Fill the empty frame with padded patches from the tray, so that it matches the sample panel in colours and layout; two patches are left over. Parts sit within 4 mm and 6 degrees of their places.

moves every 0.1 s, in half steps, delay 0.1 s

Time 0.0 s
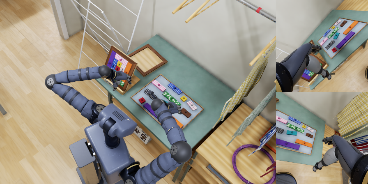C555 R553848456500600500586500551096t515488623i521606624m504606625r487607622l472604602e554779368 L482856511500600500414500449096t515512623i521394624m504394625r487393622l472396602e382823490

hold
R500498500 L500498500
R500490500e500490500 L500490500e500490500
R500480500e500478500 L500480500e500480500
R499470499e500468500 L500470500e500468500
R499462499e500462500 L500462497e500462500
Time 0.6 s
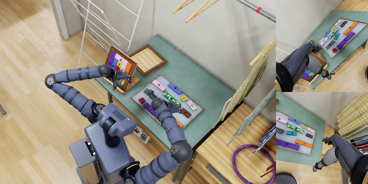C555 R553846456500600500586500551096t515488623i521606624m504606625r487607622l472604602e554777368 L482854511500600500414500449096t515512623i521394624m504394625r487393622l472396602e382821490

R500454500e499458499 L499454499e500458500
R501446499e500456497 L500446500e503458503
R500448500e500456497 L500448500e503456503
R500454500e500456500 L501454499e500456500
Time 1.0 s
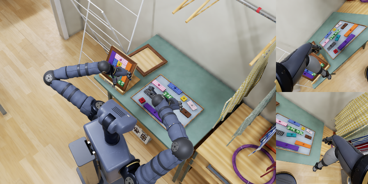C555 R553835456500600500586500551096t515488623i521606624m504606625r487607622l472604602e554766367 L482843511500600500414500449096t515512623i521394624m504394625r487393622l472396602e382810490

R500460500e500458500 L500460500e499456499
R500458500e500458500 L500458500e500458500
R500456500e500458500 L500456500e500458500
R500458500e500458500 L500458500e500458500
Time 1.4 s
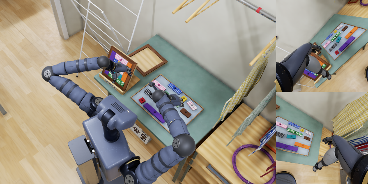C555 R553827456500600500586500551096t515488623i521606624m504606625r487607622l472604602e554759368 L482835511500600500414500449096t515512623i521394624m504394625r487393622l472396602e382803490

R501458499e500458500 L500458500e500458500
R501460499e500458500 L501460499e500458500
R500458500e500458500 L501458499e500458500
R500460500e500458500 L500460500e500458500
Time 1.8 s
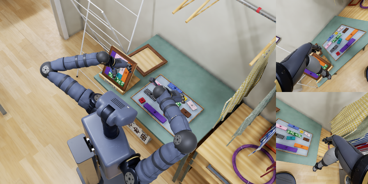C555 R553817456500600500586500551096t515488623i521606624m504606625r487607622l472604602e554748367 L482825511500600500414500449096t515512623i521394624m504394625r487393622l472396602e382791490

R500458500e500458500 L500458500e500458500
R500460500e501458501 L499460499e499458499
R500456500e500458500 L499456499e500458500
R499460499e500458500 L500458500e500458500
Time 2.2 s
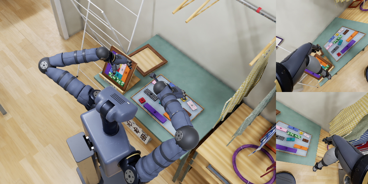C555 R553809456500600500586500551096t515488623i521606624m504606625r487607622l472604602e554741368 L482817511500600500414500449096t515512623i521394624m504394625r487393622l472396602e382785490

R499458499e500458500 L500458500e500458500
R500458500e500458500 L500458500e500458500
R500458500e500458500 L500458500e500458500
R500458500e500458500 L500458500e500458500
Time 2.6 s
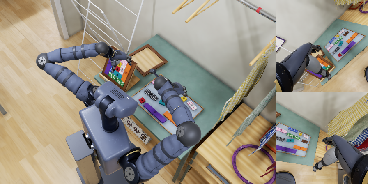C555 R553800456500600500586500551096t515488623i521606624m504606625r487607622l472604602e554732368 L482808511500600500414500449096t515512623i521394624m504394625r487393622l472396602e382776490

R500458500e500458500 L501458499e500458500
R500462500e500460500 L501460499e500458500
R501468499e501460501 L500468500e499460499
R501476499e503464503 L500476500e497466497
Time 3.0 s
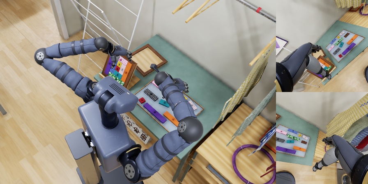C555 R553791456500600500586500551096t515488623i521606624m504606625r487607622l472604602e554723368 L482799511500600500414500449096t515512623i521394624m504394625r487393622l472396602e382767490

R500486500 L500486500
hold
L500498500
hold
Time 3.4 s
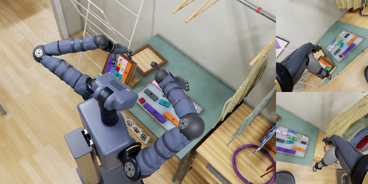C555 R553788456500600500586500551096t515488623i521606624m504606625r487607622l472604602e554719368 L482796511500600500414500449096t515512623i521394624m504394625r487393622l472396602e382762490

hold
hold
Ri499500500m500496500
Ri497500500m500476497r500484501l500495502
Ri496500500m501450480r500456492l502471507
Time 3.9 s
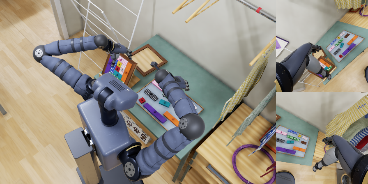C555 R553788456500600500586500551096t515488623i521606624m504603625r487606622l472604602e554719368 L482796511500600500414500449096t515512623i521394624m504394625r487393622l472396602e382762490

Ri495500500m502445456r502438465l506442491
Rm502466457r503453448l507442463
Rm501488474r502479458l505468455
Rl501493470
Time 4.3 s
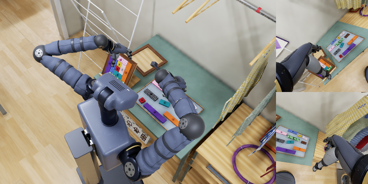C555 R553788456500600500586500551072t515488623i515605624m506545581r490540579l479539582e554719368 L482796511500600500414500449096t515512623i521394624m504394625r487393622l472396602e382762490

Rm500499495l500501487
Rr500500498
Rr500500498l500501497
Rr500500498l500500499
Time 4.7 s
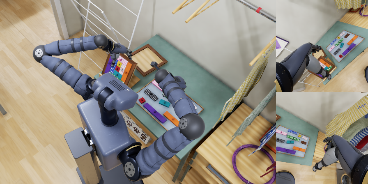C555 R553788456500600500586500551072t515488623i515605624m506544575r490539568l479539560e554719368 L482796511500600500414500449096t515512623i521394624m504394625r487393622l472396602e382762490

R497500500501500501500r500500498
R494504503503502503500
R491508505504502507500r500501499
R488510511505502511500
R484512515508504514500e520514509
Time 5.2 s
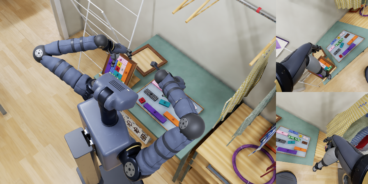C555 R552789457496600502586502550072t515488623i515605624m506544575r490540567l478539560e555720369 L482796511500600500414500449096t515512623i521394624m504394625r487393622l472396602e382762490

R478516518509506516500
R474518519511508520500e527524511
R470520520512510524500
R467520523513512529500e534534512
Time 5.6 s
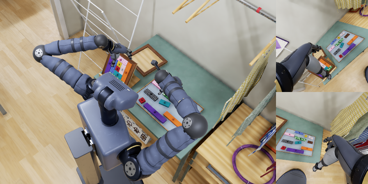C555 R546792461483598509588511546072t515488623i515605624m506544575r490540566l478539560e560724371 L482796511500600500414500449096t515512623i521394624m504394625r487393622l472396602e382762490

R461520526514512533500
R459520527514514536500e538542514
R457518527516518540500e539548515
R454514527514520544500e541554514
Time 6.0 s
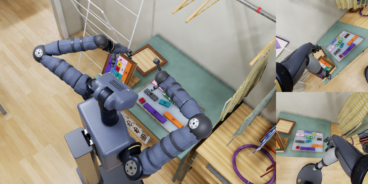C555 R537796467461590521587529539072t515488623i515605624m506544575r490540566l478539560e568733375 L482796511500600500414500449096t515512623i521394624m504394625r487393622l472396602e382762490

R451512527513522549500e541558514
R451508527514524553500e541564514
R454502527511528556500e539570513
R455498525508530561500e536576513
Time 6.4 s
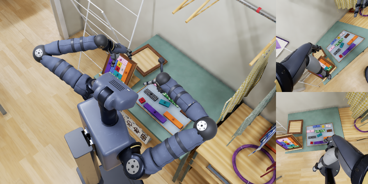C555 R527798473440571535580552530072t515488623i515605624m506544575r490540566l478539560e574742378 L482796511500600500414500449096t515512623i521394624m504394625r487393622l472396602e382762490

R458494525506532565500e535582511
R465490524503534568500e532586508
R472486523499534572500e528592507
R479482522497536576500e524598502
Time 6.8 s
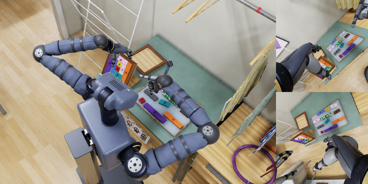C555 R517795479425537554553584516072t515488623i515605624m506544575r490540566l478539560e581759380 L482796511500600500414500449096t515512623i521394624m504394625r487393622l472396602e382762490

R488480519495538579500e518602502
R495480515492536582500e513606499
R498480513489530585500e507608493
R496480507493522586500e500612489
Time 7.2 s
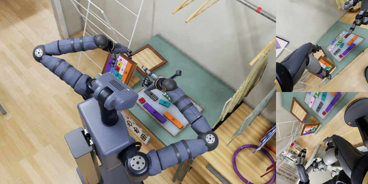C555 R514789484434494575493600502072t515488623i515605624m506544575r490540566l478539560e585786381 L482796511500600500414500449096t515512623i521394624m504394625r487393622l472396602e382762490

R494478500499516583500
R496476496504512584500e485616481
R505472490507510584500
R519474488507512584500
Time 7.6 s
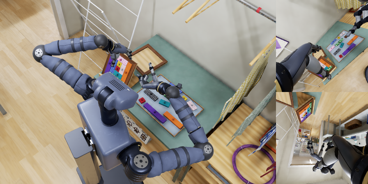C555 R514783485458461582436576503072t515488623i515605624m506544575r490540566l478539560e583809377 L482796511500600500414500449096t515512623i521394624m504394625r487393622l472396602e382762490

R536478486507514584500
R550488483506516585500
R564500481503520585500
R577512477501522584500
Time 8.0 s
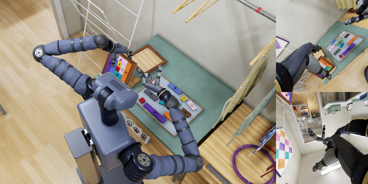C555 R525778482498446584404524513072t515488623i515605624m506544575r490540566l478539560e574831369 L482796511500600500414500449096t515512623i521394624m504394625r487393622l472396602e382762490

R586526472501524584500
R590544468499526583500
R593562462497526582500
R592580455496528581500
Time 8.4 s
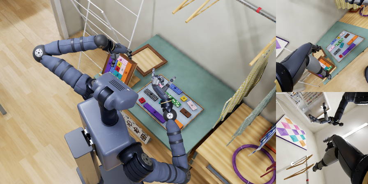C555 R543784477538458582408472528072t515488623i515605624m506544575r490540566l478539560e563846361 L482796511500600500414500449096t515512623i521394624m504394625r487393622l472396602e382762490

R587594449494530582500e407564445
R578606440493530580500
R573618432494530582500e407542442
R566624424497532582500
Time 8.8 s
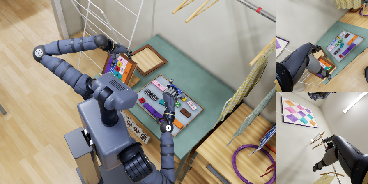C555 R563805467569496573447429546072t515488623i515605624m506544575r490540566l478539560e544859349 L482796511500600500414500449096t515512623i521394624m504394625r487393622l472396602e382762490

R557628414500532582500e403522443
R546630405503534582500e407512442
R533628398504536578500e408504446
R519628395503540574500e408498449
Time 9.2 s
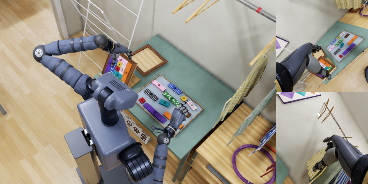C555 R576834448572541556508415553072t515488623i515605624m506544575r490540566l478539560e524864335 L482796511500600500414500449096t515512623i521394624m504394625r487393622l472396602e382762490

R507624390505542569500e413490450
R494616385505542564500e415484450
R484608383502544558500e420480452
R474600382501544554500e424476456
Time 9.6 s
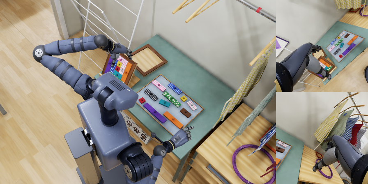C555 R578862424555574539562433540072t515488623i515605624m506544575r490540566l478539560e506862323 L482796511500600500414500449096t515512623i521394624m504394625r487393622l472396602e382762490

R467592383501544548500e429470459
R461580385500544544500e435468462
R457568387499544540500e440464465
R453560391496544537500e446464468
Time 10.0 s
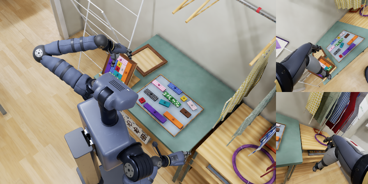C555 R570884395532592524593465511072t515488623i515605624m506544575r490540566l478539560e488854311 L482796511500600500414500449096t515512623i521394624m504394625r487393622l472396602e382762490

R451550398493540531500e451462471
R451542404495538527500e454464474
R452534408494536522500e458464476
R453526415492534521500e464466479
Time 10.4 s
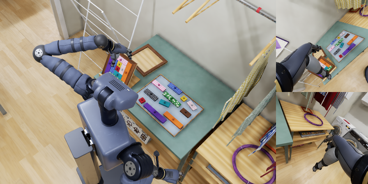C555 R559895372517598514597486483072t515488623i515605624m506544575r490540566l478539560e478845304 L482796511500600500414500449096t515512623i521394624m504394625r487393622l472396602e382762490

R456520424492530518500e469466482
R458516432492528515500e472468485
R461512438493526512500e476472486
R465508445493522510500
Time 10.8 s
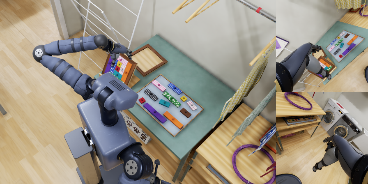C555 R550899356507600506592496462072t515488623i515605624m506544575r490540566l478539560e472838300 L482796511500600500414500449096t515512623i521394624m504394625r487393622l472396602e382762490

R472504452494518508500e483478488
R476502462496514507500
R481502471494512505500e492486491
R487500477496510504500
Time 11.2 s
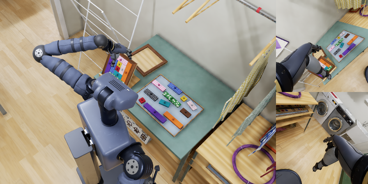C555 R544900346501600502587500451072t515488623i515605624m506544575r490540566l478539560e469833298 L482796511500600500414500449096t515512623i521394624m504394625r487393622l472396602e382762490

R492500486
R495500494499502501500
hold
R500500500
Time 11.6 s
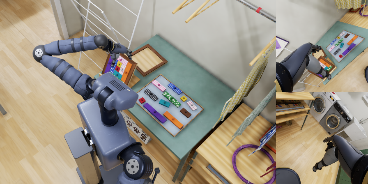C555 R542900343500600500585500448072t515488623i515605624m506544575r490540566l478539560e468832298 L482796511500600500414500449096t515512623i521394624m504394625r487393622l472396602e382762490

hold
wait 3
B500500504
B500500512
B500500521
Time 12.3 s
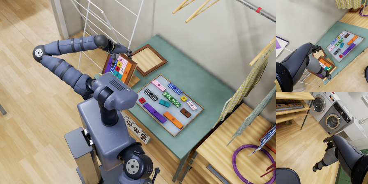C555 R542900343500600500585500448072t515488623i515605624m506544575r490540566l478539560e468832298 L481796511500600500414500449096t515512623i521394624m504394625r487393622l472396602e382762489

L497500500 B500500530
B500500538
R501500502 B500500545
B500500552
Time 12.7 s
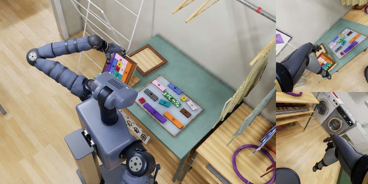C555 R546900350500600500589500455072t515488623i515605624m506544575r490540566l478539560e476832298 L471796512500600500419500442096t515512623i521394624m504394625r487393622l472396602e374762482

B500500559
B500500565
B500500569
L497500499 B500500574
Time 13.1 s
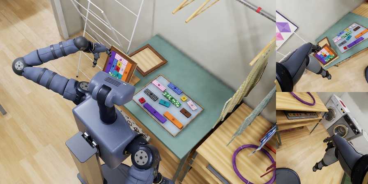C555 R552900365500600500596500471072t515488623i515605624m506544575r490540566l478539560e492833302 L451796511500600500430500429096t515512623i521394624m504394625r487393622l472396602e360762465

B500500578
B500500581
R500500500 B500500583
B500500584
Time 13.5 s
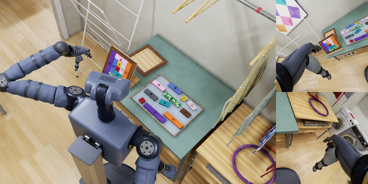C555 R556900388500600500600500496072t515488623i515605624m506544575r490540566l478539560e516833314 L420796504500600500450500413096t515512623i521394624m504394625r487393622l472396602e343762432

B500500585
B500500584
B500500582
B500500579
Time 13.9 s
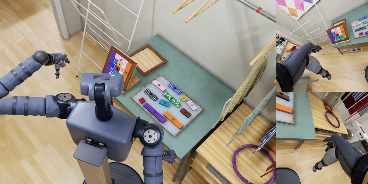C555 R554900411500600500598500521072t515488623i515605624m506544575r490540566l478539560e534833329 L394796489500600500474500404096t515512623i521394624m504394625r487393622l472396602e337762401

R500500500 B500500576
B500500572
B500500568
B500500562
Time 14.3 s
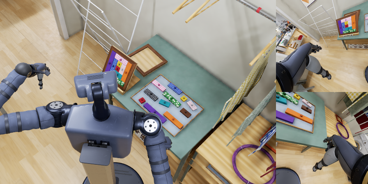C555 R547900431500600500591500542072t515488623i515605624m506544575r490540566l478539560e546833346 L374796472500600500495500400096t515512623i521394624m504394625r487393622l472396602e338762373

B500500555
L502498501 B500500547
B500500540
L501500503 B500500533
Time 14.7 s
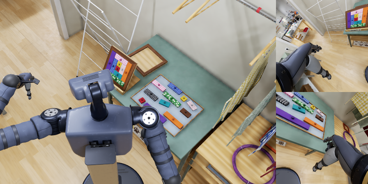C555 R540900443500600500583500556072t515488623i515605624m506544575r490540566l478539560e552833358 L363796456500600500511500401096t515512623i521394624m504394625r487393622l472396602e342762355

R501500498 B500500525
B500500516
L502500501 B500500507
R502500501 B504500501
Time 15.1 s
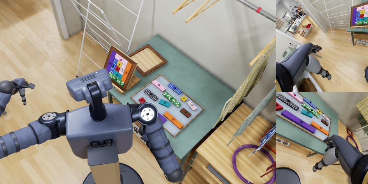C555 R537900448500600500579500561072t515488623i515605624m506544575r490540566l478539560e553833363 L359796450500600500518500402096t515512623i521394624m504394625r487393622l472396602e344762349

B512500499
B523500499
B533500500
B543500500
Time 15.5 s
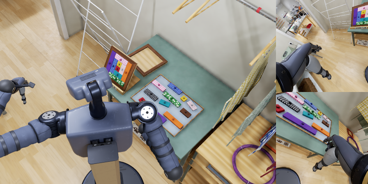C555 R536900454500600500579500561072t515488623i515605624m506544575r490540566l478539560e552832371 L358795455500600501518501402096t515512623i521394624m504394625r487393622l472396602e342762358

B551500499
B558500499
B563500499
B567500500
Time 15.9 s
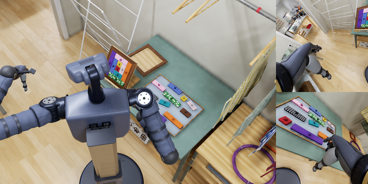C555 R532900476500600500579500561072t515488623i515605624m506544575r490540566l478539560e548833395 L354796479500600500518500402096t515512623i521394624m504394625r487393622l472396602e338762382

B569500500
B569500499
B568500499
B565500499
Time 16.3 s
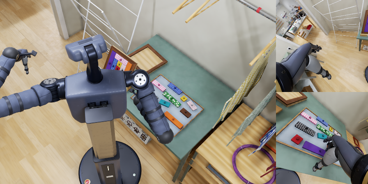C555 R527900502500600500579500561072t515488623i515605624m506544575r490540566l478539560e544833416 L350796504500600500517500402096t515512623i521394624m504394625r487393622l472396602e334762403

B560500500
B554500500
B546500500
B537500500
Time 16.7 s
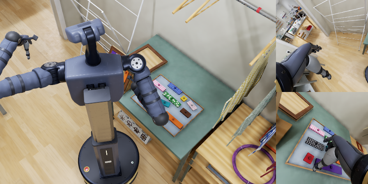C555 R523900528500600500579500561072t515488623i515605624m506544575r490540566l478539560e539833442 L345796531500600500517500402096t515512623i521394624m504394625r487393622l472396602e329762429

B528500500
B518500500
B508500499
B501500492
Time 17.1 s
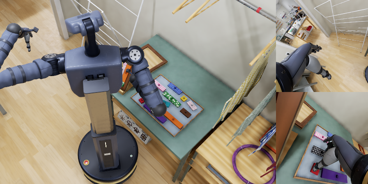C555 R521900540500600500579500561072t515488623i515605624m506544575r490540566l478539560e537833454 L343796543500600500517500402096t515512623i521394624m504394625r487393622l472396602e327762442

B499500479
L501498498 B499500463
R500500500 L502500505 B500500449
B500500438
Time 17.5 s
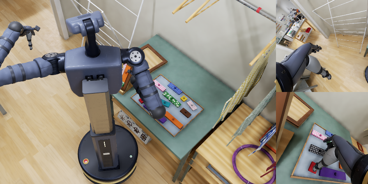C555 R524900535500600500583500556072t515488623i515605624m506544575r490540566l478539560e535833449 L346796548500600501512501401096t515512623i521394624m504394625r487393622l472396602e325762449

R502500501 B500500431
L502500501 B500500427
B500500427
B500500430
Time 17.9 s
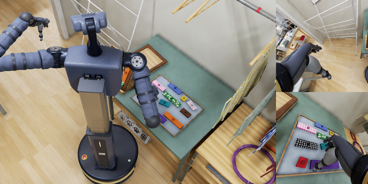C555 R532900520500600500592500539072t515488623i515605624m506544575r490540566l478539560e527832433 L361796568500600500492500400096t515512623i521394624m504394625r487393622l472396602e320762474

B500500436
B500500445
L498500500 B500500458
R500500500 B500500473
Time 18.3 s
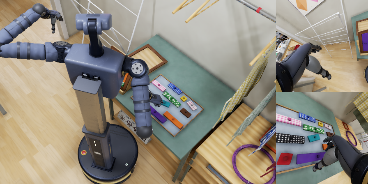C555 R538900501500600500598500519072t515488623i515605624m506544575r490540566l478539560e514832417 L381796584500600500472500404096t515512623i521394624m504394625r487393622l472396602e321762503

B500500488
R498500502 L498500496
L498500498
hold
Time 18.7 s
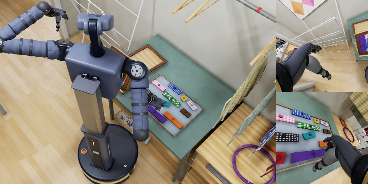C555 R538900498500600500599500516072t515488623i515605624m506544575r490540566l478539560e512833415 L384796585500600500468500405096t515512623i521394624m504394625r487393622l472396602e322762505

hold
hold
hold
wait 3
E495503
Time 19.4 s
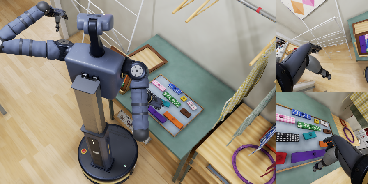C555 R538900498500600500599500516072t515488623i515605624m506544575r490540566l478539560e512833416 L384796585500600500468500405096t515512623i521394624m504394625r487393622l472396602e322762505

E475516
E443535
E409556
E383572
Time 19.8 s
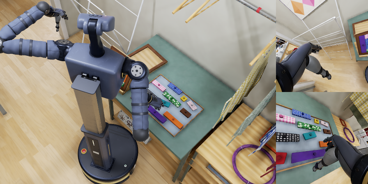C555 R538900498500600500599500516072t515488623i515605624m506544575r490540566l478539560e512833416 L384796585500600500468500405096t515512623i521394624m504394625r487393622l472396602e322762505

E373579
E379575
E402561
E438539
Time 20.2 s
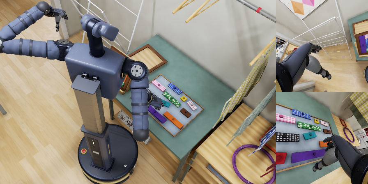C555 R538900498500600500599500516072t515488623i515605624m506544575r490540566l478539560e512833415 L384796586500600500468500405096t515512623i521394624m504394625r487393622l472396602e322762505

hold
hold
hold
hold
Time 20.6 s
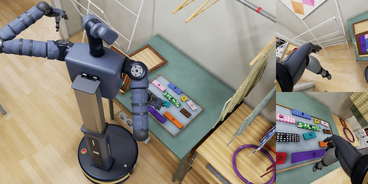C555 R538900498500600500599500516072t515488623i515605624m506544575r490540566l478539560e512833415 L384796586500600500468500405096t515512623i521394624m504394625r487393622l472396602e322762505

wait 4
R500502500t500506502i500488502
R501504498t500512501i500483498
R501508498i500485496
R501512498500498500500t500510499i500488487
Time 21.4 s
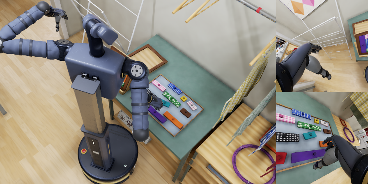C555 R539900498500600500599500516055t515496625i515590624m506544575r490540566l478539560e512833416 L384796586500600500468500405096t515512623i521394624m504394625r487393622l472396602e322762505

R501516498t500509495i501488485
R503518497500498500500t500511488i501489488
R503518497t500512484i501490495
R504518498500496500500t500511487i501491499
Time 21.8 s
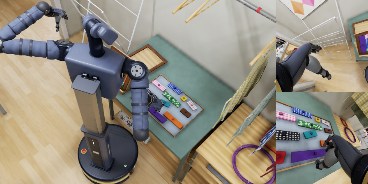C555 R539904498500600500598500517032t516512614i516574608m506544575r490540566l478539560e512833416 L384796586500600500468500405096t515512623i521394624m504394625r487393622l472396602e322762505

R504516498t501511493i501495500
R503514497502496501500t502510497i501495500
R503512497t501508500i500499500
R503510497500498500500t500502499i501495498m500500499r500500498l501500499
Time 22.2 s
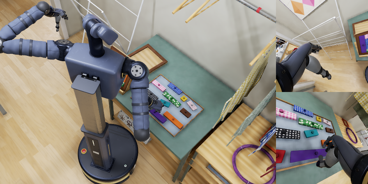C555 R540908497500600500598500520016t517525607i517567608m506543574r490540566l478539560e513832416 L384796586500600500468500405096t515512623i521394624m504394625r487393622l472396602e322762505

Rt500497500i500498500m500500499r500500499l501500500
R500502500t500501500m501500500
Rt501503500m500500501r500500501
Rt501504500
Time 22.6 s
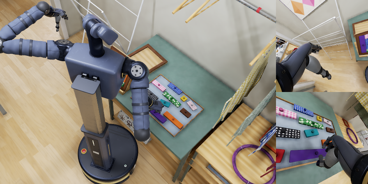C555 R540908497500600500598500520015t517525607i518565608m507543574r490540566l479539560e513832416 L384796586500600500468500405096t515512623i521394624m504394625r487393622l472396602e322762505

Rt500504498i501495498m500500499r500500499l500500499
Rt501510496i502489495m500500497r500500497l500500498
R500502500t500502499i500498499m500501500r500500499l500500499
R501512498500498500500t500498502i499504502m500500501r500500501l500500501
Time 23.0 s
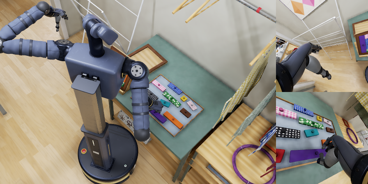C555 R540909497500600500598500520003t518533604i519558605m506543572r490540564l479539558e513833416 L384796585500600500468500405096t515512623i521394624m504394625r487393622l472396602e322762505

R501522498m500500502
R503534500e506510508
R503542500
R502536501i500501500
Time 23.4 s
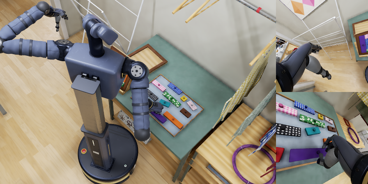C555 R540914497500600500598500521010t518529607i518564608m506543574r490540566l479539560e514834417 L384796585500600500468500405096t515512623i521394624m504394625r487393622l472396602e322762505

R500524500
R500510500
hold
R500500500
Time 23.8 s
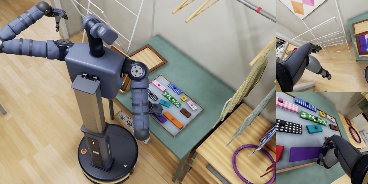C555 R540918497500600500598500521011t518529607i518565608m506543574r490540566l479539560e513836418 L384796586500600500468500405096t515512623i521394624m504394625r487393622l472396602e322762505

hold
Rt500504500i500496500
R500502497t500505500i500495500
hold
Ri501495500
Rt500502500i501495500
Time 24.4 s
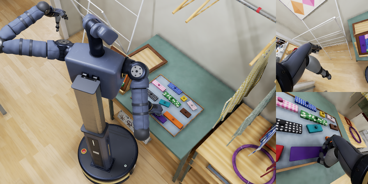C555 R540919497500600500598500521005t518533607i518561608m506543574r490540566l479539560e513836418 L384796586500600500468500405096t515512623i521394624m504394625r487393622l472396602e322762505

Rt500497499i500500499
Rt500501498i500498498m500500499r500500499l500500499
Rt501504497i501495497m500500497r500500497l501500497
R500498500t500507497i501493497
R500490500m500500497r500500497l501501497
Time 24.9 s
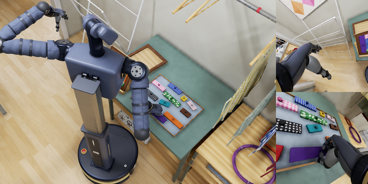C555 R540919497500600500598500521003t518533606i519558607m506544572r490540564l479539558e513836418 L384796586500600500468500405096t515512623i521394624m504394625r487393622l472396602e322762505

R500480500t500507497i501492497m500500497r500500497l501500497
R500464500500498500500t501507497m500500497l501500498
R502450501500496500500m500500497r500500497l500500498e518480486
R504440520500492500500m500500497l500500498
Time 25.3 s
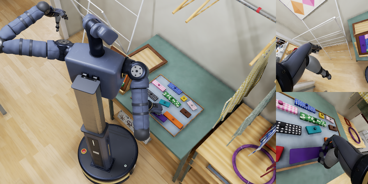C555 R540913497500600500598500522002t518533606i518558608m507544569r490540561l479539555e515833416 L384796586500600500468500405096t515512623i521394624m504394625r487393622l472396602e322762505

R507436543500486500500
R510444570500478500500m500500497r500501498l500501498e550524528
R514456590500474500500
R517462602500470500500
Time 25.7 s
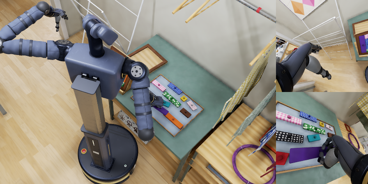C555 R541902505500600500595500531002t518534606i518558608m507544566r490540559l479540553e521835418 L383796585500600500468500405096t515512623i521394624m504394625r487393622l472396602e322762505

R518462604500468500500m500501498r500501499l500501499e568548571
R517464602500468500500
R512464601500468500500
R511466603502470501500r499501499l500501499e561532588
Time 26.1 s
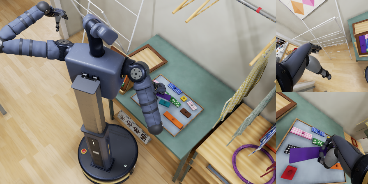C555 R544894527500600500585500552003t518534606i518558608m507544563r490541557l478541551e534845433 L384796586500600500468500405096t515512623i521394624m504394625r487393622l472396602e322762505

R510468604502470501500
R508472606500468500500
R504476607500468500500
R497480609502470501500
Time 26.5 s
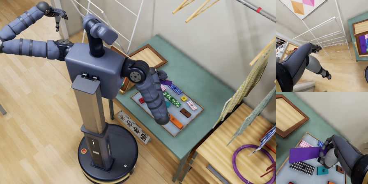C555 R546887552500600499569500572003t518534606i518558608m507545563r490542556l478542551e547853459 L384796586500600500468500405096t515512623i521394624m504394625r487393622l472396602e322762504

R490486611502470501500
R485492612502468501500
R479500609502468501500
R474510605503470500500
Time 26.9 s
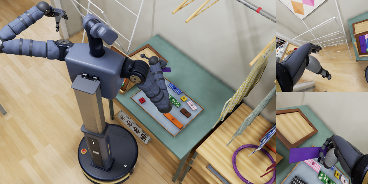C555 R544884573500600499553501585003t518534606i518558608m507545563r490542556l478542551e549855476 L384796585500600500468500405096t515512623i521394624m504394625r487393622l472396602e322762504

R470518601503470500500
R461526599502468501500
R455532596502468501500
R451536592502470501500
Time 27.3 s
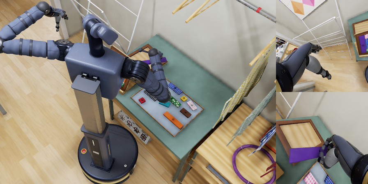C555 R537888595500600499532500595003t518534606i518558608m507545563r490542556l478542551e548855495 L384796586500600500468500405096t515512623i521394624m504394625r487393622l472396602e322762504

R448538590503470500500
R446538588503468500500i502492495r500501499
R446538591502470501500
R448538590502472501500
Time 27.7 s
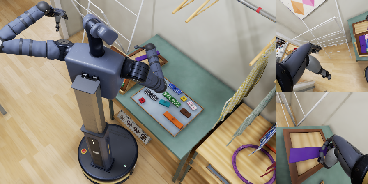C555 R525896617500600500507500600003t518534606i519558608m507545563r490543556l478542551e540852517 L384796586500600500468500405096t515512623i521394624m504394625r487393622l472396602e322762505

R450538587502476501500
R457538574503482500500
R463538558503488500500
R477536533
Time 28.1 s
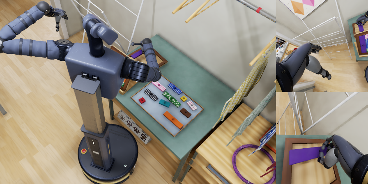C555 R515904634500600500491500600003t518534606i519558608m507545563r490543555l478542550e530846533 L384796586500600500468500405096t515512623i521394624m504394625r487393622l472396602e322762504

R489532512500498500500
R496524502
R497512500502500501500
hold
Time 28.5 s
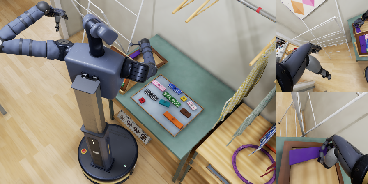C555 R513909637500600500489500599003t518534606i519558608m507545563r490543555l478542550e527844536 L384796586500600500468500405096t515512623i521394624m504394625r487393622l472396602e322762505

hold
hold
R506508500503510503500
R510516501505518504500
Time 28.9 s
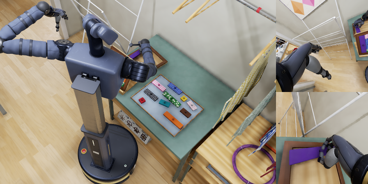C555 R513910637500600500490500599003t518534606i519558608m507545563r490543555l478542550e527845536 L384796586500600500468500405096t515512623i521394624m504394625r487393622l472396602e322762505

R508518499502514504500
R503514500
R499512502
R499512502
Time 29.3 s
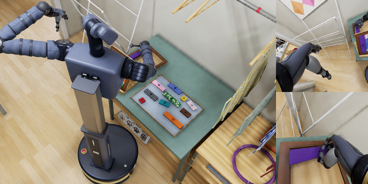C555 R514913637497600502498498600003t518534606i519558608m507545563r490543555l478542550e526845535 L384796586500600500468500405096t515512623i521394624m504394625r487393622l472396602e322762505

R502510501
R503508500
R506504502
R507504504
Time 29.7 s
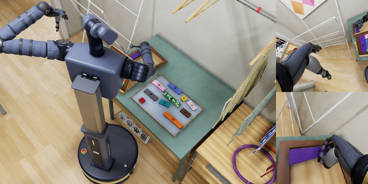C555 R514915638497600502498498600003t518534606i519558608m507545563r490543555l478542550e525845536 L384796586500600500468500405096t515512623i521394624m504394625r487393622l472396602e322762505

R502504507501500498500
R496502507503500497500
R495500509
R494500510503500497500
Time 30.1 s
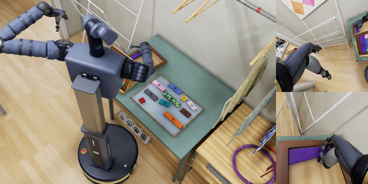C555 R515916638498600502497498600003t518533606i519558608m507545563r490543555l478542550e524844538 L384796585500600500468500405096t515512623i521394624m504394625r487393622l472396602e322762505

R492502509
hold
R497504500
R500506500
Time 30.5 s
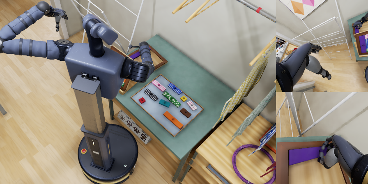C555 R514916640500600504497496600003t518533606i519558608m507545563r490543555l478542550e522843539 L384796585500600500468500405096t515512623i521394624m504394625r487393622l472396602e322762505

hold
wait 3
Rt500503499i500496498
Rt499500500i500499500
R499504502t500498500i500502500
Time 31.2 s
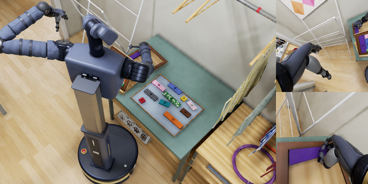C555 R514916640500600504497496600003t518533606i519558608m507545563r490543555l478542550e522843539 L384796585500600500468500405096t515512623i521394624m504394625r487393622l472396602e322762505

R500502500t500496501i500503500
R500500500t501496501i500504500
R500498500t501496501i500504500
R500482500t500497500i500504500m500500501r500500501
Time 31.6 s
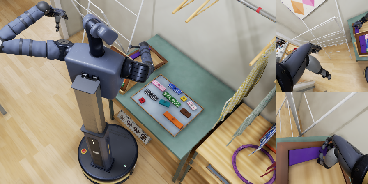C555 R514916640500600504497496600009t518530607i519561608m507545563r490543555l478542550e522844539 L384796586500600500468500405096t515512623i521394624m504394625r487393622l472396602e322762504

R505468494500502500500t500499499m500499503r500499502l500499501
R528462477500504500500t499501499i499502500m500500506r500498506l501498505
R554464457500506500500m500499507r500499504l500498504e559522445
R576474441499510502500m500500506l501498506
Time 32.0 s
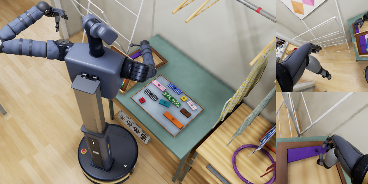C555 R517910637500600504499496600011t518528606i518565608m507544567r490541559l478540553e526846535 L383796586500600500468500405096t515512623i521394624m504394625r487393622l472396602e322762505

R584486432499510502500m500500505r500498503
R583492429497510500500r500498504l501500504
R579492428497510500500l500500502
R570494420497510500500m500500501r500500502
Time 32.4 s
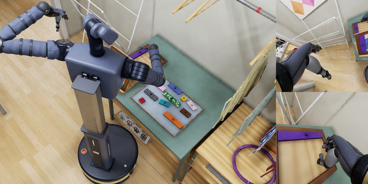C555 R535906623500600503507497600011t517529606i518565608m507544573r490539564l479539559e540850520 L384796585500600500468500405096t515512623i521394624m504394625r487393622l472396602e322762505

R559500411499510502500l500500501
R547504401499510502500r500501501
R537504394497510500500r500501501
R527504391497510500500
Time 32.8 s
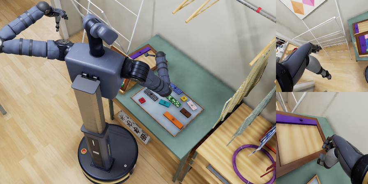C555 R548906600500600502515498599011t517529606i518565608m507544574r490540565l478539560e552852496 L384796586500600500468500405096t515512623i521394624m504394625r487393622l472396602e322762505

R516506391497510500500
R506506393497510500500
R497506394499510502500e513484400
R493508396499510502500
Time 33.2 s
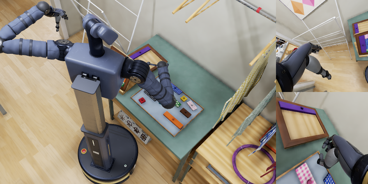C555 R551907577500600501523499597011t517529606i518565608m507544574r490540566l479539560e556850474 L384796586500600500468500405096t515512623i521394624m504394625r487393622l472396602e322762505

R494508401497510500500
R494506422498508499500
R494504449498506499500
R497502473499504502500
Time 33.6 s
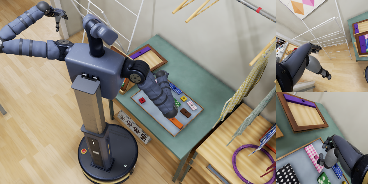C555 R550908560500600500529500596011t517529606i518565608m507544574r490540566l479539560e555847458 L384796585500600500468500405096t515512623i521394624m504394625r487393622l472396602e322762505

R499502489
R501502496500502500500
hold
hold
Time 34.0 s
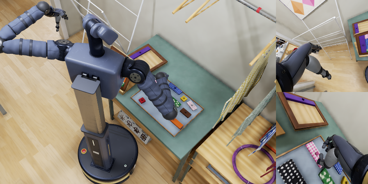C555 R550909559500600500530500595011t517529606i518565608m507544574r490540566l479539560e555846457 L384796586500600500468500405096t515512623i521394624m504394625r487393622l472396602e322762505

hold
R500510500
R501522498498498499500
R504536498
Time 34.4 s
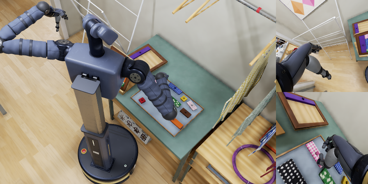C555 R550910559500600500530500595011t517529606i518565608m507544574r490540566l479539560e555847457 L384796585500600500468500405096t515512623i521394624m504394625r487393622l472396602e322762505

R504540498
R501534498
R500522500
hold
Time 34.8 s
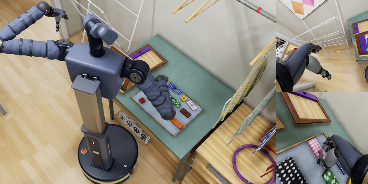C555 R550917558500600500529500596011t517529606i518565608m507544574r490540566l479539560e553849458 L384796586500600500468500405096t515512623i521394624m504394625r487393622l472396602e322762505

hold
R500500500
hold
Rt500504500i500496500
R497502500t500505500i500495500
Ri500495500
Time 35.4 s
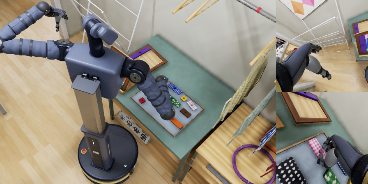C555 R550918559500600500530500596008t517531606i518563608m507544574r490540566l479539560e552849458 L384796585500600500468500405096t515512623i521394624m504394625r487393622l472396602e322762505

Ri500495500
Ri500495500
Rt500498499i500499499
Rt501501498i501497497m500500499r500500499l500500498
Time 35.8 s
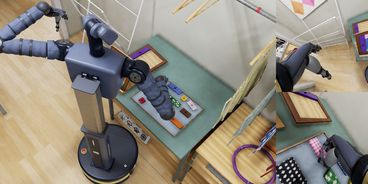C555 R550918559500600500530500596003t517533606i518559608m507544574r490540566l479539560e552849458 L384796586500600500468500405096t515512623i521394624m504394625r487393622l472396602e322762505

Rt501505497i501495496m500500497r500500497l501500497
Rt501507497
R500492500t500507498i501493498m500500497r500500497l501501497
R500482500m500500497r500500497
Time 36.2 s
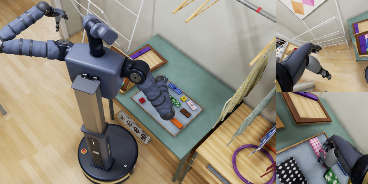C555 R550918559500600500530500596002t518534605i518559607m507544571r490540563l479539557e552849458 L384796586500600500468500405096t515512623i521394624m504394625r487393622l472396602e322762505

R500466500i501492497m500500497l500500498
R500456500t501508497i502492496m500500497r500500497l500500498
R497442513
R495436533499502502500t501508496m500500497r500501497l500501498
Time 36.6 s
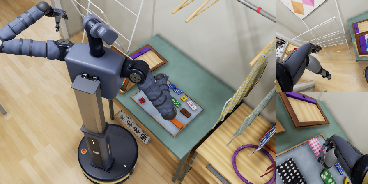C555 R550909559500600500530500596002t518534606i519558608m507544567r490540559l479540554e555847458 L384796585500600500468500405096t515512623i521394624m504394625r487393622l472396602e322762505

R493444563499504502500
R492458588500504500500m500500497r500501498l500501498
R491466598500504500500
R491468598500504500500
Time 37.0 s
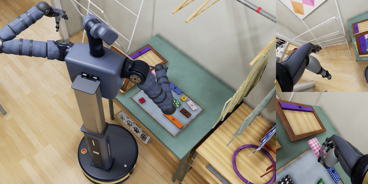C555 R548899576500600499532501595002t518534606i519558608m507544564r490541557l478541552e554852473 L384796586500600500468500405096t515512623i521394624m504394625r487393622l472396602e322762505

R491476601500504500500m500501499r500501499l500501499
R490484606500504500500
R487494609500504500500
R486504610501504498500r499501499
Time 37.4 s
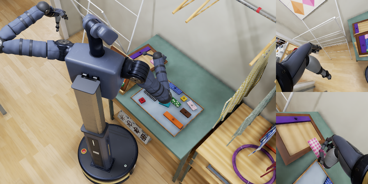C555 R545896598499600499535501594003t518534606i519558608m507545563r490542556l478542551e548855496 L384796585500600500468500405096t515512623i521394624m504394625r487393622l472396602e322762505

R488516607501504498500
R491526604501504498500
R494532601501504498500
R494534598503504500500
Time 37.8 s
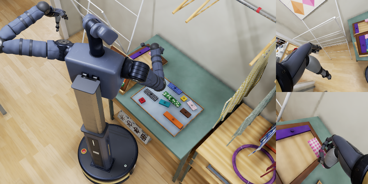C555 R542900618500600499537501593003t518534606i519558608m507545563r490543556l478542551e541853513 L384796586500600500468500405096t515512623i521394624m504394625r487393622l472396602e322762505

R494536580503504500500
R495536557
R498534530
R499526510
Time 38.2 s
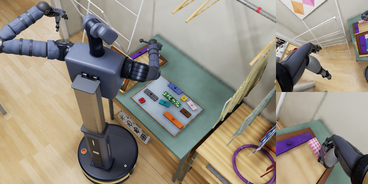C555 R541907634500600499539501592003t518534606i519558608m507545563r490543556l478542551e533847531 L383796586500600500468500405096t515512623i521394624m504394625r487393622l472396602e322762504

R501518498
R501508498
hold
hold
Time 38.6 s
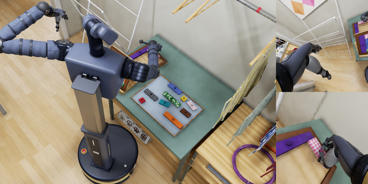C555 R541910634500600500539500592003t518534606i519558608m507545563r490543556l478542551e531846533 L384796585500600500468500405096t515512623i521394624m504394625r487393622l472396602e322762505

hold
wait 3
R501500498
hold
hold
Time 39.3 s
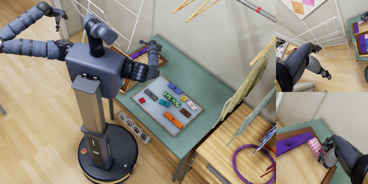C555 R541910634500600500539500592003t518534606i519558608m507545563r490543556l478542551e531846533 L384796586500600500468500405096t515512623i521394624m504394625r487393622l472396602e322762505

hold
R504506501501500498500
R507512501504500498500
R506514500
R503514500
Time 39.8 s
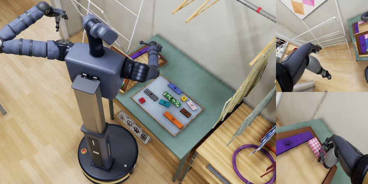C555 R542912634501600501539498592003t518534606i519558608m507545563r490543556l478542551e531846533 L384796586500600500468500405096t515512623i521394624m504394625r487393622l472396602e322762505

R500514500
R500514500
R502512501t502507497i501491495
R502506507
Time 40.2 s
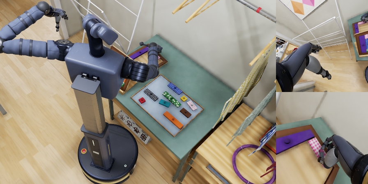C555 R542915634501600501539498592003t518534606i519558608m507545563r490543556l478542551e530845534 L384796586500600500468500405096t515512623i521394624m504394625r487393622l472396602e322762505

R502502510
R501502511
R501502508
R503504505
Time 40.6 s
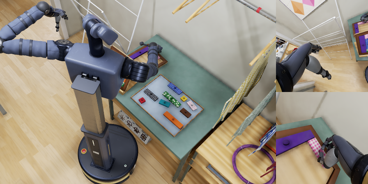C555 R542916636501600501539498592003t518533607i519557608m507545563r490543556l478542551e529843537 L383796585500600500468500405096t515512623i521394624m504394625r487393622l472396602e322762505

R503506503
R504510501
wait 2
R503508500t501506497i501495497
R503506500t500502499i500498499
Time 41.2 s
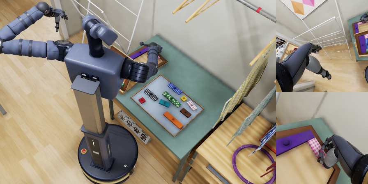C555 R542916636501600502539498592003t518533607i519557608m507545563r490543556l478542551e529843537 L383796585500600500468500405096t515512623i521394624m504394625r487393622l472396602e322762505

Rt500499500i500501500
R504504501t500497500i500502500
R503502500t500496501i500504500
R501498498t500495500i500504500
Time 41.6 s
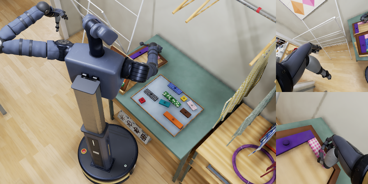C555 R542916636501600502539498592006t519531606i519559608m507545563r490543556l478542551e529844536 L383796585500600500468500405096t515512623i521394624m504394625r487393622l472396602e322762505

R501484498500502500500t499496500i499506500m500499505r500500503l500498503
R502470494500506500500t499499500m500498507r500499503l500499503
R511464470500512500500t499501500i498503500m500498508r500498507l500499504e526524459
R523464440500520500500t500502500m500500506r500499503
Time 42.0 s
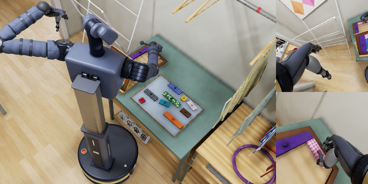C555 R543913636501600502541498591012t518527607i519564608m507544567r490542558l478541553e530845535 L384796586500600500468500405096t515512623i521394624m504394625r487393622l472396602e322762505

R534474416500528500500r500500502l501498504
R540486402499532502500m499501502r500500502l501499504
R542494398497534500500l501499503
R542494401497534500500m500500501r500500502
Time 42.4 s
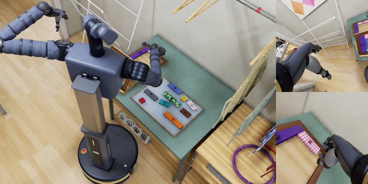C555 R549907620501600502557498582011t518529607i517565608m507543573r490541562l478539557e536853518 L384796585500600500468500405096t515512623i521394624m504394625r487393622l472396602e322762505

R542498401499534502500m500500501r500500502l500500501
R543500399499534502500r500500502
R544502398497534500500
R546502399497534500500e510508429
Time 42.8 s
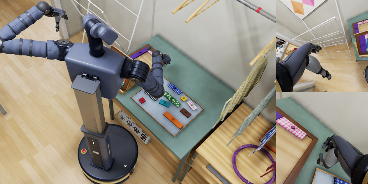C555 R560906596501600501578499563011t518529607i517566608m506543574r490541565l478539559e539859497 L383796586500600500468500405096t515512623i521394624m504394625r487393622l472396602e322762505

R543504399500534500500
R542506398500534500500
R539506398499534502500
R539506401499534502500
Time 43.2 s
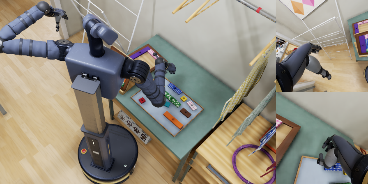C555 R569907575500600501591499542011t518529607i517566608m506543574r490541565l478539559e540860481 L384796586500600500468500405096t515512623i521394624m504394625r487393622l472396602e322762505

R539506407497534500500e498496442
R538506414497534500500
R531504434500530500500
R520504456500526500500
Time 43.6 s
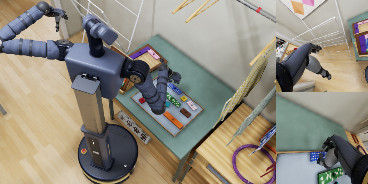C555 R577908558500600500598500521011t518529607i517566608m506543574r490541565l478539559e540860472 L384796585500600500468500405096t515512623i521394624m504394625r487393622l472396602e322762505

R510502477497516500500
R502500489497508500500
R501500496
hold
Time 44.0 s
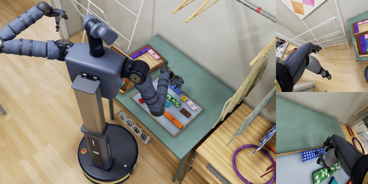C555 R580908551500600500600500508011t518529607i517566608m506543574r490541565l478539559e538860470 L384796586500600500468500405096t515512623i521394624m504394625r487393622l472396602e322762505

hold
hold
R502510501
R503522500
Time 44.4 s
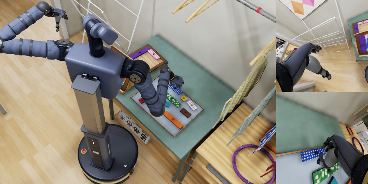C555 R580908551500600500600500508011t518529607i517566608m506543574r490541565l478539559e538860470 L384796585500600500468500405096t515512623i521394624m504394625r487393622l472396602e322762505

R501538498
R501546498
R501538498503500500500
R500522500
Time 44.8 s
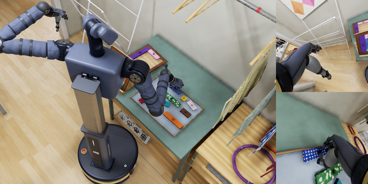C555 R580917551500600500600500508011t518529607i517566608m506543574r490541565l478539559e536861470 L384796586500600500468500405096t515512623i521394624m504394625r487393622l472396602e322762505

R498510499
hold
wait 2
R500502500t500505500i501495500
R499502502e507498501
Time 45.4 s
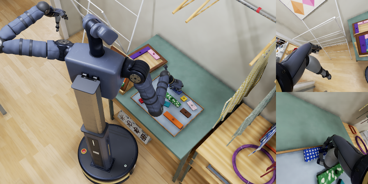C555 R580919551500600501600500508011t518529607i517565608m506543574r490541565l478539559e536861470 L384796586500600500468500405096t515512623i521394624m504394625r487393622l472396602e322762505

Ri501495500
Rt500498500i500495500
R500500500t500497500i500495500
Ri500495500
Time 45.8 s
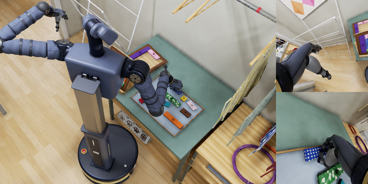C555 R580919551500600501600500508005t518531607i518559608m506543574r490541565l478539559e537861470 L384796585500600500468500405096t515512623i521394624m504394625r487393622l472396602e322762505

Rt500502499i500499499
R498498499t501505497i501497497m500500497r500500498l501500498
R498492499r500500497
R500482500t500503499i501496498m500500497l501500497
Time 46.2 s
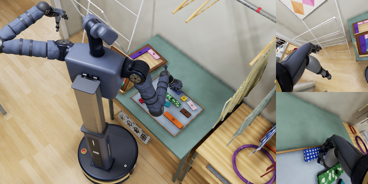C555 R580919551500600501600500508004t518532606i518557608m506544574r490541565l478539559e536861470 L384796586500600500468500405096t515512623i521394624m504394625r487393622l472396602e322762505

R502466501500498500500m500500497r500500497
R500452503500496500500m500500497r500500497l500500498
R491444513500490500500m500500497l500500498
R481446528500484500500t500502499i501495498m500500497r500501497l500501498
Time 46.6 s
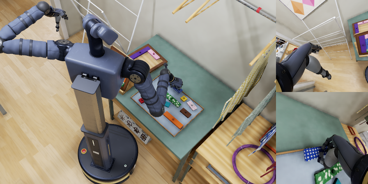C555 R580912551500600501600500509003t518533606i519558608m506544569r490541561l479539556e538860469 L384796586500600500468500405096t515512623i521394624m504394625r487393622l472396602e322762505

R466464548500476500500m500500497l500501498
R454484561500470500500t500503498m500500497r500501498l500501498
R450494566499464502500r500501498l500501498
R452494564500462500500m500501498r500501498l500501498e515496529
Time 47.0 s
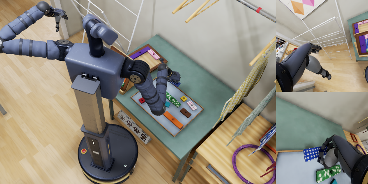C555 R573904560500600501597500525003t518533607i519558608m506544565r490541558l478541553e539860473 L384796585500600500468500405096t515512623i521394624m504394625r487393622l472396602e322762505

R453494563500462500500i501494497
R453494563500464500500t500504498i501493496m500501498r500501499
R455496564500464500500t500505497
R450496566502462501500t500506497i501492495
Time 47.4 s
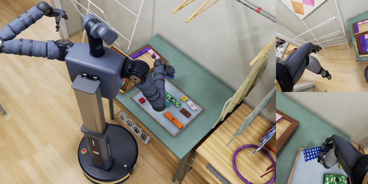C555 R561903575500600500584500554003t518533606i519558608m506545563r490543556l478542551e541860482 L384796585500600500468500405096t515512623i521394624m504394625r487393622l472396602e322762505

R450496566502462501500
R453496565502462501500i501491495
R455498564500462500500
R456498562500464500500
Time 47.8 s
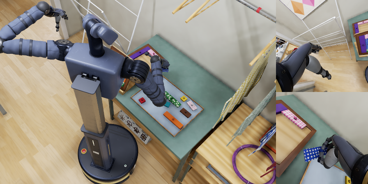C555 R552902587500600500569500573003t518533606i519558608m506545562r490543556l478542551e542859489 L384796586500600500468500405096t515512623i521394624m504394625r487393622l472396602e322762505

R455500564502464501500
R453502565502462501500
R455502564502462501500
R456500562502462501500
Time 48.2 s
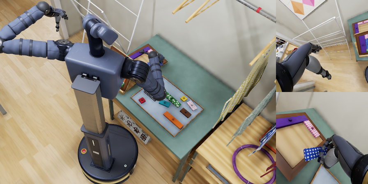C555 R541903603500600500543500590003t518533607i518557608m506545562r490543556l478542551e542857502 L384796586500600500468500405096t515512623i521394624m504394625r487393622l472396602e322762505

R456502562503464500500
R456504562501464498500
R456504562500466500500
R457504564502470501500
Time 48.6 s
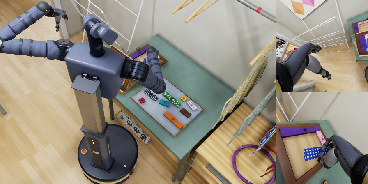C555 R532903614500600500520500598003t518533607i518557608m506545562r490543556l478542551e541854511 L384796585500600500468500405096t515512623i521394624m504394625r487393622l472396602e322762505

R456508562502478501500
R458514557500486500500
R471522539500492500500
R487528518
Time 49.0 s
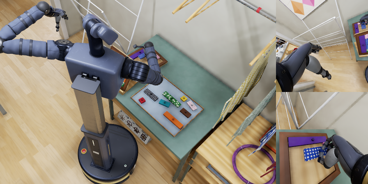C555 R522906628500600500502500600003t518533607i518557608m506545562r490543556l478542551e534849526 L384796586500600500468500405096t515512623i521394624m504394625r487393622l472396602e322762504

R497522503
R500510500
hold
hold
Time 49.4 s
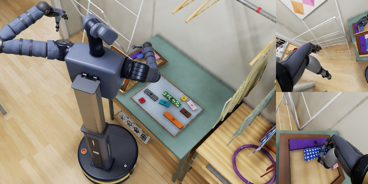C555 R521910630500600500502500600003t518533607i518557608m506545562r490543556l478542551e533849527 L384796585500600500468500405096t515512623i521394624m504394625r487393622l472396602e322762505

hold
R499508502504498498500
R497516503507498498500
R497518500506498500500
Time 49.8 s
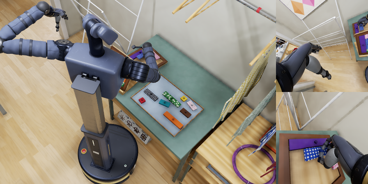C555 R520911630501600502501498600003t518533607i518557608m506545562r490543556l478542551e532850527 L383796586500600500468500405096t515512623i521394624m504394625r487393622l472396602e322762505

R500514500
R500514500
R500514500
R500510503
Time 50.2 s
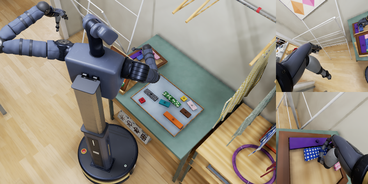C555 R520914630501600504500496600003t518533607i518557608m506545562r490543556l478542551e532850527 L384796586500600500468500405096t515512623i521394624m504394625r487393622l472396602e322762505

R499506507
R499502510
R499502510
R501502508
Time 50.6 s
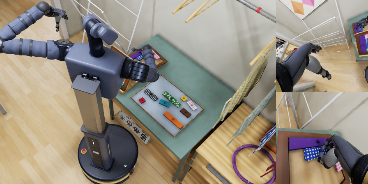C555 R520916631500600504500496600003t518533607i518557608m506545562r490543556l478542551e530849529 L384796586500600500468500405096t515512623i521394624m504394625r487393622l472396602e322762505

R500502506
R500506503
R500508503
R499508502
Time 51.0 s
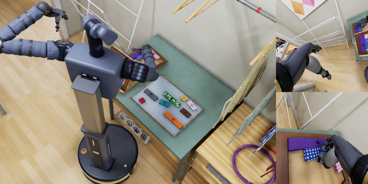C555 R520916632501600504500496600003t518533607i518557608m506545562r490543556l478542551e530849530 L384796585500600500468500405096t515512623i521394624m504394625r487393622l472396602e322762505

hold
hold
hold
R499504502t500505497i501494497
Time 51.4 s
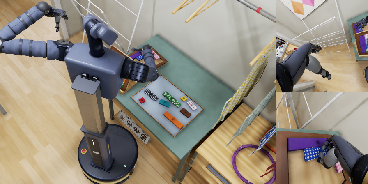C555 R520916632501600504500496600003t518533607i518557608m506545562r490543556l478542551e529849530 L384796585500600500468500405096t515512623i521394624m504394625r487393622l472396602e322762505

Rt500502499i500498499
R499502502t500499500i500501500
R499500502t500497500i500502500
Rt500496501i500503500
R500496500t500495500i499504500
R501482498500502500500t500496500i499506500m500499505r500499502l500499501
R505470494500504500500t500498499m500499506r500498506l501498505e519500490
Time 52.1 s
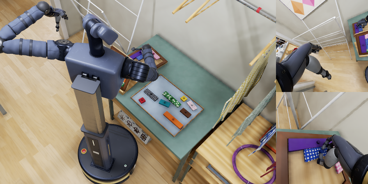C555 R520915632501600504501496600011t518527607i518562608m506545563r490543557l478541551e530849529 L383796586500600500468500405096t515512623i521394624m504394625r487393622l472396602e322762505

R521464473500512500500t500502500m500500506r500499505l500499504
R540466445499520502500m500500506r500499503l500499503
R553478424499526502500t500502500m500500505r500500502l500500502
R561488415499528502500m500499504r500500502
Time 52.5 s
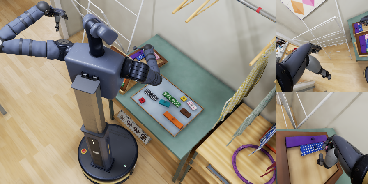C555 R527908623500600503514497599011t518529607i517565608m506544572r490541562l478540556e537853518 L384796586500600500468500405096t515512623i521394624m504394625r487393622l472396602e322762505

R562494411497530500500m500500502r500500502l500500502
R562496411498530499500r500500502
R562498411498530499500m500500501r500500502l500500502
R562500411499530502500r500499502l501499502
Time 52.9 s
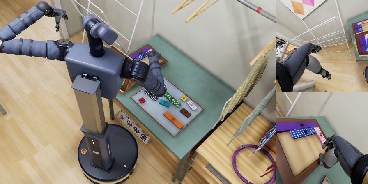C555 R539907606501600503532497595010t518529607i517565608m506543574r490541564l478540558e542856504 L384796586500600500468500405096t515512623i521394624m504394625r487393622l472396602e322762505

R561500410499530502500
R559502411497530500500
R559500411497530500500
R561498410499530502500
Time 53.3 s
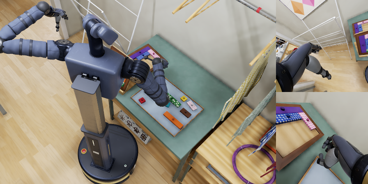C555 R552907587501600502553498585010t518529607i517565608m506543574r490540566l479539560e546857487 L384796585500600500468500405096t515512623i521394624m504394625r487393622l472396602e322762505

R563498407499530502500e516484424
R565500408498530499500
R564500409498530499500
R559502411499530502500
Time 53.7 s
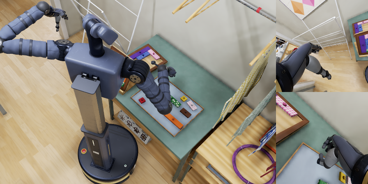C555 R568906566501600501572498569010t518529607i517565608m506543574r490540566l479539560e549854467 L384796585500600500468500405096t515512623i521394624m504394625r487393622l472396602e322762505

R561504412499530502500
R564506412497530500500
R564508412497530500500e502476446
R561510415500530500500
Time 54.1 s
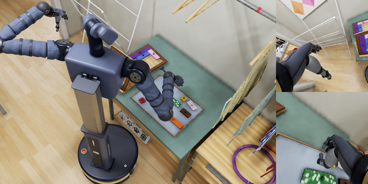C555 R580907549500600501584500554010t518529607i517565608m506543574r490540566l479539560e549851457 L384796586500600500468500405096t515512623i521394624m504394625r487393622l472396602e322762505

R560506417500530500500
R554504420499528502500
R543502439497526500500
R527504460498524499500
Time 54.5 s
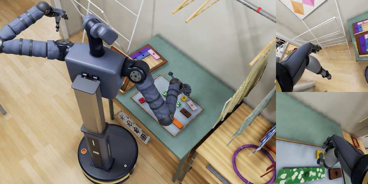C555 R594908531499600500594501533010t518529607i517565608m506543574r490540566l479539560e548846446 L384796585500600500468500405096t515512623i521394624m504394625r487393622l472396602e322762505

R514504481498516499500
R507502492
R503498497500502500500
hold
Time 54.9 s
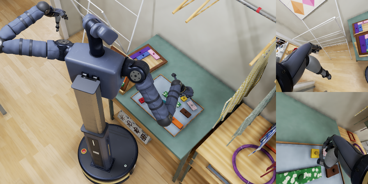C555 R596909528500600500597500526010t518529607i517565608m506543574r490540566l479539560e547847446 L384796586500600500468500405096t515512623i521394624m504394625r487393622l472396602e322762504

R500500500
hold
R499502502
R500510503
R502520501
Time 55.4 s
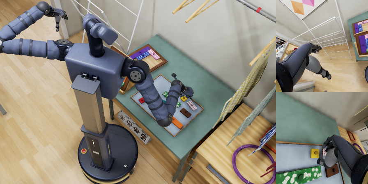C555 R596910528500600500597500526010t518529607i517565608m506543574r490540566l479539560e546847446 L384796586500600500468500405096t515512623i521394624m504394625r487393622l472396602e322762504

R503534503e501506508
R502542501
R502534501
R499522502
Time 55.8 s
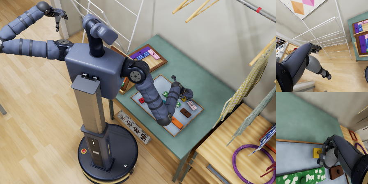C555 R596917529499600500597501526010t518529607i517565608m506543574r490540566l479539560e546849448 L384796585500600500468500405096t515512623i521394624m504394625r487393622l472396602e322762505

R500510500
hold
hold
hold
R497502500t500504500i501496500
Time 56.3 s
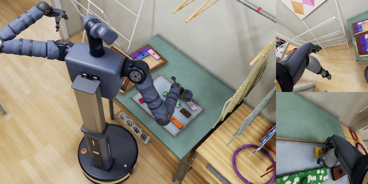C555 R596918529500600500597500526010t518529607i517565608m506543574r490540566l479539560e545849449 L384796585500600500468500405096t515512623i521394624m504394625r487393622l472396602e322762505

R494504500t500505500i501495500
Ri501495500
Ri500495500
Rt500497500i500495500
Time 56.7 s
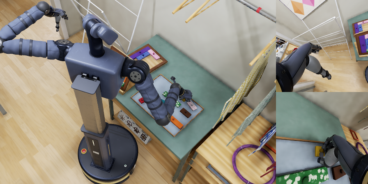C555 R595919529500600500597500526004t517533607i518560608m506543574r490540566l479539560e545850449 L384796586500600500468500405096t515512623i521394624m504394625r487393622l472396602e322762505

Rt500498499i500498499
Rt501503497i501497497m500500498r500500498l500501498
R500500500t501508496i501496496m500500497r500500497l501500497
R500490500i501495497m500500497r500500497l501500497
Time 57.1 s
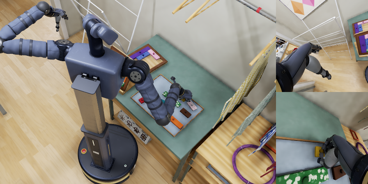C555 R595919529500600500597500526003t518533605i519558607m506543573r490540565l479539559e545850449 L384796586500600500468500405096t515512623i521394624m504394625r487393622l472396602e322762505

R500478500500498500500t500507498i501493498m500500497r500500497l501500497
R500466500500496500500m500500497r500500497
R499454504500494500500i501492497m500500497r500500497l500500498
R491446519500486500500t500508497m500500497r500500497l500500498
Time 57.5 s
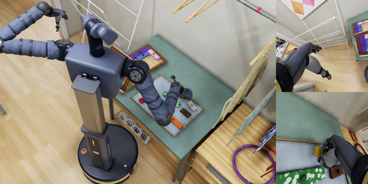C555 R595914529500600500596500527002t518533606i518558608m506543569r490540561l480539555e546848447 L384796586500600500468500405096t515512623i521394624m504394625r487393622l472396602e322762505

R478448537500476500500
R463464563500468500500m500500497r500501497l500501498
R450484587500464500500e529502539
R445494596500462500500
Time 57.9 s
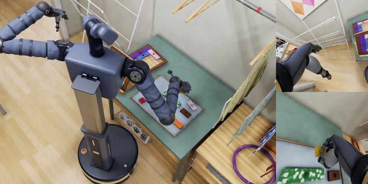C555 R588905541500600500588500548002t517534606i518558608m506543565r491541558l479540552e552846450 L384796585500600500468500405096t515512623i521394624m504394625r487393622l472396602e322762505

R444496594500460500500m500501498r499501499l500501499
R444496594500460500500
R447494594500462500500
R449494594502462501500m500501499r500502499l500501499
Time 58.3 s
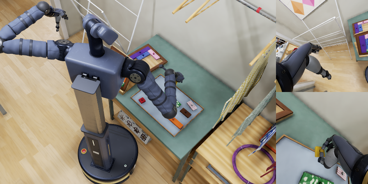C555 R575904561501600499570500571003t517534606i518558608m506544563r490541557l479541552e555849464 L384796585500600500468500405096t515512623i521394624m504394625r487393622l472396602e322762505

R451498592502462501500
R448498593502462501500
R447494594502462501500
R444496594500462500500
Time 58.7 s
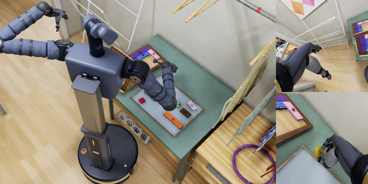C555 R564903581500600500548500588003t517534606i518558608m506545563r490543556l478542551e556851479 L384796586500600500468500405096t515512623i521394624m504394625r487393622l472396602e322762505

R444498594500460500500
R444500594502460501500
R447502594502462501500
R446506591502462501500
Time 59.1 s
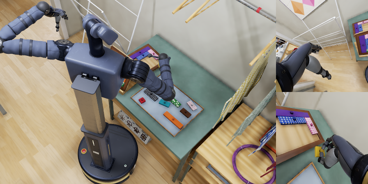C555 R552903601500600499521501598003t517534606i518558608m506545563r490543556l478542551e554851498 L384796586500600500468500405096t515512623i521394624m504394625r487393622l472396602e322762505

R445506590502462501500
R444506591503462500500
R446508591501462498500
R454512579500466500500
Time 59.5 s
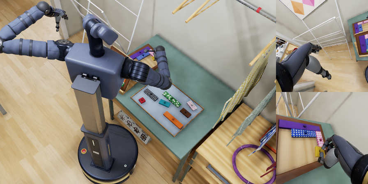C555 R541905618500600500495500600003t517534606i518558608m506545563r490543556l478542551e550848513 L384796585500600500468500405096t515512623i521394624m504394625r487393622l472396602e322762505

R463518560502470501500
R478524534502480501500
R492524512500490500500
R497518500500496500500
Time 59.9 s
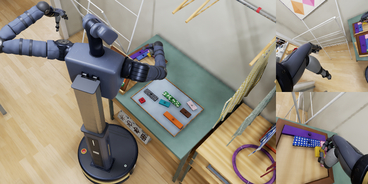C555 R534909629500600499477501597003t517534607i518558608m506545563r490543556l478542551e543843529 L383796586500600500468500405096t515512623i521394624m504394625r487393622l472396602e322762505

R498510499
hold
hold
hold
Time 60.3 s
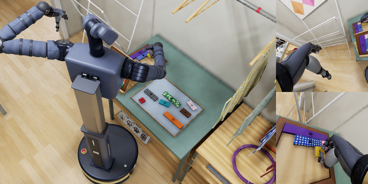C555 R534911629500600499476500597003t517534607i518558608m506545563r490543556l478542551e541843530 L384796585500600500468500405096t515512623i521394624m504394625r487393622l472396602e322762505

R501504496506502500500
R502508494507502501500
R501510496506502502500i502492495
R500510500
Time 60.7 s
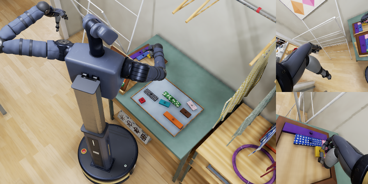C555 R534912629499600503477497597003t517534607i518558608m506545563r490543556l478542551e542844528 L384796585500600500468500405096t515512623i521394624m504394625r487393622l472396602e322762505

R498516499500500500500
R499516502
R500512503
R500504506
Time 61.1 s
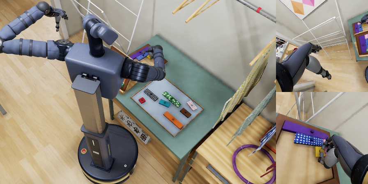C555 R534915629499600503477497597003t517534607i519558608m506545563r490543556l478542551e540845529 L384796586500600500468500405096t515512623i521394624m504394625r487393622l472396602e322762505

R502502507
R502502510
R501502508
R500502506
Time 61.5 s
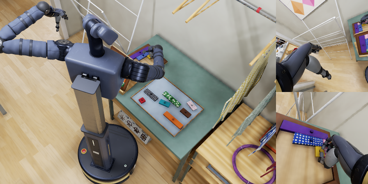C555 R534916631499600503477497597003t517534607i519558608m506545563r490543556l478542551e539843531 L384796586500600500468500405096t515512623i521394624m504394625r487393622l472396602e322762505

R499504502t502507497
R500506500
R500508500
hold
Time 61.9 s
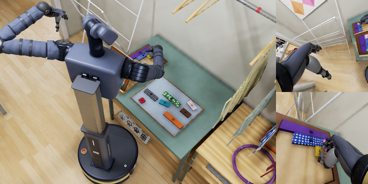C555 R534916631499600503477496597003t518533606i519558608m506545563r490543556l478542551e538843531 L384796585500600500468500405096t515512623i521394624m504394625r487393622l472396602e322762505

hold
R498500499t501506498i501494497
Rt500502499i500498499
R500498500t500499500i500501500
Rt500497501i500502500
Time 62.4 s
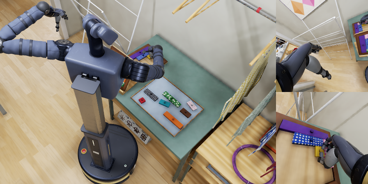C555 R534916631499600503477497597003t518533607i519558608m506545563r490543556l478542551e539844531 L384796586500600500468500405096t515512623i521394624m504394625r487393622l472396602e322762505

R500496500t500496500i500503500
R500492500t500495501i500504499
R501482498500498500500t500498500i499505500m500499502r500499502l500499501
R504470493500496500500t500500499m500499506r500498504l500498504
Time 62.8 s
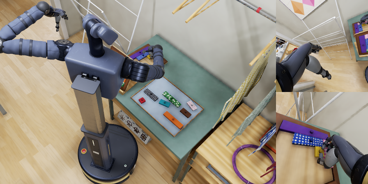C555 R534915631499600503477497597010t518528607i519562607m506545563r490543556l478542551e540844530 L383796586500600500468500405096t515512623i521394624m504394625r487393622l472396602e322762505

R509464468500488500500t500501499r500497505l500499503
R513466440500480500500i499501500m500500506r500499506l501499505
R521478415500474500500m500500506
R526490401499470502500r500500504l500500503
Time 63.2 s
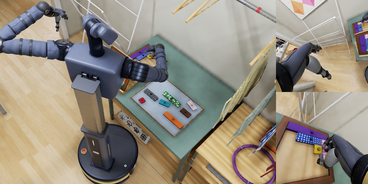C555 R536908622500600504467496594011t518529606i518565608m506544570r490540562l478540556e550845519 L383796586500600500468500405096t515512623i521394624m504394625r487393622l472396602e322762505

R526496395499468502500l500500502e560494414
R523496395497468500500m500500501r500500502l500500502
R519496394497468500500r500500501
R514498393499468502500
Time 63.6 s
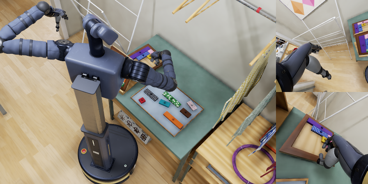C555 R542907601500600503446498584011t518529606i517565608m506544574r490540566l478540559e561844501 L384796586500600500468500405096t515512623i521394624m504394625r487393622l472396602e322762505

R504500392499468502500l500499501
R494500391497468500500
R483500392497468500500
R476502394497468500500
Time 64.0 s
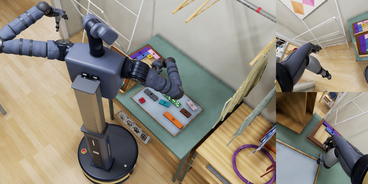C555 R542906578499600502428498570011t518529606i517565608m506544574r490540566l478539560e569839484 L384796585500600500468500405096t515512623i521394624m504394625r487393622l472396602e322762505

R469504399499468502500
R463504403500470500500
R455506402498470499500
R451508404497468500500
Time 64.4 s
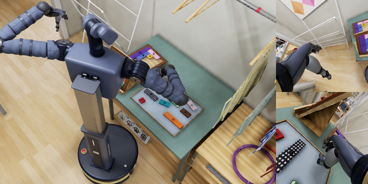C555 R537907559499600502416499554011t518529606i517565608m506544574r490540566l478539560e572835474 L384796586500600500468500405096t515512623i521394624m504394625r487393622l472396602e322762505

R445508409497468500500
R442506412497468500500
R442504417500470500500
R447502424500470500500
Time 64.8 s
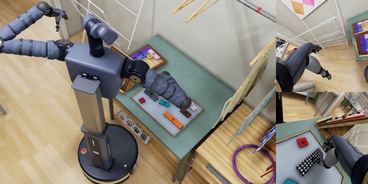C555 R524908536500600500405500530011t518529606i517565608m506544574r490540566l478539560e574828464 L384796586500600500468500405096t515512623i521394624m504394625r487393622l472396602e322762505

R459502443499472502500
R472504462497476500500
R486502480498484499500
R495500490500492500500
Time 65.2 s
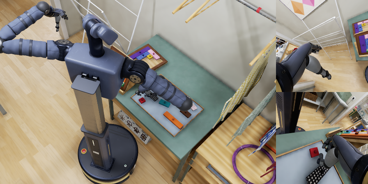C555 R517909525500600500401500512011t518529606i517565608m506544574r490540566l478539560e574828462 L384796585500600500468500405096t515512623i521394624m504394625r487393622l472396602e322762505

hold
hold
hold
R500510500
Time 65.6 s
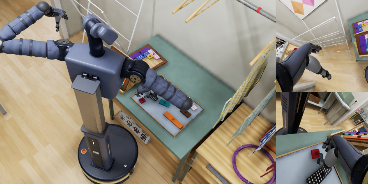C555 R517909524500600500400500510011t518529606i517565608m506544574r490540566l478539560e574827462 L384796586500600500468500405096t515512623i521394624m504394625r487393622l472396602e322762505

R502522501
R502534501499502502500
R502542501
R502536501
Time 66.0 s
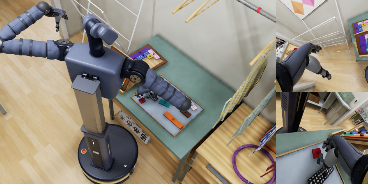C555 R517914525500600500401500511011t518529606i517565608m506544574r490540566l478539560e572831463 L384796586500600500468500405096t515512623i521394624m504394625r487393622l472396602e322762505

R502522501
R500510500
hold
R500500500
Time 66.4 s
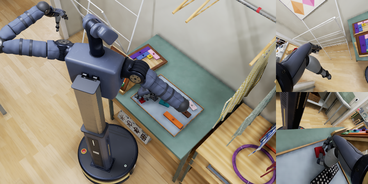C555 R517918525499600500401499511011t518529606i517565608m506544574r490540566l478539560e571833463 L384796586500600500468500405096t515512623i521394624m504394625r487393622l472396602e322762505

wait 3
R499502502t500505500i501495500
R497504503
Ri501495500
Ri500495500
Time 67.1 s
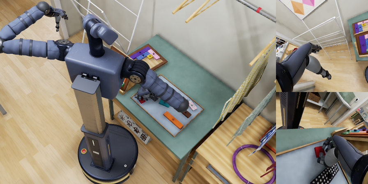C555 R516919525500600500401500511005t518533606i518561608m506544574r490540566l478539560e570833463 L384796585500600500468500405096t515512623i521394624m504394625r487393622l472396602e322762505

Rt500499500i500499500
Rt500499499i500498499r500500499l501500499
Rt500503497i501496497m500500497r500500497l501500497
R500498500t500505497i501494497
R500490500m500500497r500500497l501500497
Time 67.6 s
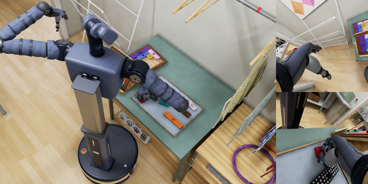C555 R516919525500600500401500511003t518533605i518559607m507544571r490540564l479539557e570834463 L384796586500600500468500405096t515512623i521394624m504394625r487393622l472396602e322762505

R500480500t501506498i501493497m500500497r500500497l501501497
R500464500498502499500m500500497
R502452501498506499500t500507498i501492497m500500497r500500497l500500498
R511446518500514500500t500507497m500500497r500500497l500500498
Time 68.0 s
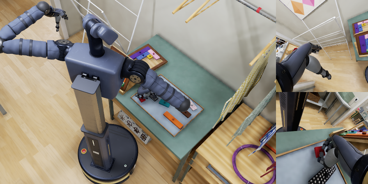C555 R516913525500600499401500512003t518534606i518558608m507544568r490540561l480540555e572831463 L384796586500600500468500405096t515512623i521394624m504394625r487393622l472396602e322762505

R523448534500522500500m500500497l500500498
R539464558500530500500m500500497r500501498l500501498
R549482575500534500500
R555492583500536500500m500501498r500501499l500501499
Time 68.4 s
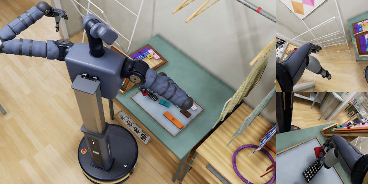C555 R524904537500600499405501532002t518534606i518558608m507544564r490541558l479540552e575827464 L384796585500600500468500405096t515512623i521394624m504394625r487393622l472396602e322762505

R555494583500538500500
R552494583500538500500r499501499l500501499
R549496583501536498500
R541498587501536498500
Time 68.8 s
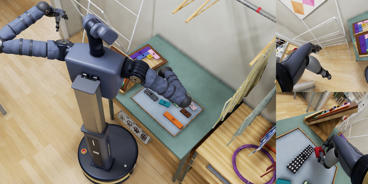C555 R534903553500600499416500554003t518534606i518558608m507545563r490541557l479541551e574830469 L384796586500600500468500405096t515512623i521394624m504394625r487393622l472396602e322762505

R536496590501538498500r500501499
R526496592501538498500
R517498592501536498500
R505502595501536498500
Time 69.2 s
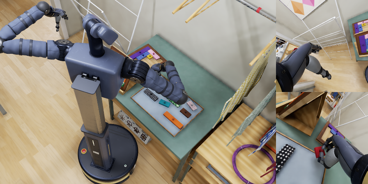C555 R540902574500600499436501577003t518534606i518558608m507545563r490542556l478541551e569838481 L384796586500600500468500405096t515512623i521394624m504394625r487393622l472396602e322762504

R493502595501536498500
R483502595501538498500
R476504594501538498500
R470506591501536498500
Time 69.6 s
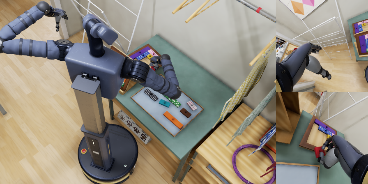C555 R538903592500600499457501590003t518534606i518558608m507545563r490542556l478541551e563844492 L384796586500600500468500405096t515512623i521394624m504394625r487393622l472396602e322762504

R466508590501536498500
R466508590501538498500
R467508589501536498500
R471512581501534498500
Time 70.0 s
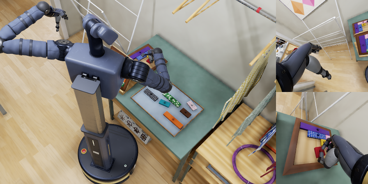C555 R530905614499600499486501599003t518534606i518558608m507545563r490542556l478541551e547851512 L384796586500600500468500405096t515512623i521394624m504394625r487393622l472396602e322762505

R476516567501530498500
R484522539501520498500
R492526515500510497500
R500520503500504497500
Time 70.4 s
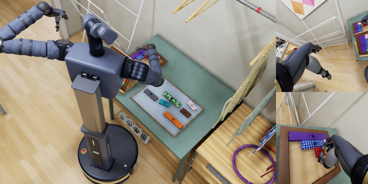C555 R526908623499600499501501600003t518534606i518558608m507545563r490542556l478541551e538851520 L383796586500600500468500405096t515512623i521394624m504394625r487393622l472396602e322762505

R500508500
Ri502492495r500501500
R500502500
hold
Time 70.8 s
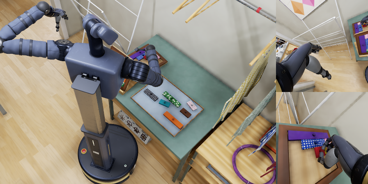C555 R526910623500600499502501600003t518534606i519558608m507545563r490543556l478541551e537851521 L384796585500600500468500405096t515512623i521394624m504394625r487393622l472396602e322762505

hold
R497504495506500500500
R495510490508500499500
R497512492506498500500
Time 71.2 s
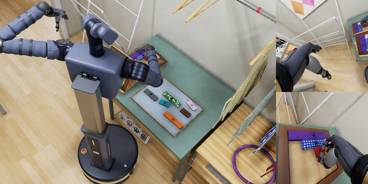C555 R526911623500600502502498600003t518534606i519558608m507545563r490543556l478541551e537852520 L384796586500600500468500405096t515512623i521394624m504394625r487393622l472396602e322762505

R500512497
R500514500
R500518500
R500512503
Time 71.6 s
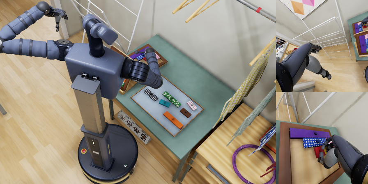C555 R526915622500600503501497600003t518534606i519558608m507545563r490543556l478541551e536853518 L384796586500600500468500405096t515512623i521394624m504394625r487393622l472396602e322762505

R502506507
R502500510
R501500511
R501502508
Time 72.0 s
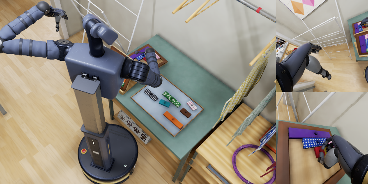C555 R526915624500600503501497600003t518534606i519558608m507545563r490543556l478541551e535852521 L384796585500600500468500405096t515512623i521394624m504394625r487393622l472396602e322762505

R499504504
R499506502
R500508500
R500508500
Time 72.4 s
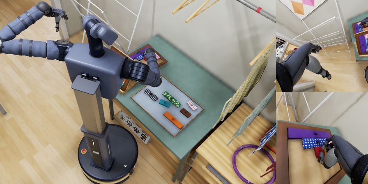C555 R526916624500600503501497600003t518533606i519558608m507545563r490543556l478541551e535852521 L384796585500600500468500405096t515512623i521394624m504394625r487393622l472396602e322762505

hold
hold
Rt501505498i501494497
R500502500t500502499i500498499
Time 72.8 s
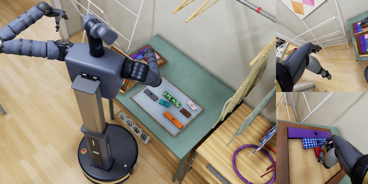C555 R526916624500600503501497600003t518533606i519558608m507545563r490543556l478541551e535852521 L384796585500600500468500405096t515512623i521394624m504394625r487393622l472396602e322762505

R497500500t500499500i500501500
R497498500t500497501i500502500
Rt500496501i500503500
R500494500t500495500i500504500
R502482501500502500500i499504500m500500501
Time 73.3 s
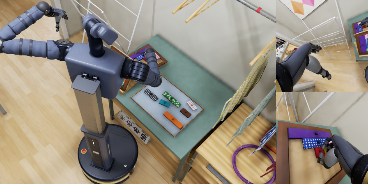C555 R526916624500600503501497600008t518530607i519561608m507545563r490543556l478541551e535852521 L384796586500600500468500405096t515512623i521394624m504394625r487393622l472396602e322762505

R505468497500506500500t500500499i499504500m500499505r500500503l501498502
R521464476500516500500m500500506r500499504l500498505
R538466451500526500500t500501500m500500506r500496505l500499504
R552476431500534500500m500500506r500498505l500499503
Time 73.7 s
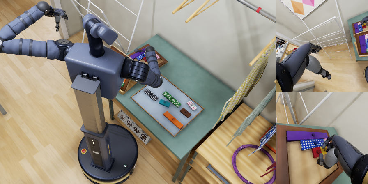C555 R529910621501600503509497600011t518529606i518565608m507544568r490542559l479539554e538854514 L383796586500600500468500405096t515512623i521394624m504394625r487393622l472396602e322762505

R559488421499536502500r500500504l500501503
R559496418499538502500m500499503r500501503l500500503e517516427
R557496420497540500500r500500502
R554498420498540499500
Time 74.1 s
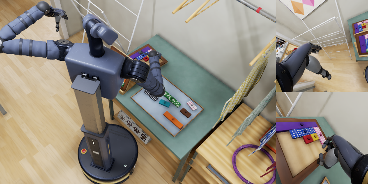C555 R541907605501600503535497593011t518529606i518565608m507544574r490541564l478540558e541858499 L384796585500600500468500405096t515512623i521394624m504394625r487393622l472396602e322762505

R556498418498538499500r500499501l501500501
R556500418499538502500
R556498421499540502500r500500501
R555498423497540500500l500500501
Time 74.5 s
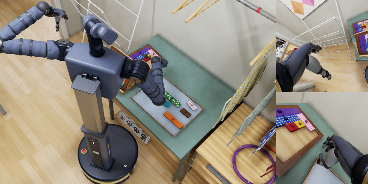C555 R552906590501600502558497582011t518529606i518565608m507543574r490540565l479539559e541860488 L383796586500600500468500405096t515512623i521394624m504394625r487393622l472396602e322762505

R556498424497538500500
R556500424498538499500
R555500423498538499500
R554502420499540502500e497496455
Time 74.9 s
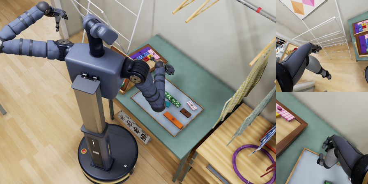C555 R564906574501600501579498562011t518529606i518565608m507543574r490540566l479539560e540860477 L384796586500600500468500405096t515512623i521394624m504394625r487393622l472396602e322762505

R556504418499540502500
R556502418500538500500
R554502420498538499500
R556502421497538500500
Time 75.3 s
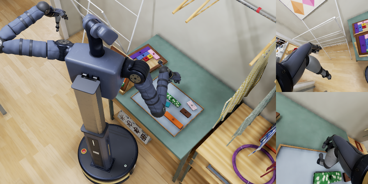C555 R576906557501600501593499537011t518529606i518565608m507543574r490540566l479539560e539859467 L384796585500600500468500405096t515512623i521394624m504394625r487393622l472396602e322762505

R557504423499540502500
R559504421500540500500e497494476
R557504420500538500500
R556504418497538500500
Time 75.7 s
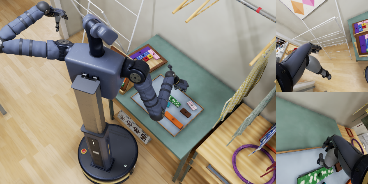C555 R589907540500600501600500508011t518529606i518565608m507543574r490540566l479539560e537858461 L383796586500600500468500405096t515512623i521394624m504394625r487393622l472396602e322762505

R554506420499540502500
R555506423500540500500
R553504427500538500500e505496494
R542504441498534499500
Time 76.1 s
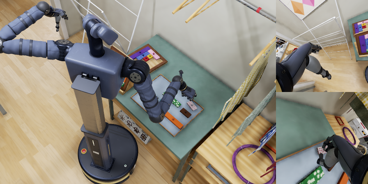C555 R603908521500600501597500476011t518529606i518565608m507543574r490540566l479539560e537857457 L384796585500600500468500405096t515512623i521394624m504394625r487393622l472396602e322762505

R530504457498530499500
R517502478500520500500
R506500490
hold
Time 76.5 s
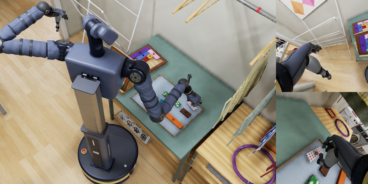C555 R608909514500600501591501459011t518529606i518565608m507543574r490540566l479539560e537858458 L384796585500600500468500405096t515512623i521394624m504394625r487393622l472396602e322762505

hold
R500500500
hold
R502502501
R502510501
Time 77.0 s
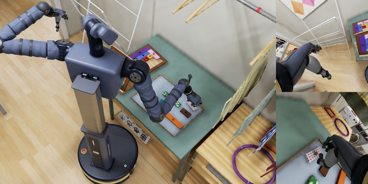C555 R608909513500600501591500459011t518529606i518565608m507543574r490540566l479539560e537858458 L384796585500600500468500405096t515512623i521394624m504394625r487393622l472396602e322762505

R502520501497502500500
R500536503
R500544503500500500500
R502536501
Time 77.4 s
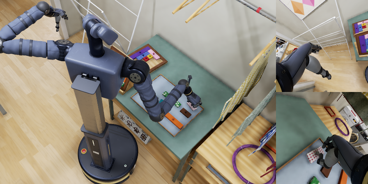C555 R609913513500600499591500458011t518529606i518565608m507543574r490540566l479539560e537858460 L384796585500600500468500405096t515512623i521394624m504394625r487393622l472396602e322762505

R500522500
R498510499
R498504499
hold
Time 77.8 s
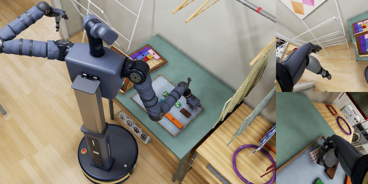C555 R609918514500600500591500458011t518529606i518565608m507543574r490540566l479539560e536859461 L384796586500600500468500405096t515512623i521394624m504394625r487393622l472396602e322762505

hold
R499502502t500505500i500495500
R496502502
Ri500495500
Rt500497500i501495500
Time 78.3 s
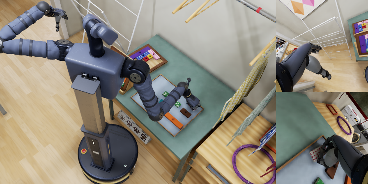C555 R608919514500600500591500458005t518533606i518561608m507543574r490540566l479539560e535859461 L384796586500600500468500405096t515512623i521394624m504394625r487393622l472396602e322762505

Rt500497500i500499500
Rt500501498i500498498r500500499l500500499
Rt501506498i501495497m500500497r500500497l500500497
Rt500507498i501493497
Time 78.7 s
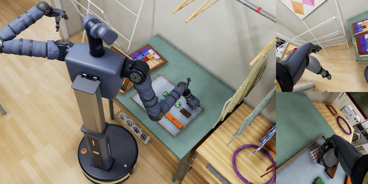C555 R608919514500600500591500458006t518531606i518559608m507543574r490540566l479539560e535859461 L384796586500600500468500405096t515512623i521394624m504394625r487393622l472396602e322762505

R500492500m500500497r500500497l501500497
R500480500t500507497i501493497m500500497r500500497l501501498
R500464500500498500500m500500497r500500497l501501498
R497452503500494500500t501507497i502492496m500500497r500500497l500500498e512490484
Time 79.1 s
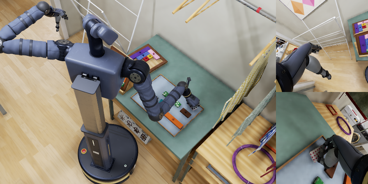C555 R608916514500600500591500459002t518533606i518558608m507543569r490540562l479540555e535859460 L384796586500600500468500405096t515512623i521394624m504394625r487393622l472396602e322762505

R490446518500486500500m500500497r500500497l500500498
R478448537500476500500m500500497l500500498
R460466561500468500500t501507496m500500497r500501498l500501498
R446484580500462500500l500501498
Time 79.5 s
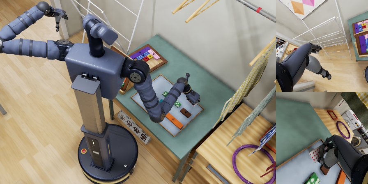C555 R605905519500600500596500471002t518533606i519558608m507544566r490540558l479540553e537857458 L384796585500600500468500405096t515512623i521394624m504394625r487393622l472396602e322762505

R439494590500462500500m500501498r499501498e505504518
R439496590500462500500
R445494587502462501500
R443494586502460501500m500501499r500502499
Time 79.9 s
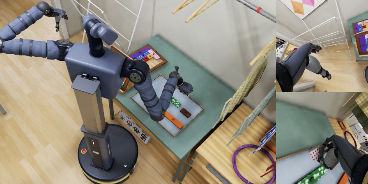C555 R593904535501600499600499495003t518534606i519558608m507544563r490541557l478541551e538858461 L383796586500600500468500405096t515512623i521394624m504394625r487393622l472396602e322762505

R443494586502460501500
R442496587502462501500
R442498587500462500500
R442500590500462500500e510502546
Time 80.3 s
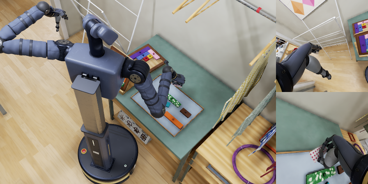C555 R580903553500600500597500524003t518534606i519558608m507545562r490543556l478541551e539860468 L384796585500600500468500405096t515512623i521394624m504394625r487393622l472396602e322762505

R445500590502462501500
R446500588502460501500
R442502590502460501500
R442502590500462500500
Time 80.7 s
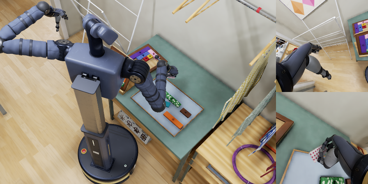C555 R566903575500600499584500554003t518534606i519558608m507545562r490543556l478541551e540860482 L384796586500600500468500405096t515512623i521394624m504394625r487393622l472396602e322762505

R439502590500462500500
R439504590502462501500
R441504589502462501500
R442504587502462501500
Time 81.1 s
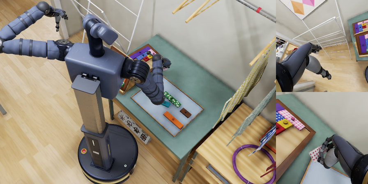C555 R555904592500600499569500573003t518534606i519558608m507545562r490543556l478541551e539860493 L384796586500600500468500405096t515512623i521394624m504394625r487393622l472396602e322762505

R442504587502460501500
R443506586502462501500
R451512574502464501500
R464518556502470501500
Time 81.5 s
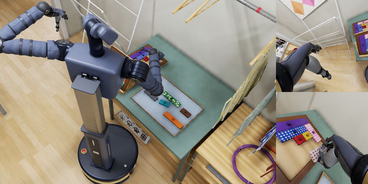C555 R540905612500600499542501591003t518534606i519558608m507545562r490543556l478541551e536856511 L384796586500600500468500405096t515512623i521394624m504394625r487393622l472396602e322762504

R479522530500480500500
R492524509500488500500
R500518500
R501508498
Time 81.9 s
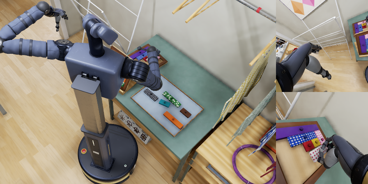C555 R536910618500600499529501596003t518534606i519558608m507545562r490543556l478541551e536855515 L384796586500600500468500405096t515512623i521394624m504394625r487393622l472396602e322762505

R498502499502500501500
hold
hold
hold
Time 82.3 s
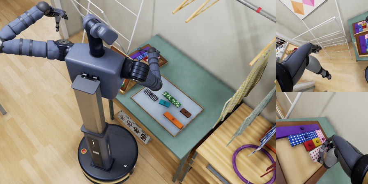C555 R536911618500600500529501596003t518534606i519558608m507545562r490543556l478541551e536855515 L384796586500600500468500405096t515512623i521394624m504394625r487393622l472396602e322762505

R503504497503508497500
R502508494505512494500
R500512494505510497500
R500512497
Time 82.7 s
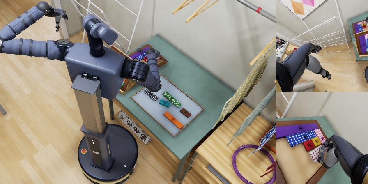C555 R537912617502600502534497594003t518534606i519558608m507545562r490543556l478541551e534856514 L384796586500600500468500405096t515512623i521394624m504394625r487393622l472396602e322762505

R501514498
R502516501
R499512504
R499506507
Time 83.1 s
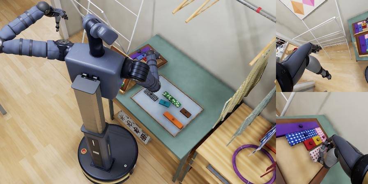C555 R537915617502600503535497594003t518534606i519558608m507545562r490543556l478541551e533857513 L384796586500600500468500405096t515512623i521394624m504394625r487393622l472396602e322762505

R501502508
R502500510
R502502507
R503502505
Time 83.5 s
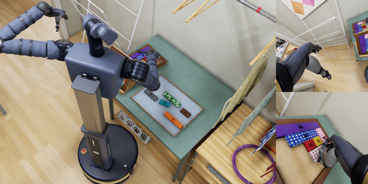C555 R536916619502600502535497594003t518533606i519558608m507545562r490543556l478541551e532856515 L383796585500600500468500405096t515512623i521394624m504394625r487393622l472396602e322762505

R502506504
R502508504
R503506503498500499500
hold
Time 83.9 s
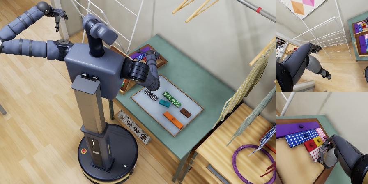C555 R536916619502600503535497594003t518533606i519558608m507545562r490543556l478541551e532856516 L383796585500600500468500405096t515512623i521394624m504394625r487393622l472396602e322762505

hold
R502502501t501506498i500494497
Rt500502499i500498499
R502500501t500499500i500501500
Rt500497500i500502500
R503498500t500496500i500504500
R501494498t500496500i500504500
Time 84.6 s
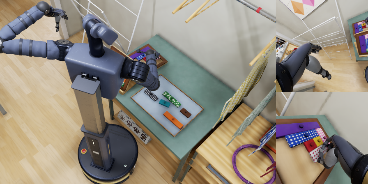C555 R536916619502600502535497594005t518532607i519559608m507545562r490543556l478541551e532856516 L384796585500600500468500405096t515512623i521394624m504394625r487393622l472396602e322762505

R500482497500498500500t500496500i500505500m500499505r500498504l500500503e514498493
R501468493500494500500t500499500i499504500m500498507r500499504l500499503
R506456476500486500500t500501500m500499508r500498507l500499504
R508456451500476500500m499500506l501498504
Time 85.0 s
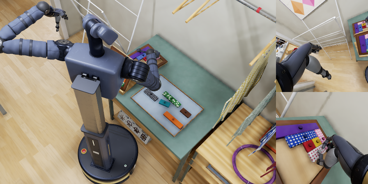C555 R537911618502600502532497595012t518527607i518565608m507544568r490542560l478541554e537856513 L383796586500600500468500405096t515512623i521394624m504394625r487393622l472396602e322762505

R511464430499466502500m499500505r500500503l500500503
R512472420499462502500r500500502l500500503
R514478417499460502500r500500502l500500502
R517480417499460502500
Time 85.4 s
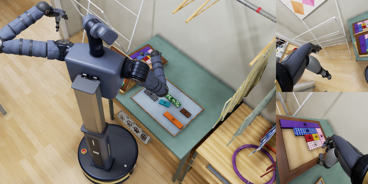C555 R539904603502600503508497600011t518529606i518566608m506543574r490541564l478540558e551853497 L384796585500600500468500405096t515512623i521394624m504394625r487393622l472396602e322762505

R519480418499460502500l501499501
R519484418499462502500r500500501
R519488418499462502500
R516492418499460502500
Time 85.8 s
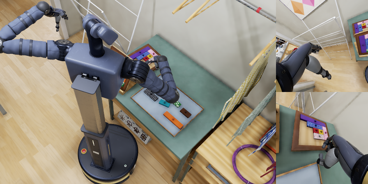C555 R543900588502600503483498599011t518529606i518566608m506543574r490541566l479539559e562846485 L384796586500600500468500405096t515512623i521394624m504394625r487393622l472396602e322762505

R517498417499460502500
R517502417497460503500
R516504415497462503500
R516506415499462502500
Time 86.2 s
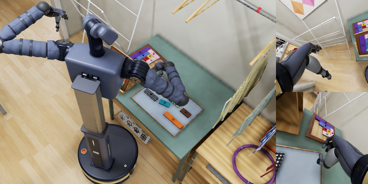C555 R547899569500600502452498588011t518529606i518566608m506543574r490540566l479539559e575830471 L384796585500600500468500405096t515512623i521394624m504394625r487393622l472396602e322762505

R516510415499460502500
R517510417499460502500
R519510418500462500500
R519512418498462499500
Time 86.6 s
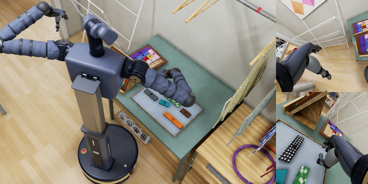C555 R550901553499600501432499573011t518529606i518566608m506543574r490540566l479539559e578821465 L384796585500600500468500405096t515512623i521394624m504394625r487393622l472396602e322762505

R516516418498460499500
R516518418499460502500
R517520417499462502500
R517520420498462499500
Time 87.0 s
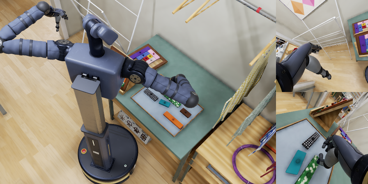C555 R555904533499600501412499548011t518529606i518566608m506543574r490540566l479539559e580812458 L384796586500600500468500405096t515512623i521394624m504394625r487393622l472396602e322762505

R514518432498464499500
R511512451498470499500
R507508471498480499500
R502506486
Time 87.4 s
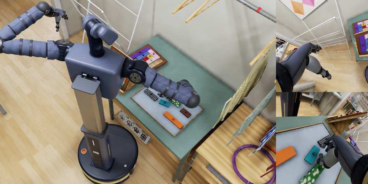C555 R558908520500600500403500526011t518529606i518566608m506543574r490540566l479539559e581810457 L384796585500600500468500405096t515512623i521394624m504394625r487393622l472396602e322762505

R498502496499498502500
R500500500
hold
hold
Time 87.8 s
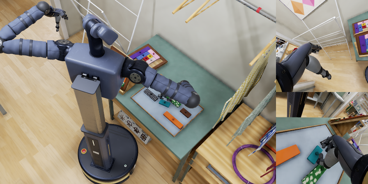C555 R558908519500600500403500524011t518529606i518566608m506543574r490540566l479539559e581810457 L384796586500600500468500405096t515512623i521394624m504394625r487393622l472396602e322762505

hold
hold
hold
R497500500
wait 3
R502506501
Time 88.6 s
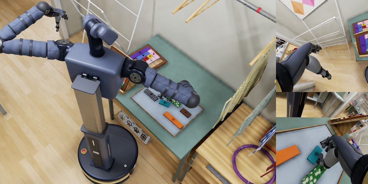C555 R558908520500600500403500524011t518529606i518566608m506543574r490540566l479539559e581811457 L384796586500600500468500405096t515512623i521394624m504394625r487393622l472396602e322762505

R502514501501498498500
R502526501
R502534501
R500536503
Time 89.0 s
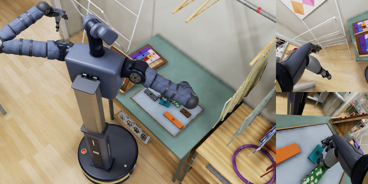C555 R558912520500600501403500523011t518529606i518566608m506543574r490540566l479539559e580813457 L384796585500600500468500405096t515512623i521394624m504394625r487393622l472396602e322762505

R502532501
R500522500
R500512500
R500506500
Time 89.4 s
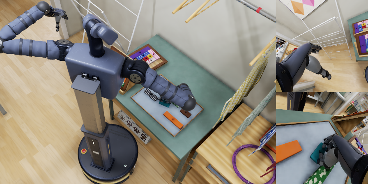C555 R558918520500600500403500523011t518529606i518566608m506543574r490540566l479539559e577820458 L384796586500600500468500405096t515512623i521394624m504394625r487393622l472396602e322762505

hold
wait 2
R500500500t499505500i500495500
R500502500
Rt500504500i500494500
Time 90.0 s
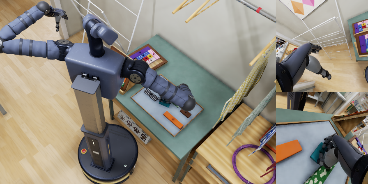C555 R558919520500600500403500523007t517531607i518563608m506543574r490540566l479539559e577821458 L384796586500600500468500405096t515512623i521394624m504394625r487393622l472396602e322762505

Ri500494500
Rt500497500i500494500
Rt500498499i500498499
R502502501t501503498i501497497m500500499r500500498l500501499
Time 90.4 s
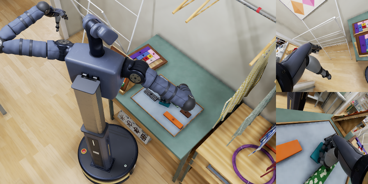C555 R558919520500600500403500523004t517532607i518559609m506543574r490540566l479539559e577821458 L384796586500600500468500405096t515512623i521394624m504394625r487393622l472396602e322762505

R502500501t501508496i501496496m500500497r500500497l500500497
R500490500i501495497
R500478500t500507497i501493497m500500497r500500497l501500497
R500462500m500500497r500500497
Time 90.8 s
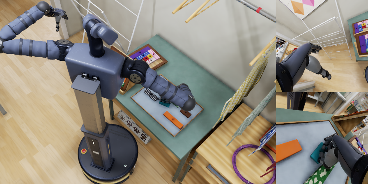C555 R558918520500600500403500523003t518533605i518558607m506543571r490540563l479539557e577820458 L384796586500600500468500405096t515512623i521394624m504394625r487393622l472396602e322762505

R497448503498502499500m500500497l501501498
R487444523500506500500m500500497r500500497l500500498
R478450550500508500500
R471466578500510500500i501492496m500500497r500501497l500500498e500524530
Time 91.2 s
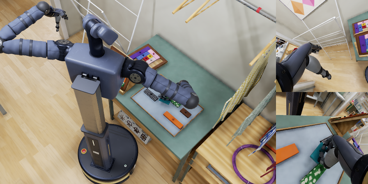C555 R557908522501600500403501525002t518534606i518558608m506543568r490540560l479540554e580813457 L384796585500600500468500405096t515512623i521394624m504394625r487393622l472396602e322762505

R467482599499512502500
R461490605499514502500m500500497r500501498l500501498
R459492605500514500500
R459494605501512498500
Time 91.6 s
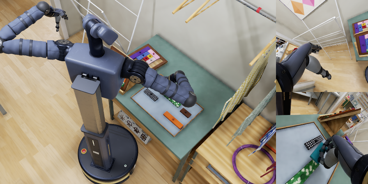C555 R550903541500600499406500533002t518534606i518558608m506543565r490541558l479540552e578822465 L384796586500600500468500405096t515512623i521394624m504394625r487393622l472396602e322762505

R460498609503512500500m500501499r499501499l500501499
R460500609502514501500
R460500609500514500500
R462500607501512498500
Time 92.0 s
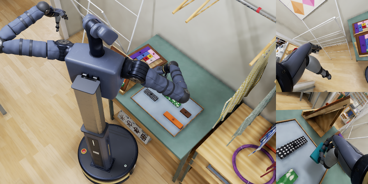C555 R541903564500600500409500542003t518534606i518558608m506544563r490542556l478541551e572835481 L384796585500600500468500405096t515512623i521394624m504394625r487393622l472396602e322762505

R459500608501512498500
R457502606501514498500
R456506605501514498500
R459508605503514500500
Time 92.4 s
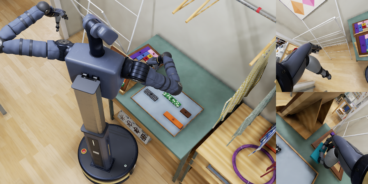C555 R531903587500600499414501551003t518534606i518558608m506544563r490542556l478541551e563842500 L384796586500600500468500405096t515512623i521394624m504394625r487393622l472396602e322762505

R461508602502512501500
R466510590500512500500
R471516573501512498500
R481522542
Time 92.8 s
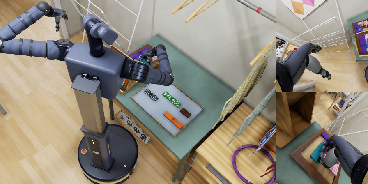C555 R522906610500600499420501559003t518534606i518558608m506544563r490542556l478541551e549843523 L384796586500600500468500405096t515512623i521394624m504394625r487393622l472396602e322762505

R493526517503504500500
R502520504
R501510498
R501502498
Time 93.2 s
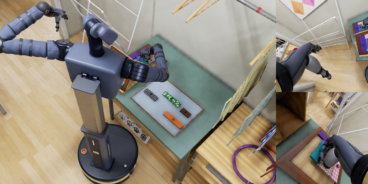C555 R520910614500600500421500562003t518534606i518558608m506544563r490542556l478541551e546844525 L383796586500600500468500405096t515512623i521394624m504394625r487393622l472396602e322762505

hold
hold
hold
R501506496502498501500
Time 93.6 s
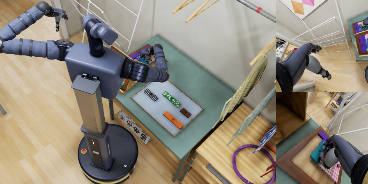C555 R520910614500600500421500562003t518534606i518558608m506544563r490542556l478541551e546844525 L384796586500600500468500405096t515512623i521394624m504394625r487393622l472396602e322762505

R501514496505494504500
R503516497
R501514498
R500514500
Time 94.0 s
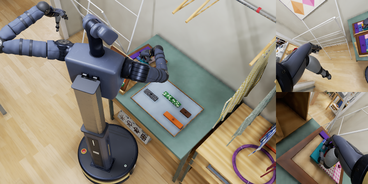C555 R520913613498600502420497559003t518534606i518558608m506544563r490542556l478541551e545845524 L384796586500600500468500405096t515512623i521394624m504394625r487393622l472396602e322762505

R500516500
R500512503
R502506507
R502502510
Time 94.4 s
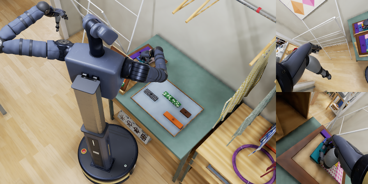C555 R520916614498600502420497559003t518534606i518558608m506544563r490542556l478541551e543845526 L384796586500600500468500405096t515512623i521394624m504394625r487393622l472396602e322762505

R502500510
R502500507
R500502503
R500506500
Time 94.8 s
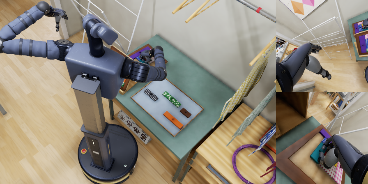C555 R521916615498600502420497559003t518534606i518558608m506544563r490542556l478541551e542844528 L384796585500600500468500405096t515512623i521394624m504394625r487393622l472396602e322762505

R501508498
hold
R501506498
hold
hold
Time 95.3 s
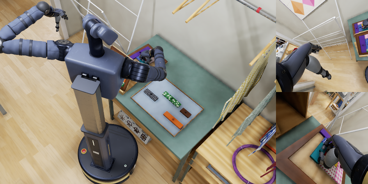C555 R521916615498600502420497560003t518534606i518558608m506544563r490542556l478541551e542844528 L383796585500600500468500405096t515512623i521394624m504394625r487393622l472396602e322762505

Rt500503499i501496498
R501504498t500500501i500499500
R500502500t500498500i500501500
Rt500497500i500503500
R501500498t500496500i500504500
R501496498t500496501i499504500
R501480498500502500500t500498500i499504500m500499502r500499502l500499501
R502466494500506500500m500500506r500500504l500499503
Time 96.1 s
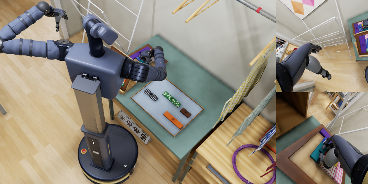C555 R521916615498600502420497560009t518529606i518562608m506544563r490542556l478541551e542844527 L384796586500600500468500405096t515512623i521394624m504394625r487393622l472396602e322762505

R514464475500516500500m500500506r500499503l501498506
R522470453500526500500m500500506r500499506e553508427
R529480437500532500500m500500505l500500503
R530490433500536500500m500500505r500499505l500500503
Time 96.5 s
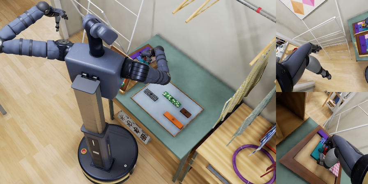C555 R524909610499600502427498568011t518529606i517565608m506544569r490541561l479539556e550845518 L383796586500600500468500405096t515512623i521394624m504394625r487393622l472396602e322762505

R530496433500538500500m500500502r500500502l500500502
R531496434500540500500m500500502r500500502
R531496434499540502500m500500501l500500501
R531496431499538502500
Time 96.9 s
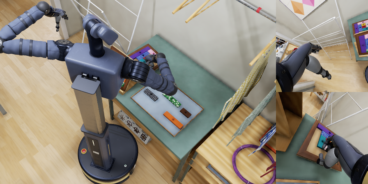C555 R530908596500600503448498586011t518529606i517565608m506544573r490540565l479539559e559847498 L384796585500600500468500405096t515512623i521394624m504394625r487393622l472396602e322762505

R531496431500538500500t499500500
R533498433500538500500
R533498433500540500500
R533498433497540500500
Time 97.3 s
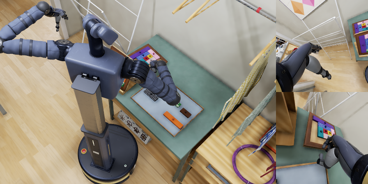C555 R539907580500600503478497598011t517529606i517565608m506543574r490540566l478539559e561846476 L384796585500600500468500405096t515512623i521394624m504394625r487393622l472396602e322762505

R531498431497538500500
R528498432498538499500
R527500430498538499500
R527502430500538500500
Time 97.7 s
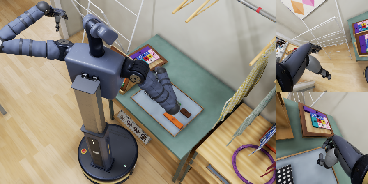C555 R545906567501600502503498600011t517529606i517565608m506543574r490540566l478539559e559846464 L384796586500600500468500405096t515512623i521394624m504394625r487393622l472396602e322762505

R527502430500540500500
R527502430498540499500
R525500432498538499500
R524500430497538500500
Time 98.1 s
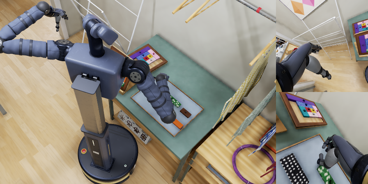C555 R551906552501600502532498595011t517529606i517565608m506543574r490540566l478539559e551846449 L384796585500600500468500405096t515512623i521394624m504394625r487393622l472396602e322762505

R524502430499538502500
R524504430500538500500
R521504428498538499500
R519504426498540499500
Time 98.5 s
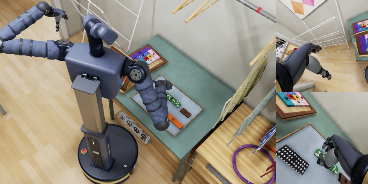C555 R556906537501600501557498582011t517529606i517565608m506543574r490540566l478539559e540845437 L384796586500600500468500405096t515512623i521394624m504394625r487393622l472396602e322762505

R519504426498540499500
R520504429500538500500
R518502431499538502500
R521502431499538502500
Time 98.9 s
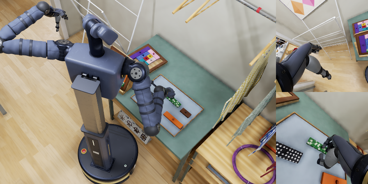C555 R561907522501600501578499562011t517529606i517565608m506543574r490540566l478539559e526843428 L383796585500600500468500405096t515512623i521394624m504394625r487393622l472396602e322762505

R521502431498538499500
R520502429498538499500
R517500429500540500500
R517500429500540500500
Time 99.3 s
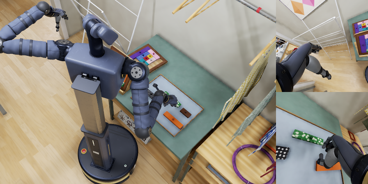C555 R566907505501600500594499534011t517529606i517565608m506543574r490540566l478539559e511842423 L384796586500600500468500405096t515512623i521394624m504394625r487393622l472396602e322762505

R517502427500538500500e465486488
R517504427499538502500e489478479
R517504435500534500500e493482483
R515504447498530499500e496486489
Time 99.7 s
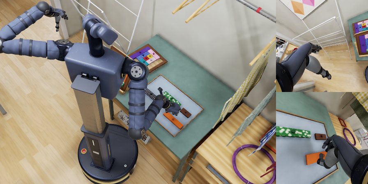C555 R570907490500600500600500507011t517529606i517565608m506543574r490540566l478539559e506838419 L383796586500600500468500405096t515512623i521394624m504394625r487393622l472396602e322762505

R509502465498520499500
R503500484500508500500
hold
hold
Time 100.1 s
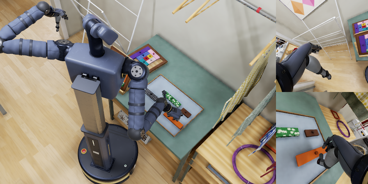C555 R572908483501600500600499495011t517529606i517565608m506543574r490540566l478539559e505837419 L384796585500600500468500405096t515512623i521394624m504394625r487393622l472396602e322762505

hold
R503508500
R503516500
R502526501499502502500
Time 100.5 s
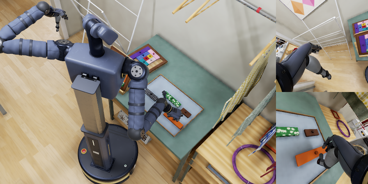C555 R572910483500600500600500495011t517529606i517565608m506543574r490540566l478539559e505837419 L384796585500600500468500405096t515512623i521394624m504394625r487393622l472396602e322762505

R500534503
R500536500
R501532498
R501522498
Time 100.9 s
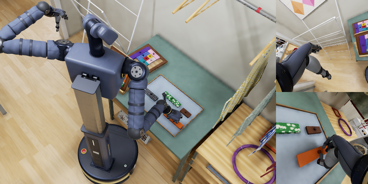C555 R572916483500600499600500494011t517529606i517565608m506543574r490540566l478539559e505840421 L384796586500600500468500405096t515512623i521394624m504394625r487393622l472396602e322762504

R498514499
hold
hold
hold
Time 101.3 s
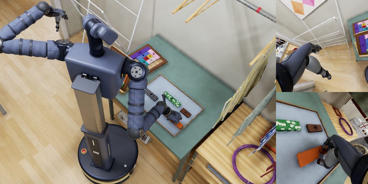C555 R572918483500600499600500494011t517529606i517565608m506543574r490540566l478539559e504841422 L384796586500600500468500405096t515512623i521394624m504394625r487393622l472396602e322762505

R502502501t501505500i501495500
Re507500498
R502502501t500504500i500495500
Rt500502500i501495500
Rt500497500i501495500
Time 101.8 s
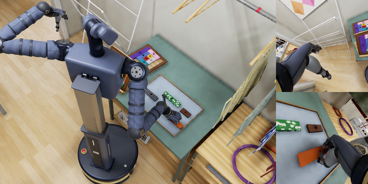C555 R572919483500600499600500494004t518533606i518560608m506543574r490540566l478539559e505841422 L384796585500600500468500405096t515512623i521394624m504394625r487393622l472396602e322762505

Rt500498499i500498499
Rt500503498i500497497m500500498r500500498l501500499
R499500502t501508497i501496496m500500497r500500497l501500497
R500492500i501495497m500500497
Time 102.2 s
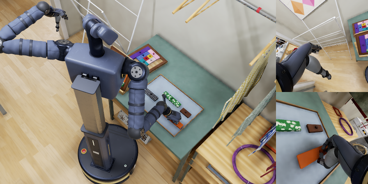C555 R572919483500600499600500494003t518533606i519558607m506544573r490540564l479539558e505841422 L384796586500600500468500405096t515512623i521394624m504394625r487393622l472396602e322762505

R500480500t500507497i501493497m500500497r500500497l501500497
R500464500500498500500t500507497m500500497r500500497l501500498
R499452504500496500500m500500497l500500498
R497442521500490500500i502492496m500500497r500500497l500500498e520480483
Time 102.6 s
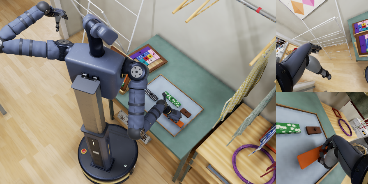C555 R572913483500600500600500495002t518534606i518558608m506544569r490540561l480539555e505840421 L384796586500600500468500405096t515512623i521394624m504394625r487393622l472396602e322762505

R493442544500484500500
R483456573502474501500m500500497r500501497l500501498
R481470595500468500500
R477478605500464500500m500500497r500501498l500501498e557530532
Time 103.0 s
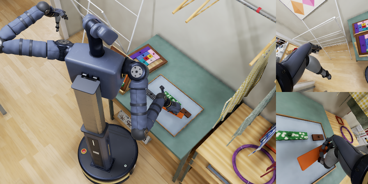C555 R569902498500600500599500513002t517534606i519558608m506544565r490541558l479540553e512840421 L384796585500600500468500405096t515512623i521394624m504394625r487393622l472396602e322762505

R478478606500464500500
R480478605500464500500
R480480605502462501500t501507497m500501499r500501499l500501499e564528551
R478484606500462503500
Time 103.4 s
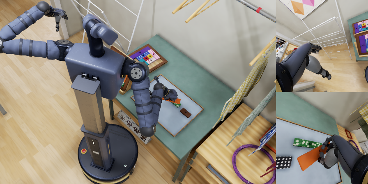C555 R564898518500600500593500536002t517534606i519558608m506544564r490541557l479540551e522845428 L384796585500600500468500405096t515512623i521394624m504394625r487393622l472396602e322762505

R481488606502462501500
R480492608502464501500r499501499
R478494606500464500500
R477498608500462500500e552520580
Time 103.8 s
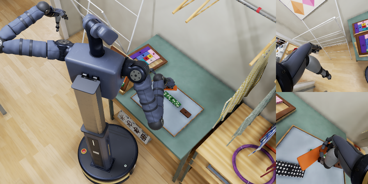C555 R559896540500600499580501560003t518534606i519558608m506545563r490542556l478541551e534851442 L384796585500600500468500405096t515512623i521394624m504394625r487393622l472396602e322762505

R477502608502462501500
R477504608502462501500
R477508608502464501500
R476512606502464501500
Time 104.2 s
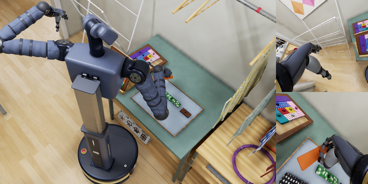C555 R554897563500600499560501580003t518534606i519558608m506545563r489542556l478541551e543856461 L384796585500600500468500405096t515512623i521394624m504394625r487393622l472396602e322762505

R476516606502462501500
R477520605502462501500
R480522605502464501500
R480522605503466503500
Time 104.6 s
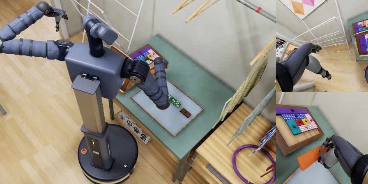C555 R548901588500600498533501594003t518534606i519558608m506545563r489542556l478541551e547857486 L384796586500600500468500405096t515512623i521394624m504394625r487393622l472396602e322762505

R477522602503470503500
R480526589503478500500
R483530571503486500500t502507497r500501500
R488530540
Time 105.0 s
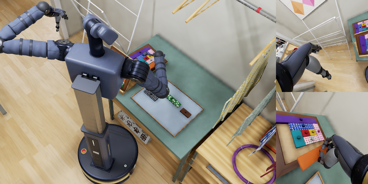C555 R544907607500600499517501599003t518534606i519558608m506545563r490543556l478541551e545855504 L384796586500600500468500405096t515512623i521394624m504394625r487393622l472396602e322762505

R494528516502498501500
R499520502
hold
R500502500
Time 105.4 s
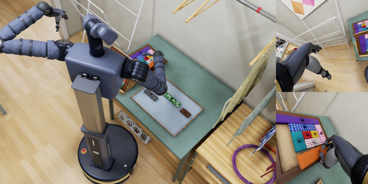C555 R543910609500600499515501599003t518534606i519558608m506545563r490543556l478541551e544855506 L384796585500600500468500405096t515512623i521394624m504394625r487393622l472396602e322762505

hold
hold
hold
R498504499505508497500
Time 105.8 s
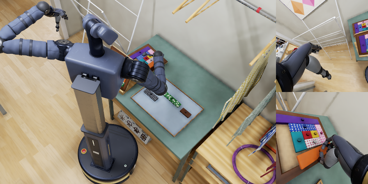C555 R543911610500600500516500599003t518534606i519558608m506545563r490543556l478541551e543855506 L384796586500600500468500405096t515512623i521394624m504394625r487393622l472396602e322762505

R496508499508514494500
R494512498505512497500
R497510500
R499514502
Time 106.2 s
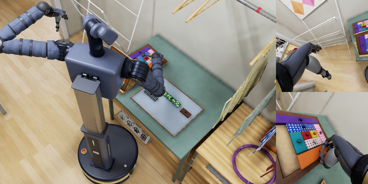C555 R543912610502600504523496597003t518534606i519558608m506545563r490543556l478541551e540857504 L384796585500600500468500405096t515512623i521394624m504394625r487393622l472396602e322762505

R499514504
R496508507
R494502510
R493504508
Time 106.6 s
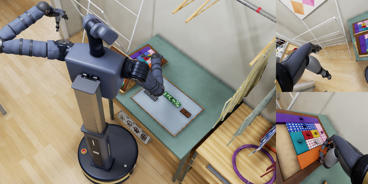C555 R542915611502600503523496597003t518534606i519558608m506545563r490543556l478541551e539857505 L384796586500600500468500405096t515512623i521394624m504394625r487393622l472396602e322762505

R496504505
R499504504
R502506504
R503506505
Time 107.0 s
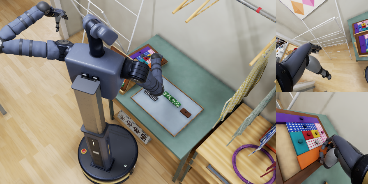C555 R542916611502600504523496597003t518533606i519558608m506545563r490543556l478541551e538857506 L384796585500600500468500405096t515512623i521394624m504394625r487393622l472396602e322762505

R505504507
hold
R500502506
R500504506
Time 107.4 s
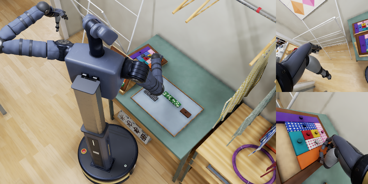C555 R543916611502600503523496597003t518533606i519558608m506545563r490543556l478541551e539857507 L383796585500600500468500405096t515512623i521394624m504394625r487393622l472396602e322762505

R500506503
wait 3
Rt501504498i500496498
R500504503t500499500i500499500
Rt500498500i500501500
R500502503t500497501i500503500
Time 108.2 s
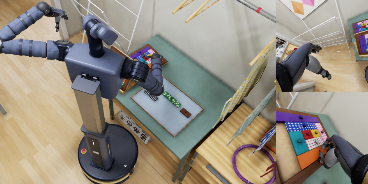C555 R543916611502600504523496597003t518533606i519558608m506545563r490543556l478541551e539857507 L383796585500600500468500405096t515512623i521394624m504394625r487393622l472396602e322762505

R502500501t500496502i500505500
R500496500t500496500i500506500m500499503r500499502l500499501
R500484500t499496500i499505500m500500506r500500504l501498505
R502472494500496500500t499499499m500500506r500499505l500499504
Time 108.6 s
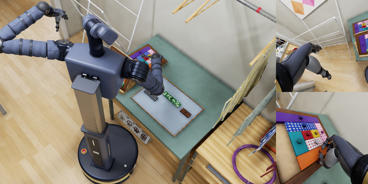C555 R543916612502600504523496597010t518529607i519563608m506544563r490543556l478541551e539857507 L384796586500600500468500405096t515512623i521394624m504394625r487393622l472396602e322762505

R508464475500486500500t500501500i499501500m500500506r501497504l500499503
R515464452500476500500t500502500m500499505r500498504l500499504
R521474436500470500500m500499504r500498503l501499504
R521486428499464502500r500501503l501500504
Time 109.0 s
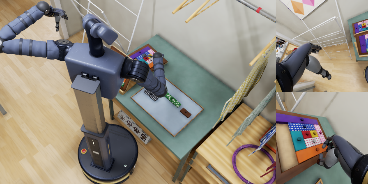C555 R544909607502600504514496599012t518528607i518565608m506544571r490540562l478539556e545856501 L383796586500600500468500405096t515512623i521394624m504394625r487393622l472396602e322762505

R522494426499462502500r500500502
R525498426499462502500m500500501r500500502
R525500426499462502500
R525498426499464502500
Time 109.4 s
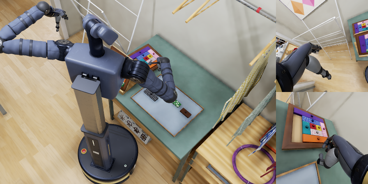C555 R550907592501600504487496599010t518529607i518565608m506543574r490540566l479539560e559849488 L384796585500600500468500405096t515512623i521394624m504394625r487393622l472396602e322762505

R525500423499464502500
R525500423499462502500
R524500425497462500500
R523500425497462500500
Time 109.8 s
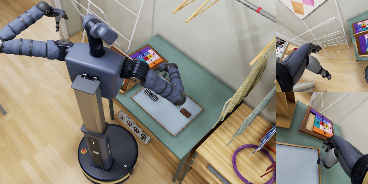C555 R556907574500600503458497591010t517529607i518565608m506543574r490540566l479539560e571835475 L384796585500600500468500405096t515512623i521394624m504394625r487393622l472396602e322762505

R526502425497464500500
R528504423499464502500
R526504425499462502500
R527504427497462500500
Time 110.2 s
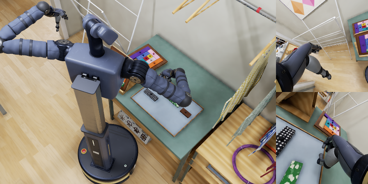C555 R561907558499600502435498576010t517529607i518565608m506543574r490540566l479539560e575828467 L384796586500600500468500405096t515512623i521394624m504394625r487393622l472396602e322762505

R525504429497464500500
R525504426497464500500
R524504425498462499500
R524504428500462500500
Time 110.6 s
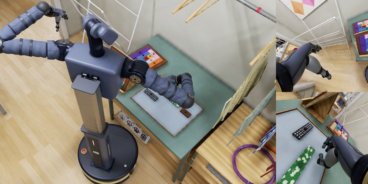C555 R567908542499600501417499556010t517529607i518565608m506543574r490540566l479539560e577823463 L384796586500600500468500405096t515512623i521394624m504394625r487393622l472396602e322762505

R521504436497466500500
R518504449497472500500
R512504468498482499500
R505502486500492500500
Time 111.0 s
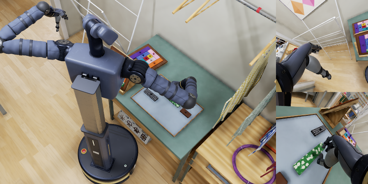C555 R572909530500600500406500535010t517529607i518565608m506543574r490540566l479539560e578820461 L384796585500600500468500405096t515512623i521394624m504394625r487393622l472396602e322762505

hold
hold
hold
R500510500
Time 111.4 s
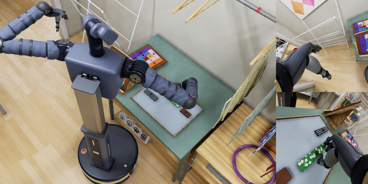C555 R572909529499600500406499533010t517529607i518565608m506543574r490540566l479539560e578819460 L384796586500600500468500405096t515512623i521394624m504394625r487393622l472396602e322762505

R500520500498500499500
R500532500
R503538500
R501532498
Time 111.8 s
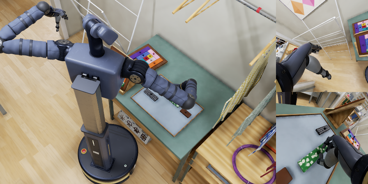C555 R572914529500600499406500533010t517529607i518565608m506543574r490540566l479539560e577823462 L384796586500600500468500405096t515512623i521394624m504394625r487393622l472396602e322762505

R500520500
R500510500
hold
hold
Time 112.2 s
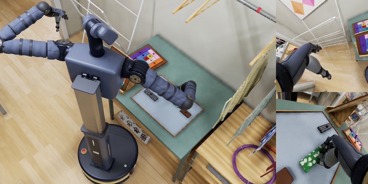C555 R572918529500600499406500533010t517529607i518565608m506543574r490540566l479539560e575826463 L384796586500600500468500405096t515512623i521394624m504394625r487393622l472396602e322762505

hold
R500502503t500505500i500495500
R498502506
Ri500495500
Ri501495500
Ri501495500
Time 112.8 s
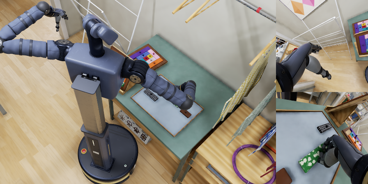C555 R572918530500600499406500534004t518533607i518560608m506543574r490540566l479539560e575827463 L384796586500600500468500405096t515512623i521394624m504394625r487393622l472396602e322762505

Rt500498499i500498499
Rt500502497i500497497m500500498r500500498l500500498
Rt501506496i501495496m500500497r500500497
R500492500t501507497i501495497m500500497r500500497l501500497
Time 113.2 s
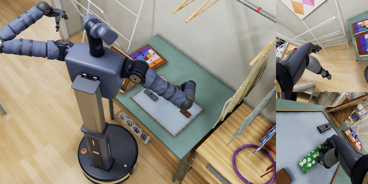C555 R572918530500600499406500533004t517532606i518558608m506543574r490540566l479539559e575827463 L384796585500600500468500405096t515512623i521394624m504394625r487393622l472396602e322762505

R499480502t501507498i502493497m500500497r500500497
R499464502i501492497m500500497r500500497l501501497
R496450505m500500497r500500497e518460492
R486444522t501508497i501492496m500500497r500500497l500500498
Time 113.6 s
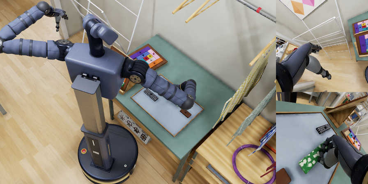C555 R572914530500600499406500533002t518534606i519558608m506543570r490540562l479539556e576824462 L384796586500600500468500405096t515512623i521394624m504394625r487393622l472396602e322762505

R471448542t501508496m500500497r500501497l500500498
R449466564
R434484581500502500500m500500497r500501498l500501498
R432494589500504500500
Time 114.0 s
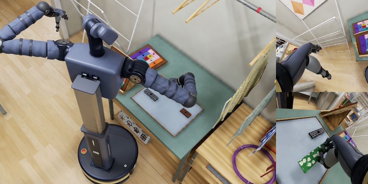C555 R563904540500600499406500534002t518534606i519558608m506543566r490541558l479540553e577824467 L384796585500600500468500405096t515512623i521394624m504394625r487393622l472396602e322762504

R435494589
R436496588500502500500i501492495m500501499r499501499l500501499
R435496586500504500500
R435498586
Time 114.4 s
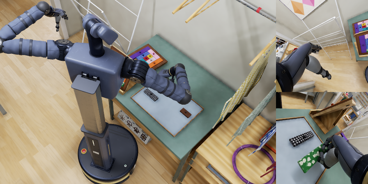C555 R549903559500600499407501536002t518534606i518558608m506544564r490541557l478541552e572834480 L384796586500600500468500405096t515512623i521394624m504394625r487393622l472396602e322762504

R435498586m500501499r500502499
R433500588502502501500
R432500589503504500500
R432502589501504498500
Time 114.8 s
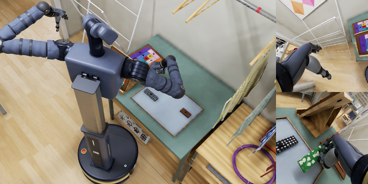C555 R534903577500600499407500538003t518534606i518558608m506545563r490543556l478542551e564842497 L384796586500600500468500405096t515512623i521394624m504394625r487393622l472396602e322762504

R433504588
R433506588500502500500
R436506588
R443512577503502500500
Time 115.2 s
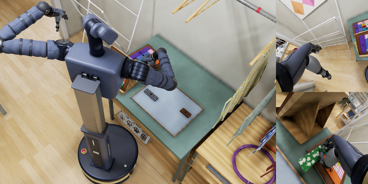C555 R521904593500600499408501539003t518534606i518558608m506545563r490543556l478542551e556844511 L384796586500600500468500405096t515512623i521394624m504394625r487393622l472396602e322762504

R453518563503502500500
R474524536
R491524513
R502518501
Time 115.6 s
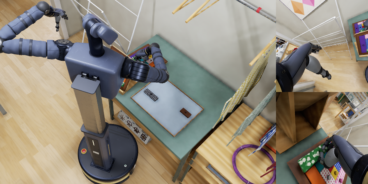C555 R511908607500600499408501540003t518534606i518558608m506545562r490543556l478542551e545845524 L383796586500600500468500405096t515512623i521394624m504394625r487393622l472396602e322762504

R503510500
hold
hold
hold
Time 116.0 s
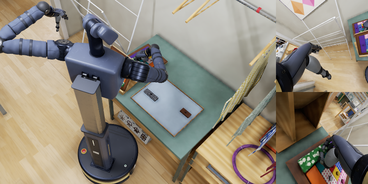C555 R511910607500600500408500540003t518534606i518558608m506545562r490543556l478542551e544845524 L384796586500600500468500405096t515512623i521394624m504394625r487393622l472396602e322762504

R503502500503498503500
R507506498505494504500
R505508497
R503510500502498501500
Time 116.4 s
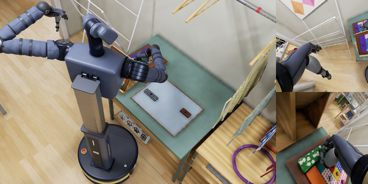C555 R512911607498600502407498538003t518534606i518558608m506545562r490543556l478542551e544845524 L384796586500600500468500405096t515512623i521394624m504394625r487393622l472396602e322762504

R502512501
R502512504
R502508510
R504504514
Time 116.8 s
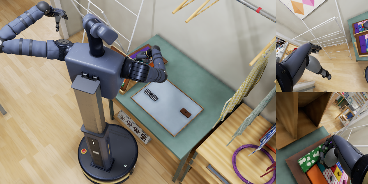C555 R512914607498600502407497537003t518534606i518558608m506545562r490543556l478542551e542845526 L384796586500600500468500405096t515512623i521394624m504394625r487393622l472396602e322762504

R504504511
R502506504
R502504501500500500500
R501504498
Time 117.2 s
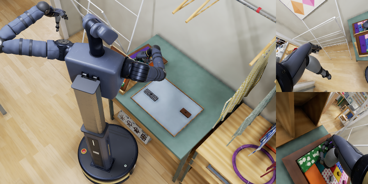C555 R513915609498600502407497537003t518534606i518558608m506545562r490543556l478542551e541845527 L383796586500600500468500405096t515512623i521394624m504394625r487393622l472396602e322762504

hold
R501504498
hold
R501504498
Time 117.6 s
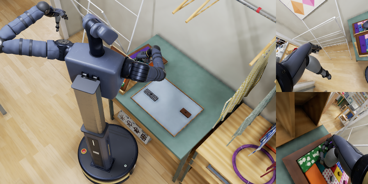C555 R513915609498600502407497537003t518534606i518558608m506545562r490543556l478542551e541845527 L384796586500600500468500405096t515512623i521394624m504394625r487393622l472396602e322762504

R501506498
R501508498t500507497i502491495
hold
hold
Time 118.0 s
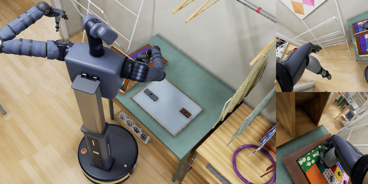C555 R513915609498600502407497538003t518534606i519558608m506545562r490543556l478542551e541845527 L383796585500600500468500405096t515512623i521394624m504394625r487393622l472396602e322762504

Rt500503499i501495498
R501506498t499500500i499500500
Rt500498500i500501500
R501504498t500496501i499503500
R500500500t500495501i499504500
R500496500t500492500i499510500m500499503r500499502l500499502
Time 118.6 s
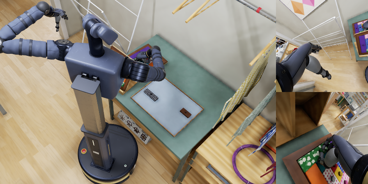C555 R513916609498600502407497537005t518532606i518559608m506545562r490543556l478542551e541845527 L383796585500600500468500405096t515512623i521394624m504394625r487393622l472396602e322762504

R500488500t498490499i498515499m500499506r500500504l500498504
R501476498t498490500r500499504l500499503
R500458500i499506500m500500506r500497504l501498503
R499440504m500500506r500497504l501498503e531486495
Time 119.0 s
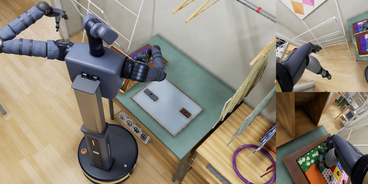C555 R513912609498600502407497537025t516520606i516575607m506544568r490542560l478540555e543844526 L384796586500600500468500405096t515512623i521394624m504394625r487393622l472396602e322762504

R493422508498500499500r500499505
R487414512m500500503
R481418515497500497500r500500502l500500501
R481430518r500500501
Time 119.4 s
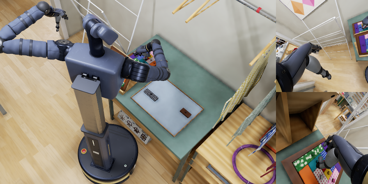C555 R512898610499600501407498537026t516518606i516575608m506544574r490540565l479538557e548841527 L384796586500600500468500405096t515512623i521394624m504394625r487393622l472396602e322762505

R484448515l500501501
R491466511498500499500
R496480505l500501501
R497490500
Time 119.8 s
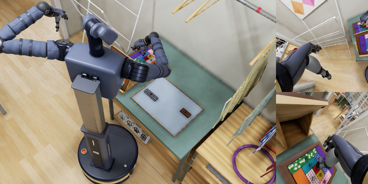C555 R508886613501600500407501538026t516518606i516575608m506544574r490540566l479539559e549837531 L383796586500600500468500405096t515512623i521394624m504394625r487393622l472396602e322762505

hold
hold
hold
hold
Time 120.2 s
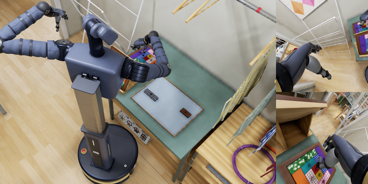C555 R508885613501600500407501538026t516518606i516575608m506544574r490540566l478539559e549837531 L384796585500600500468500405096t515512623i521394624m504394625r487393622l472396602e322762505

hold
hold
hold
hold
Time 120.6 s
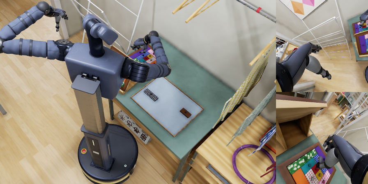C555 R508885613500600500407500538026t516518606i516575608m506544574r490540566l478539559e549837531 L384796586500600500468500405096t515512623i521394624m504394625r487393622l472396602e322762505

hold
hold
hold
hold
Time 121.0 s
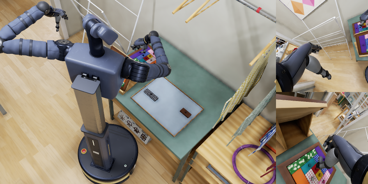C555 R508885613500600500407500538026t516518606i516575608m506544574r490540566l478539559e549837531 L384796586500600500468500405096t515512623i521394624m504394625r487393622l472396602e322762505

done
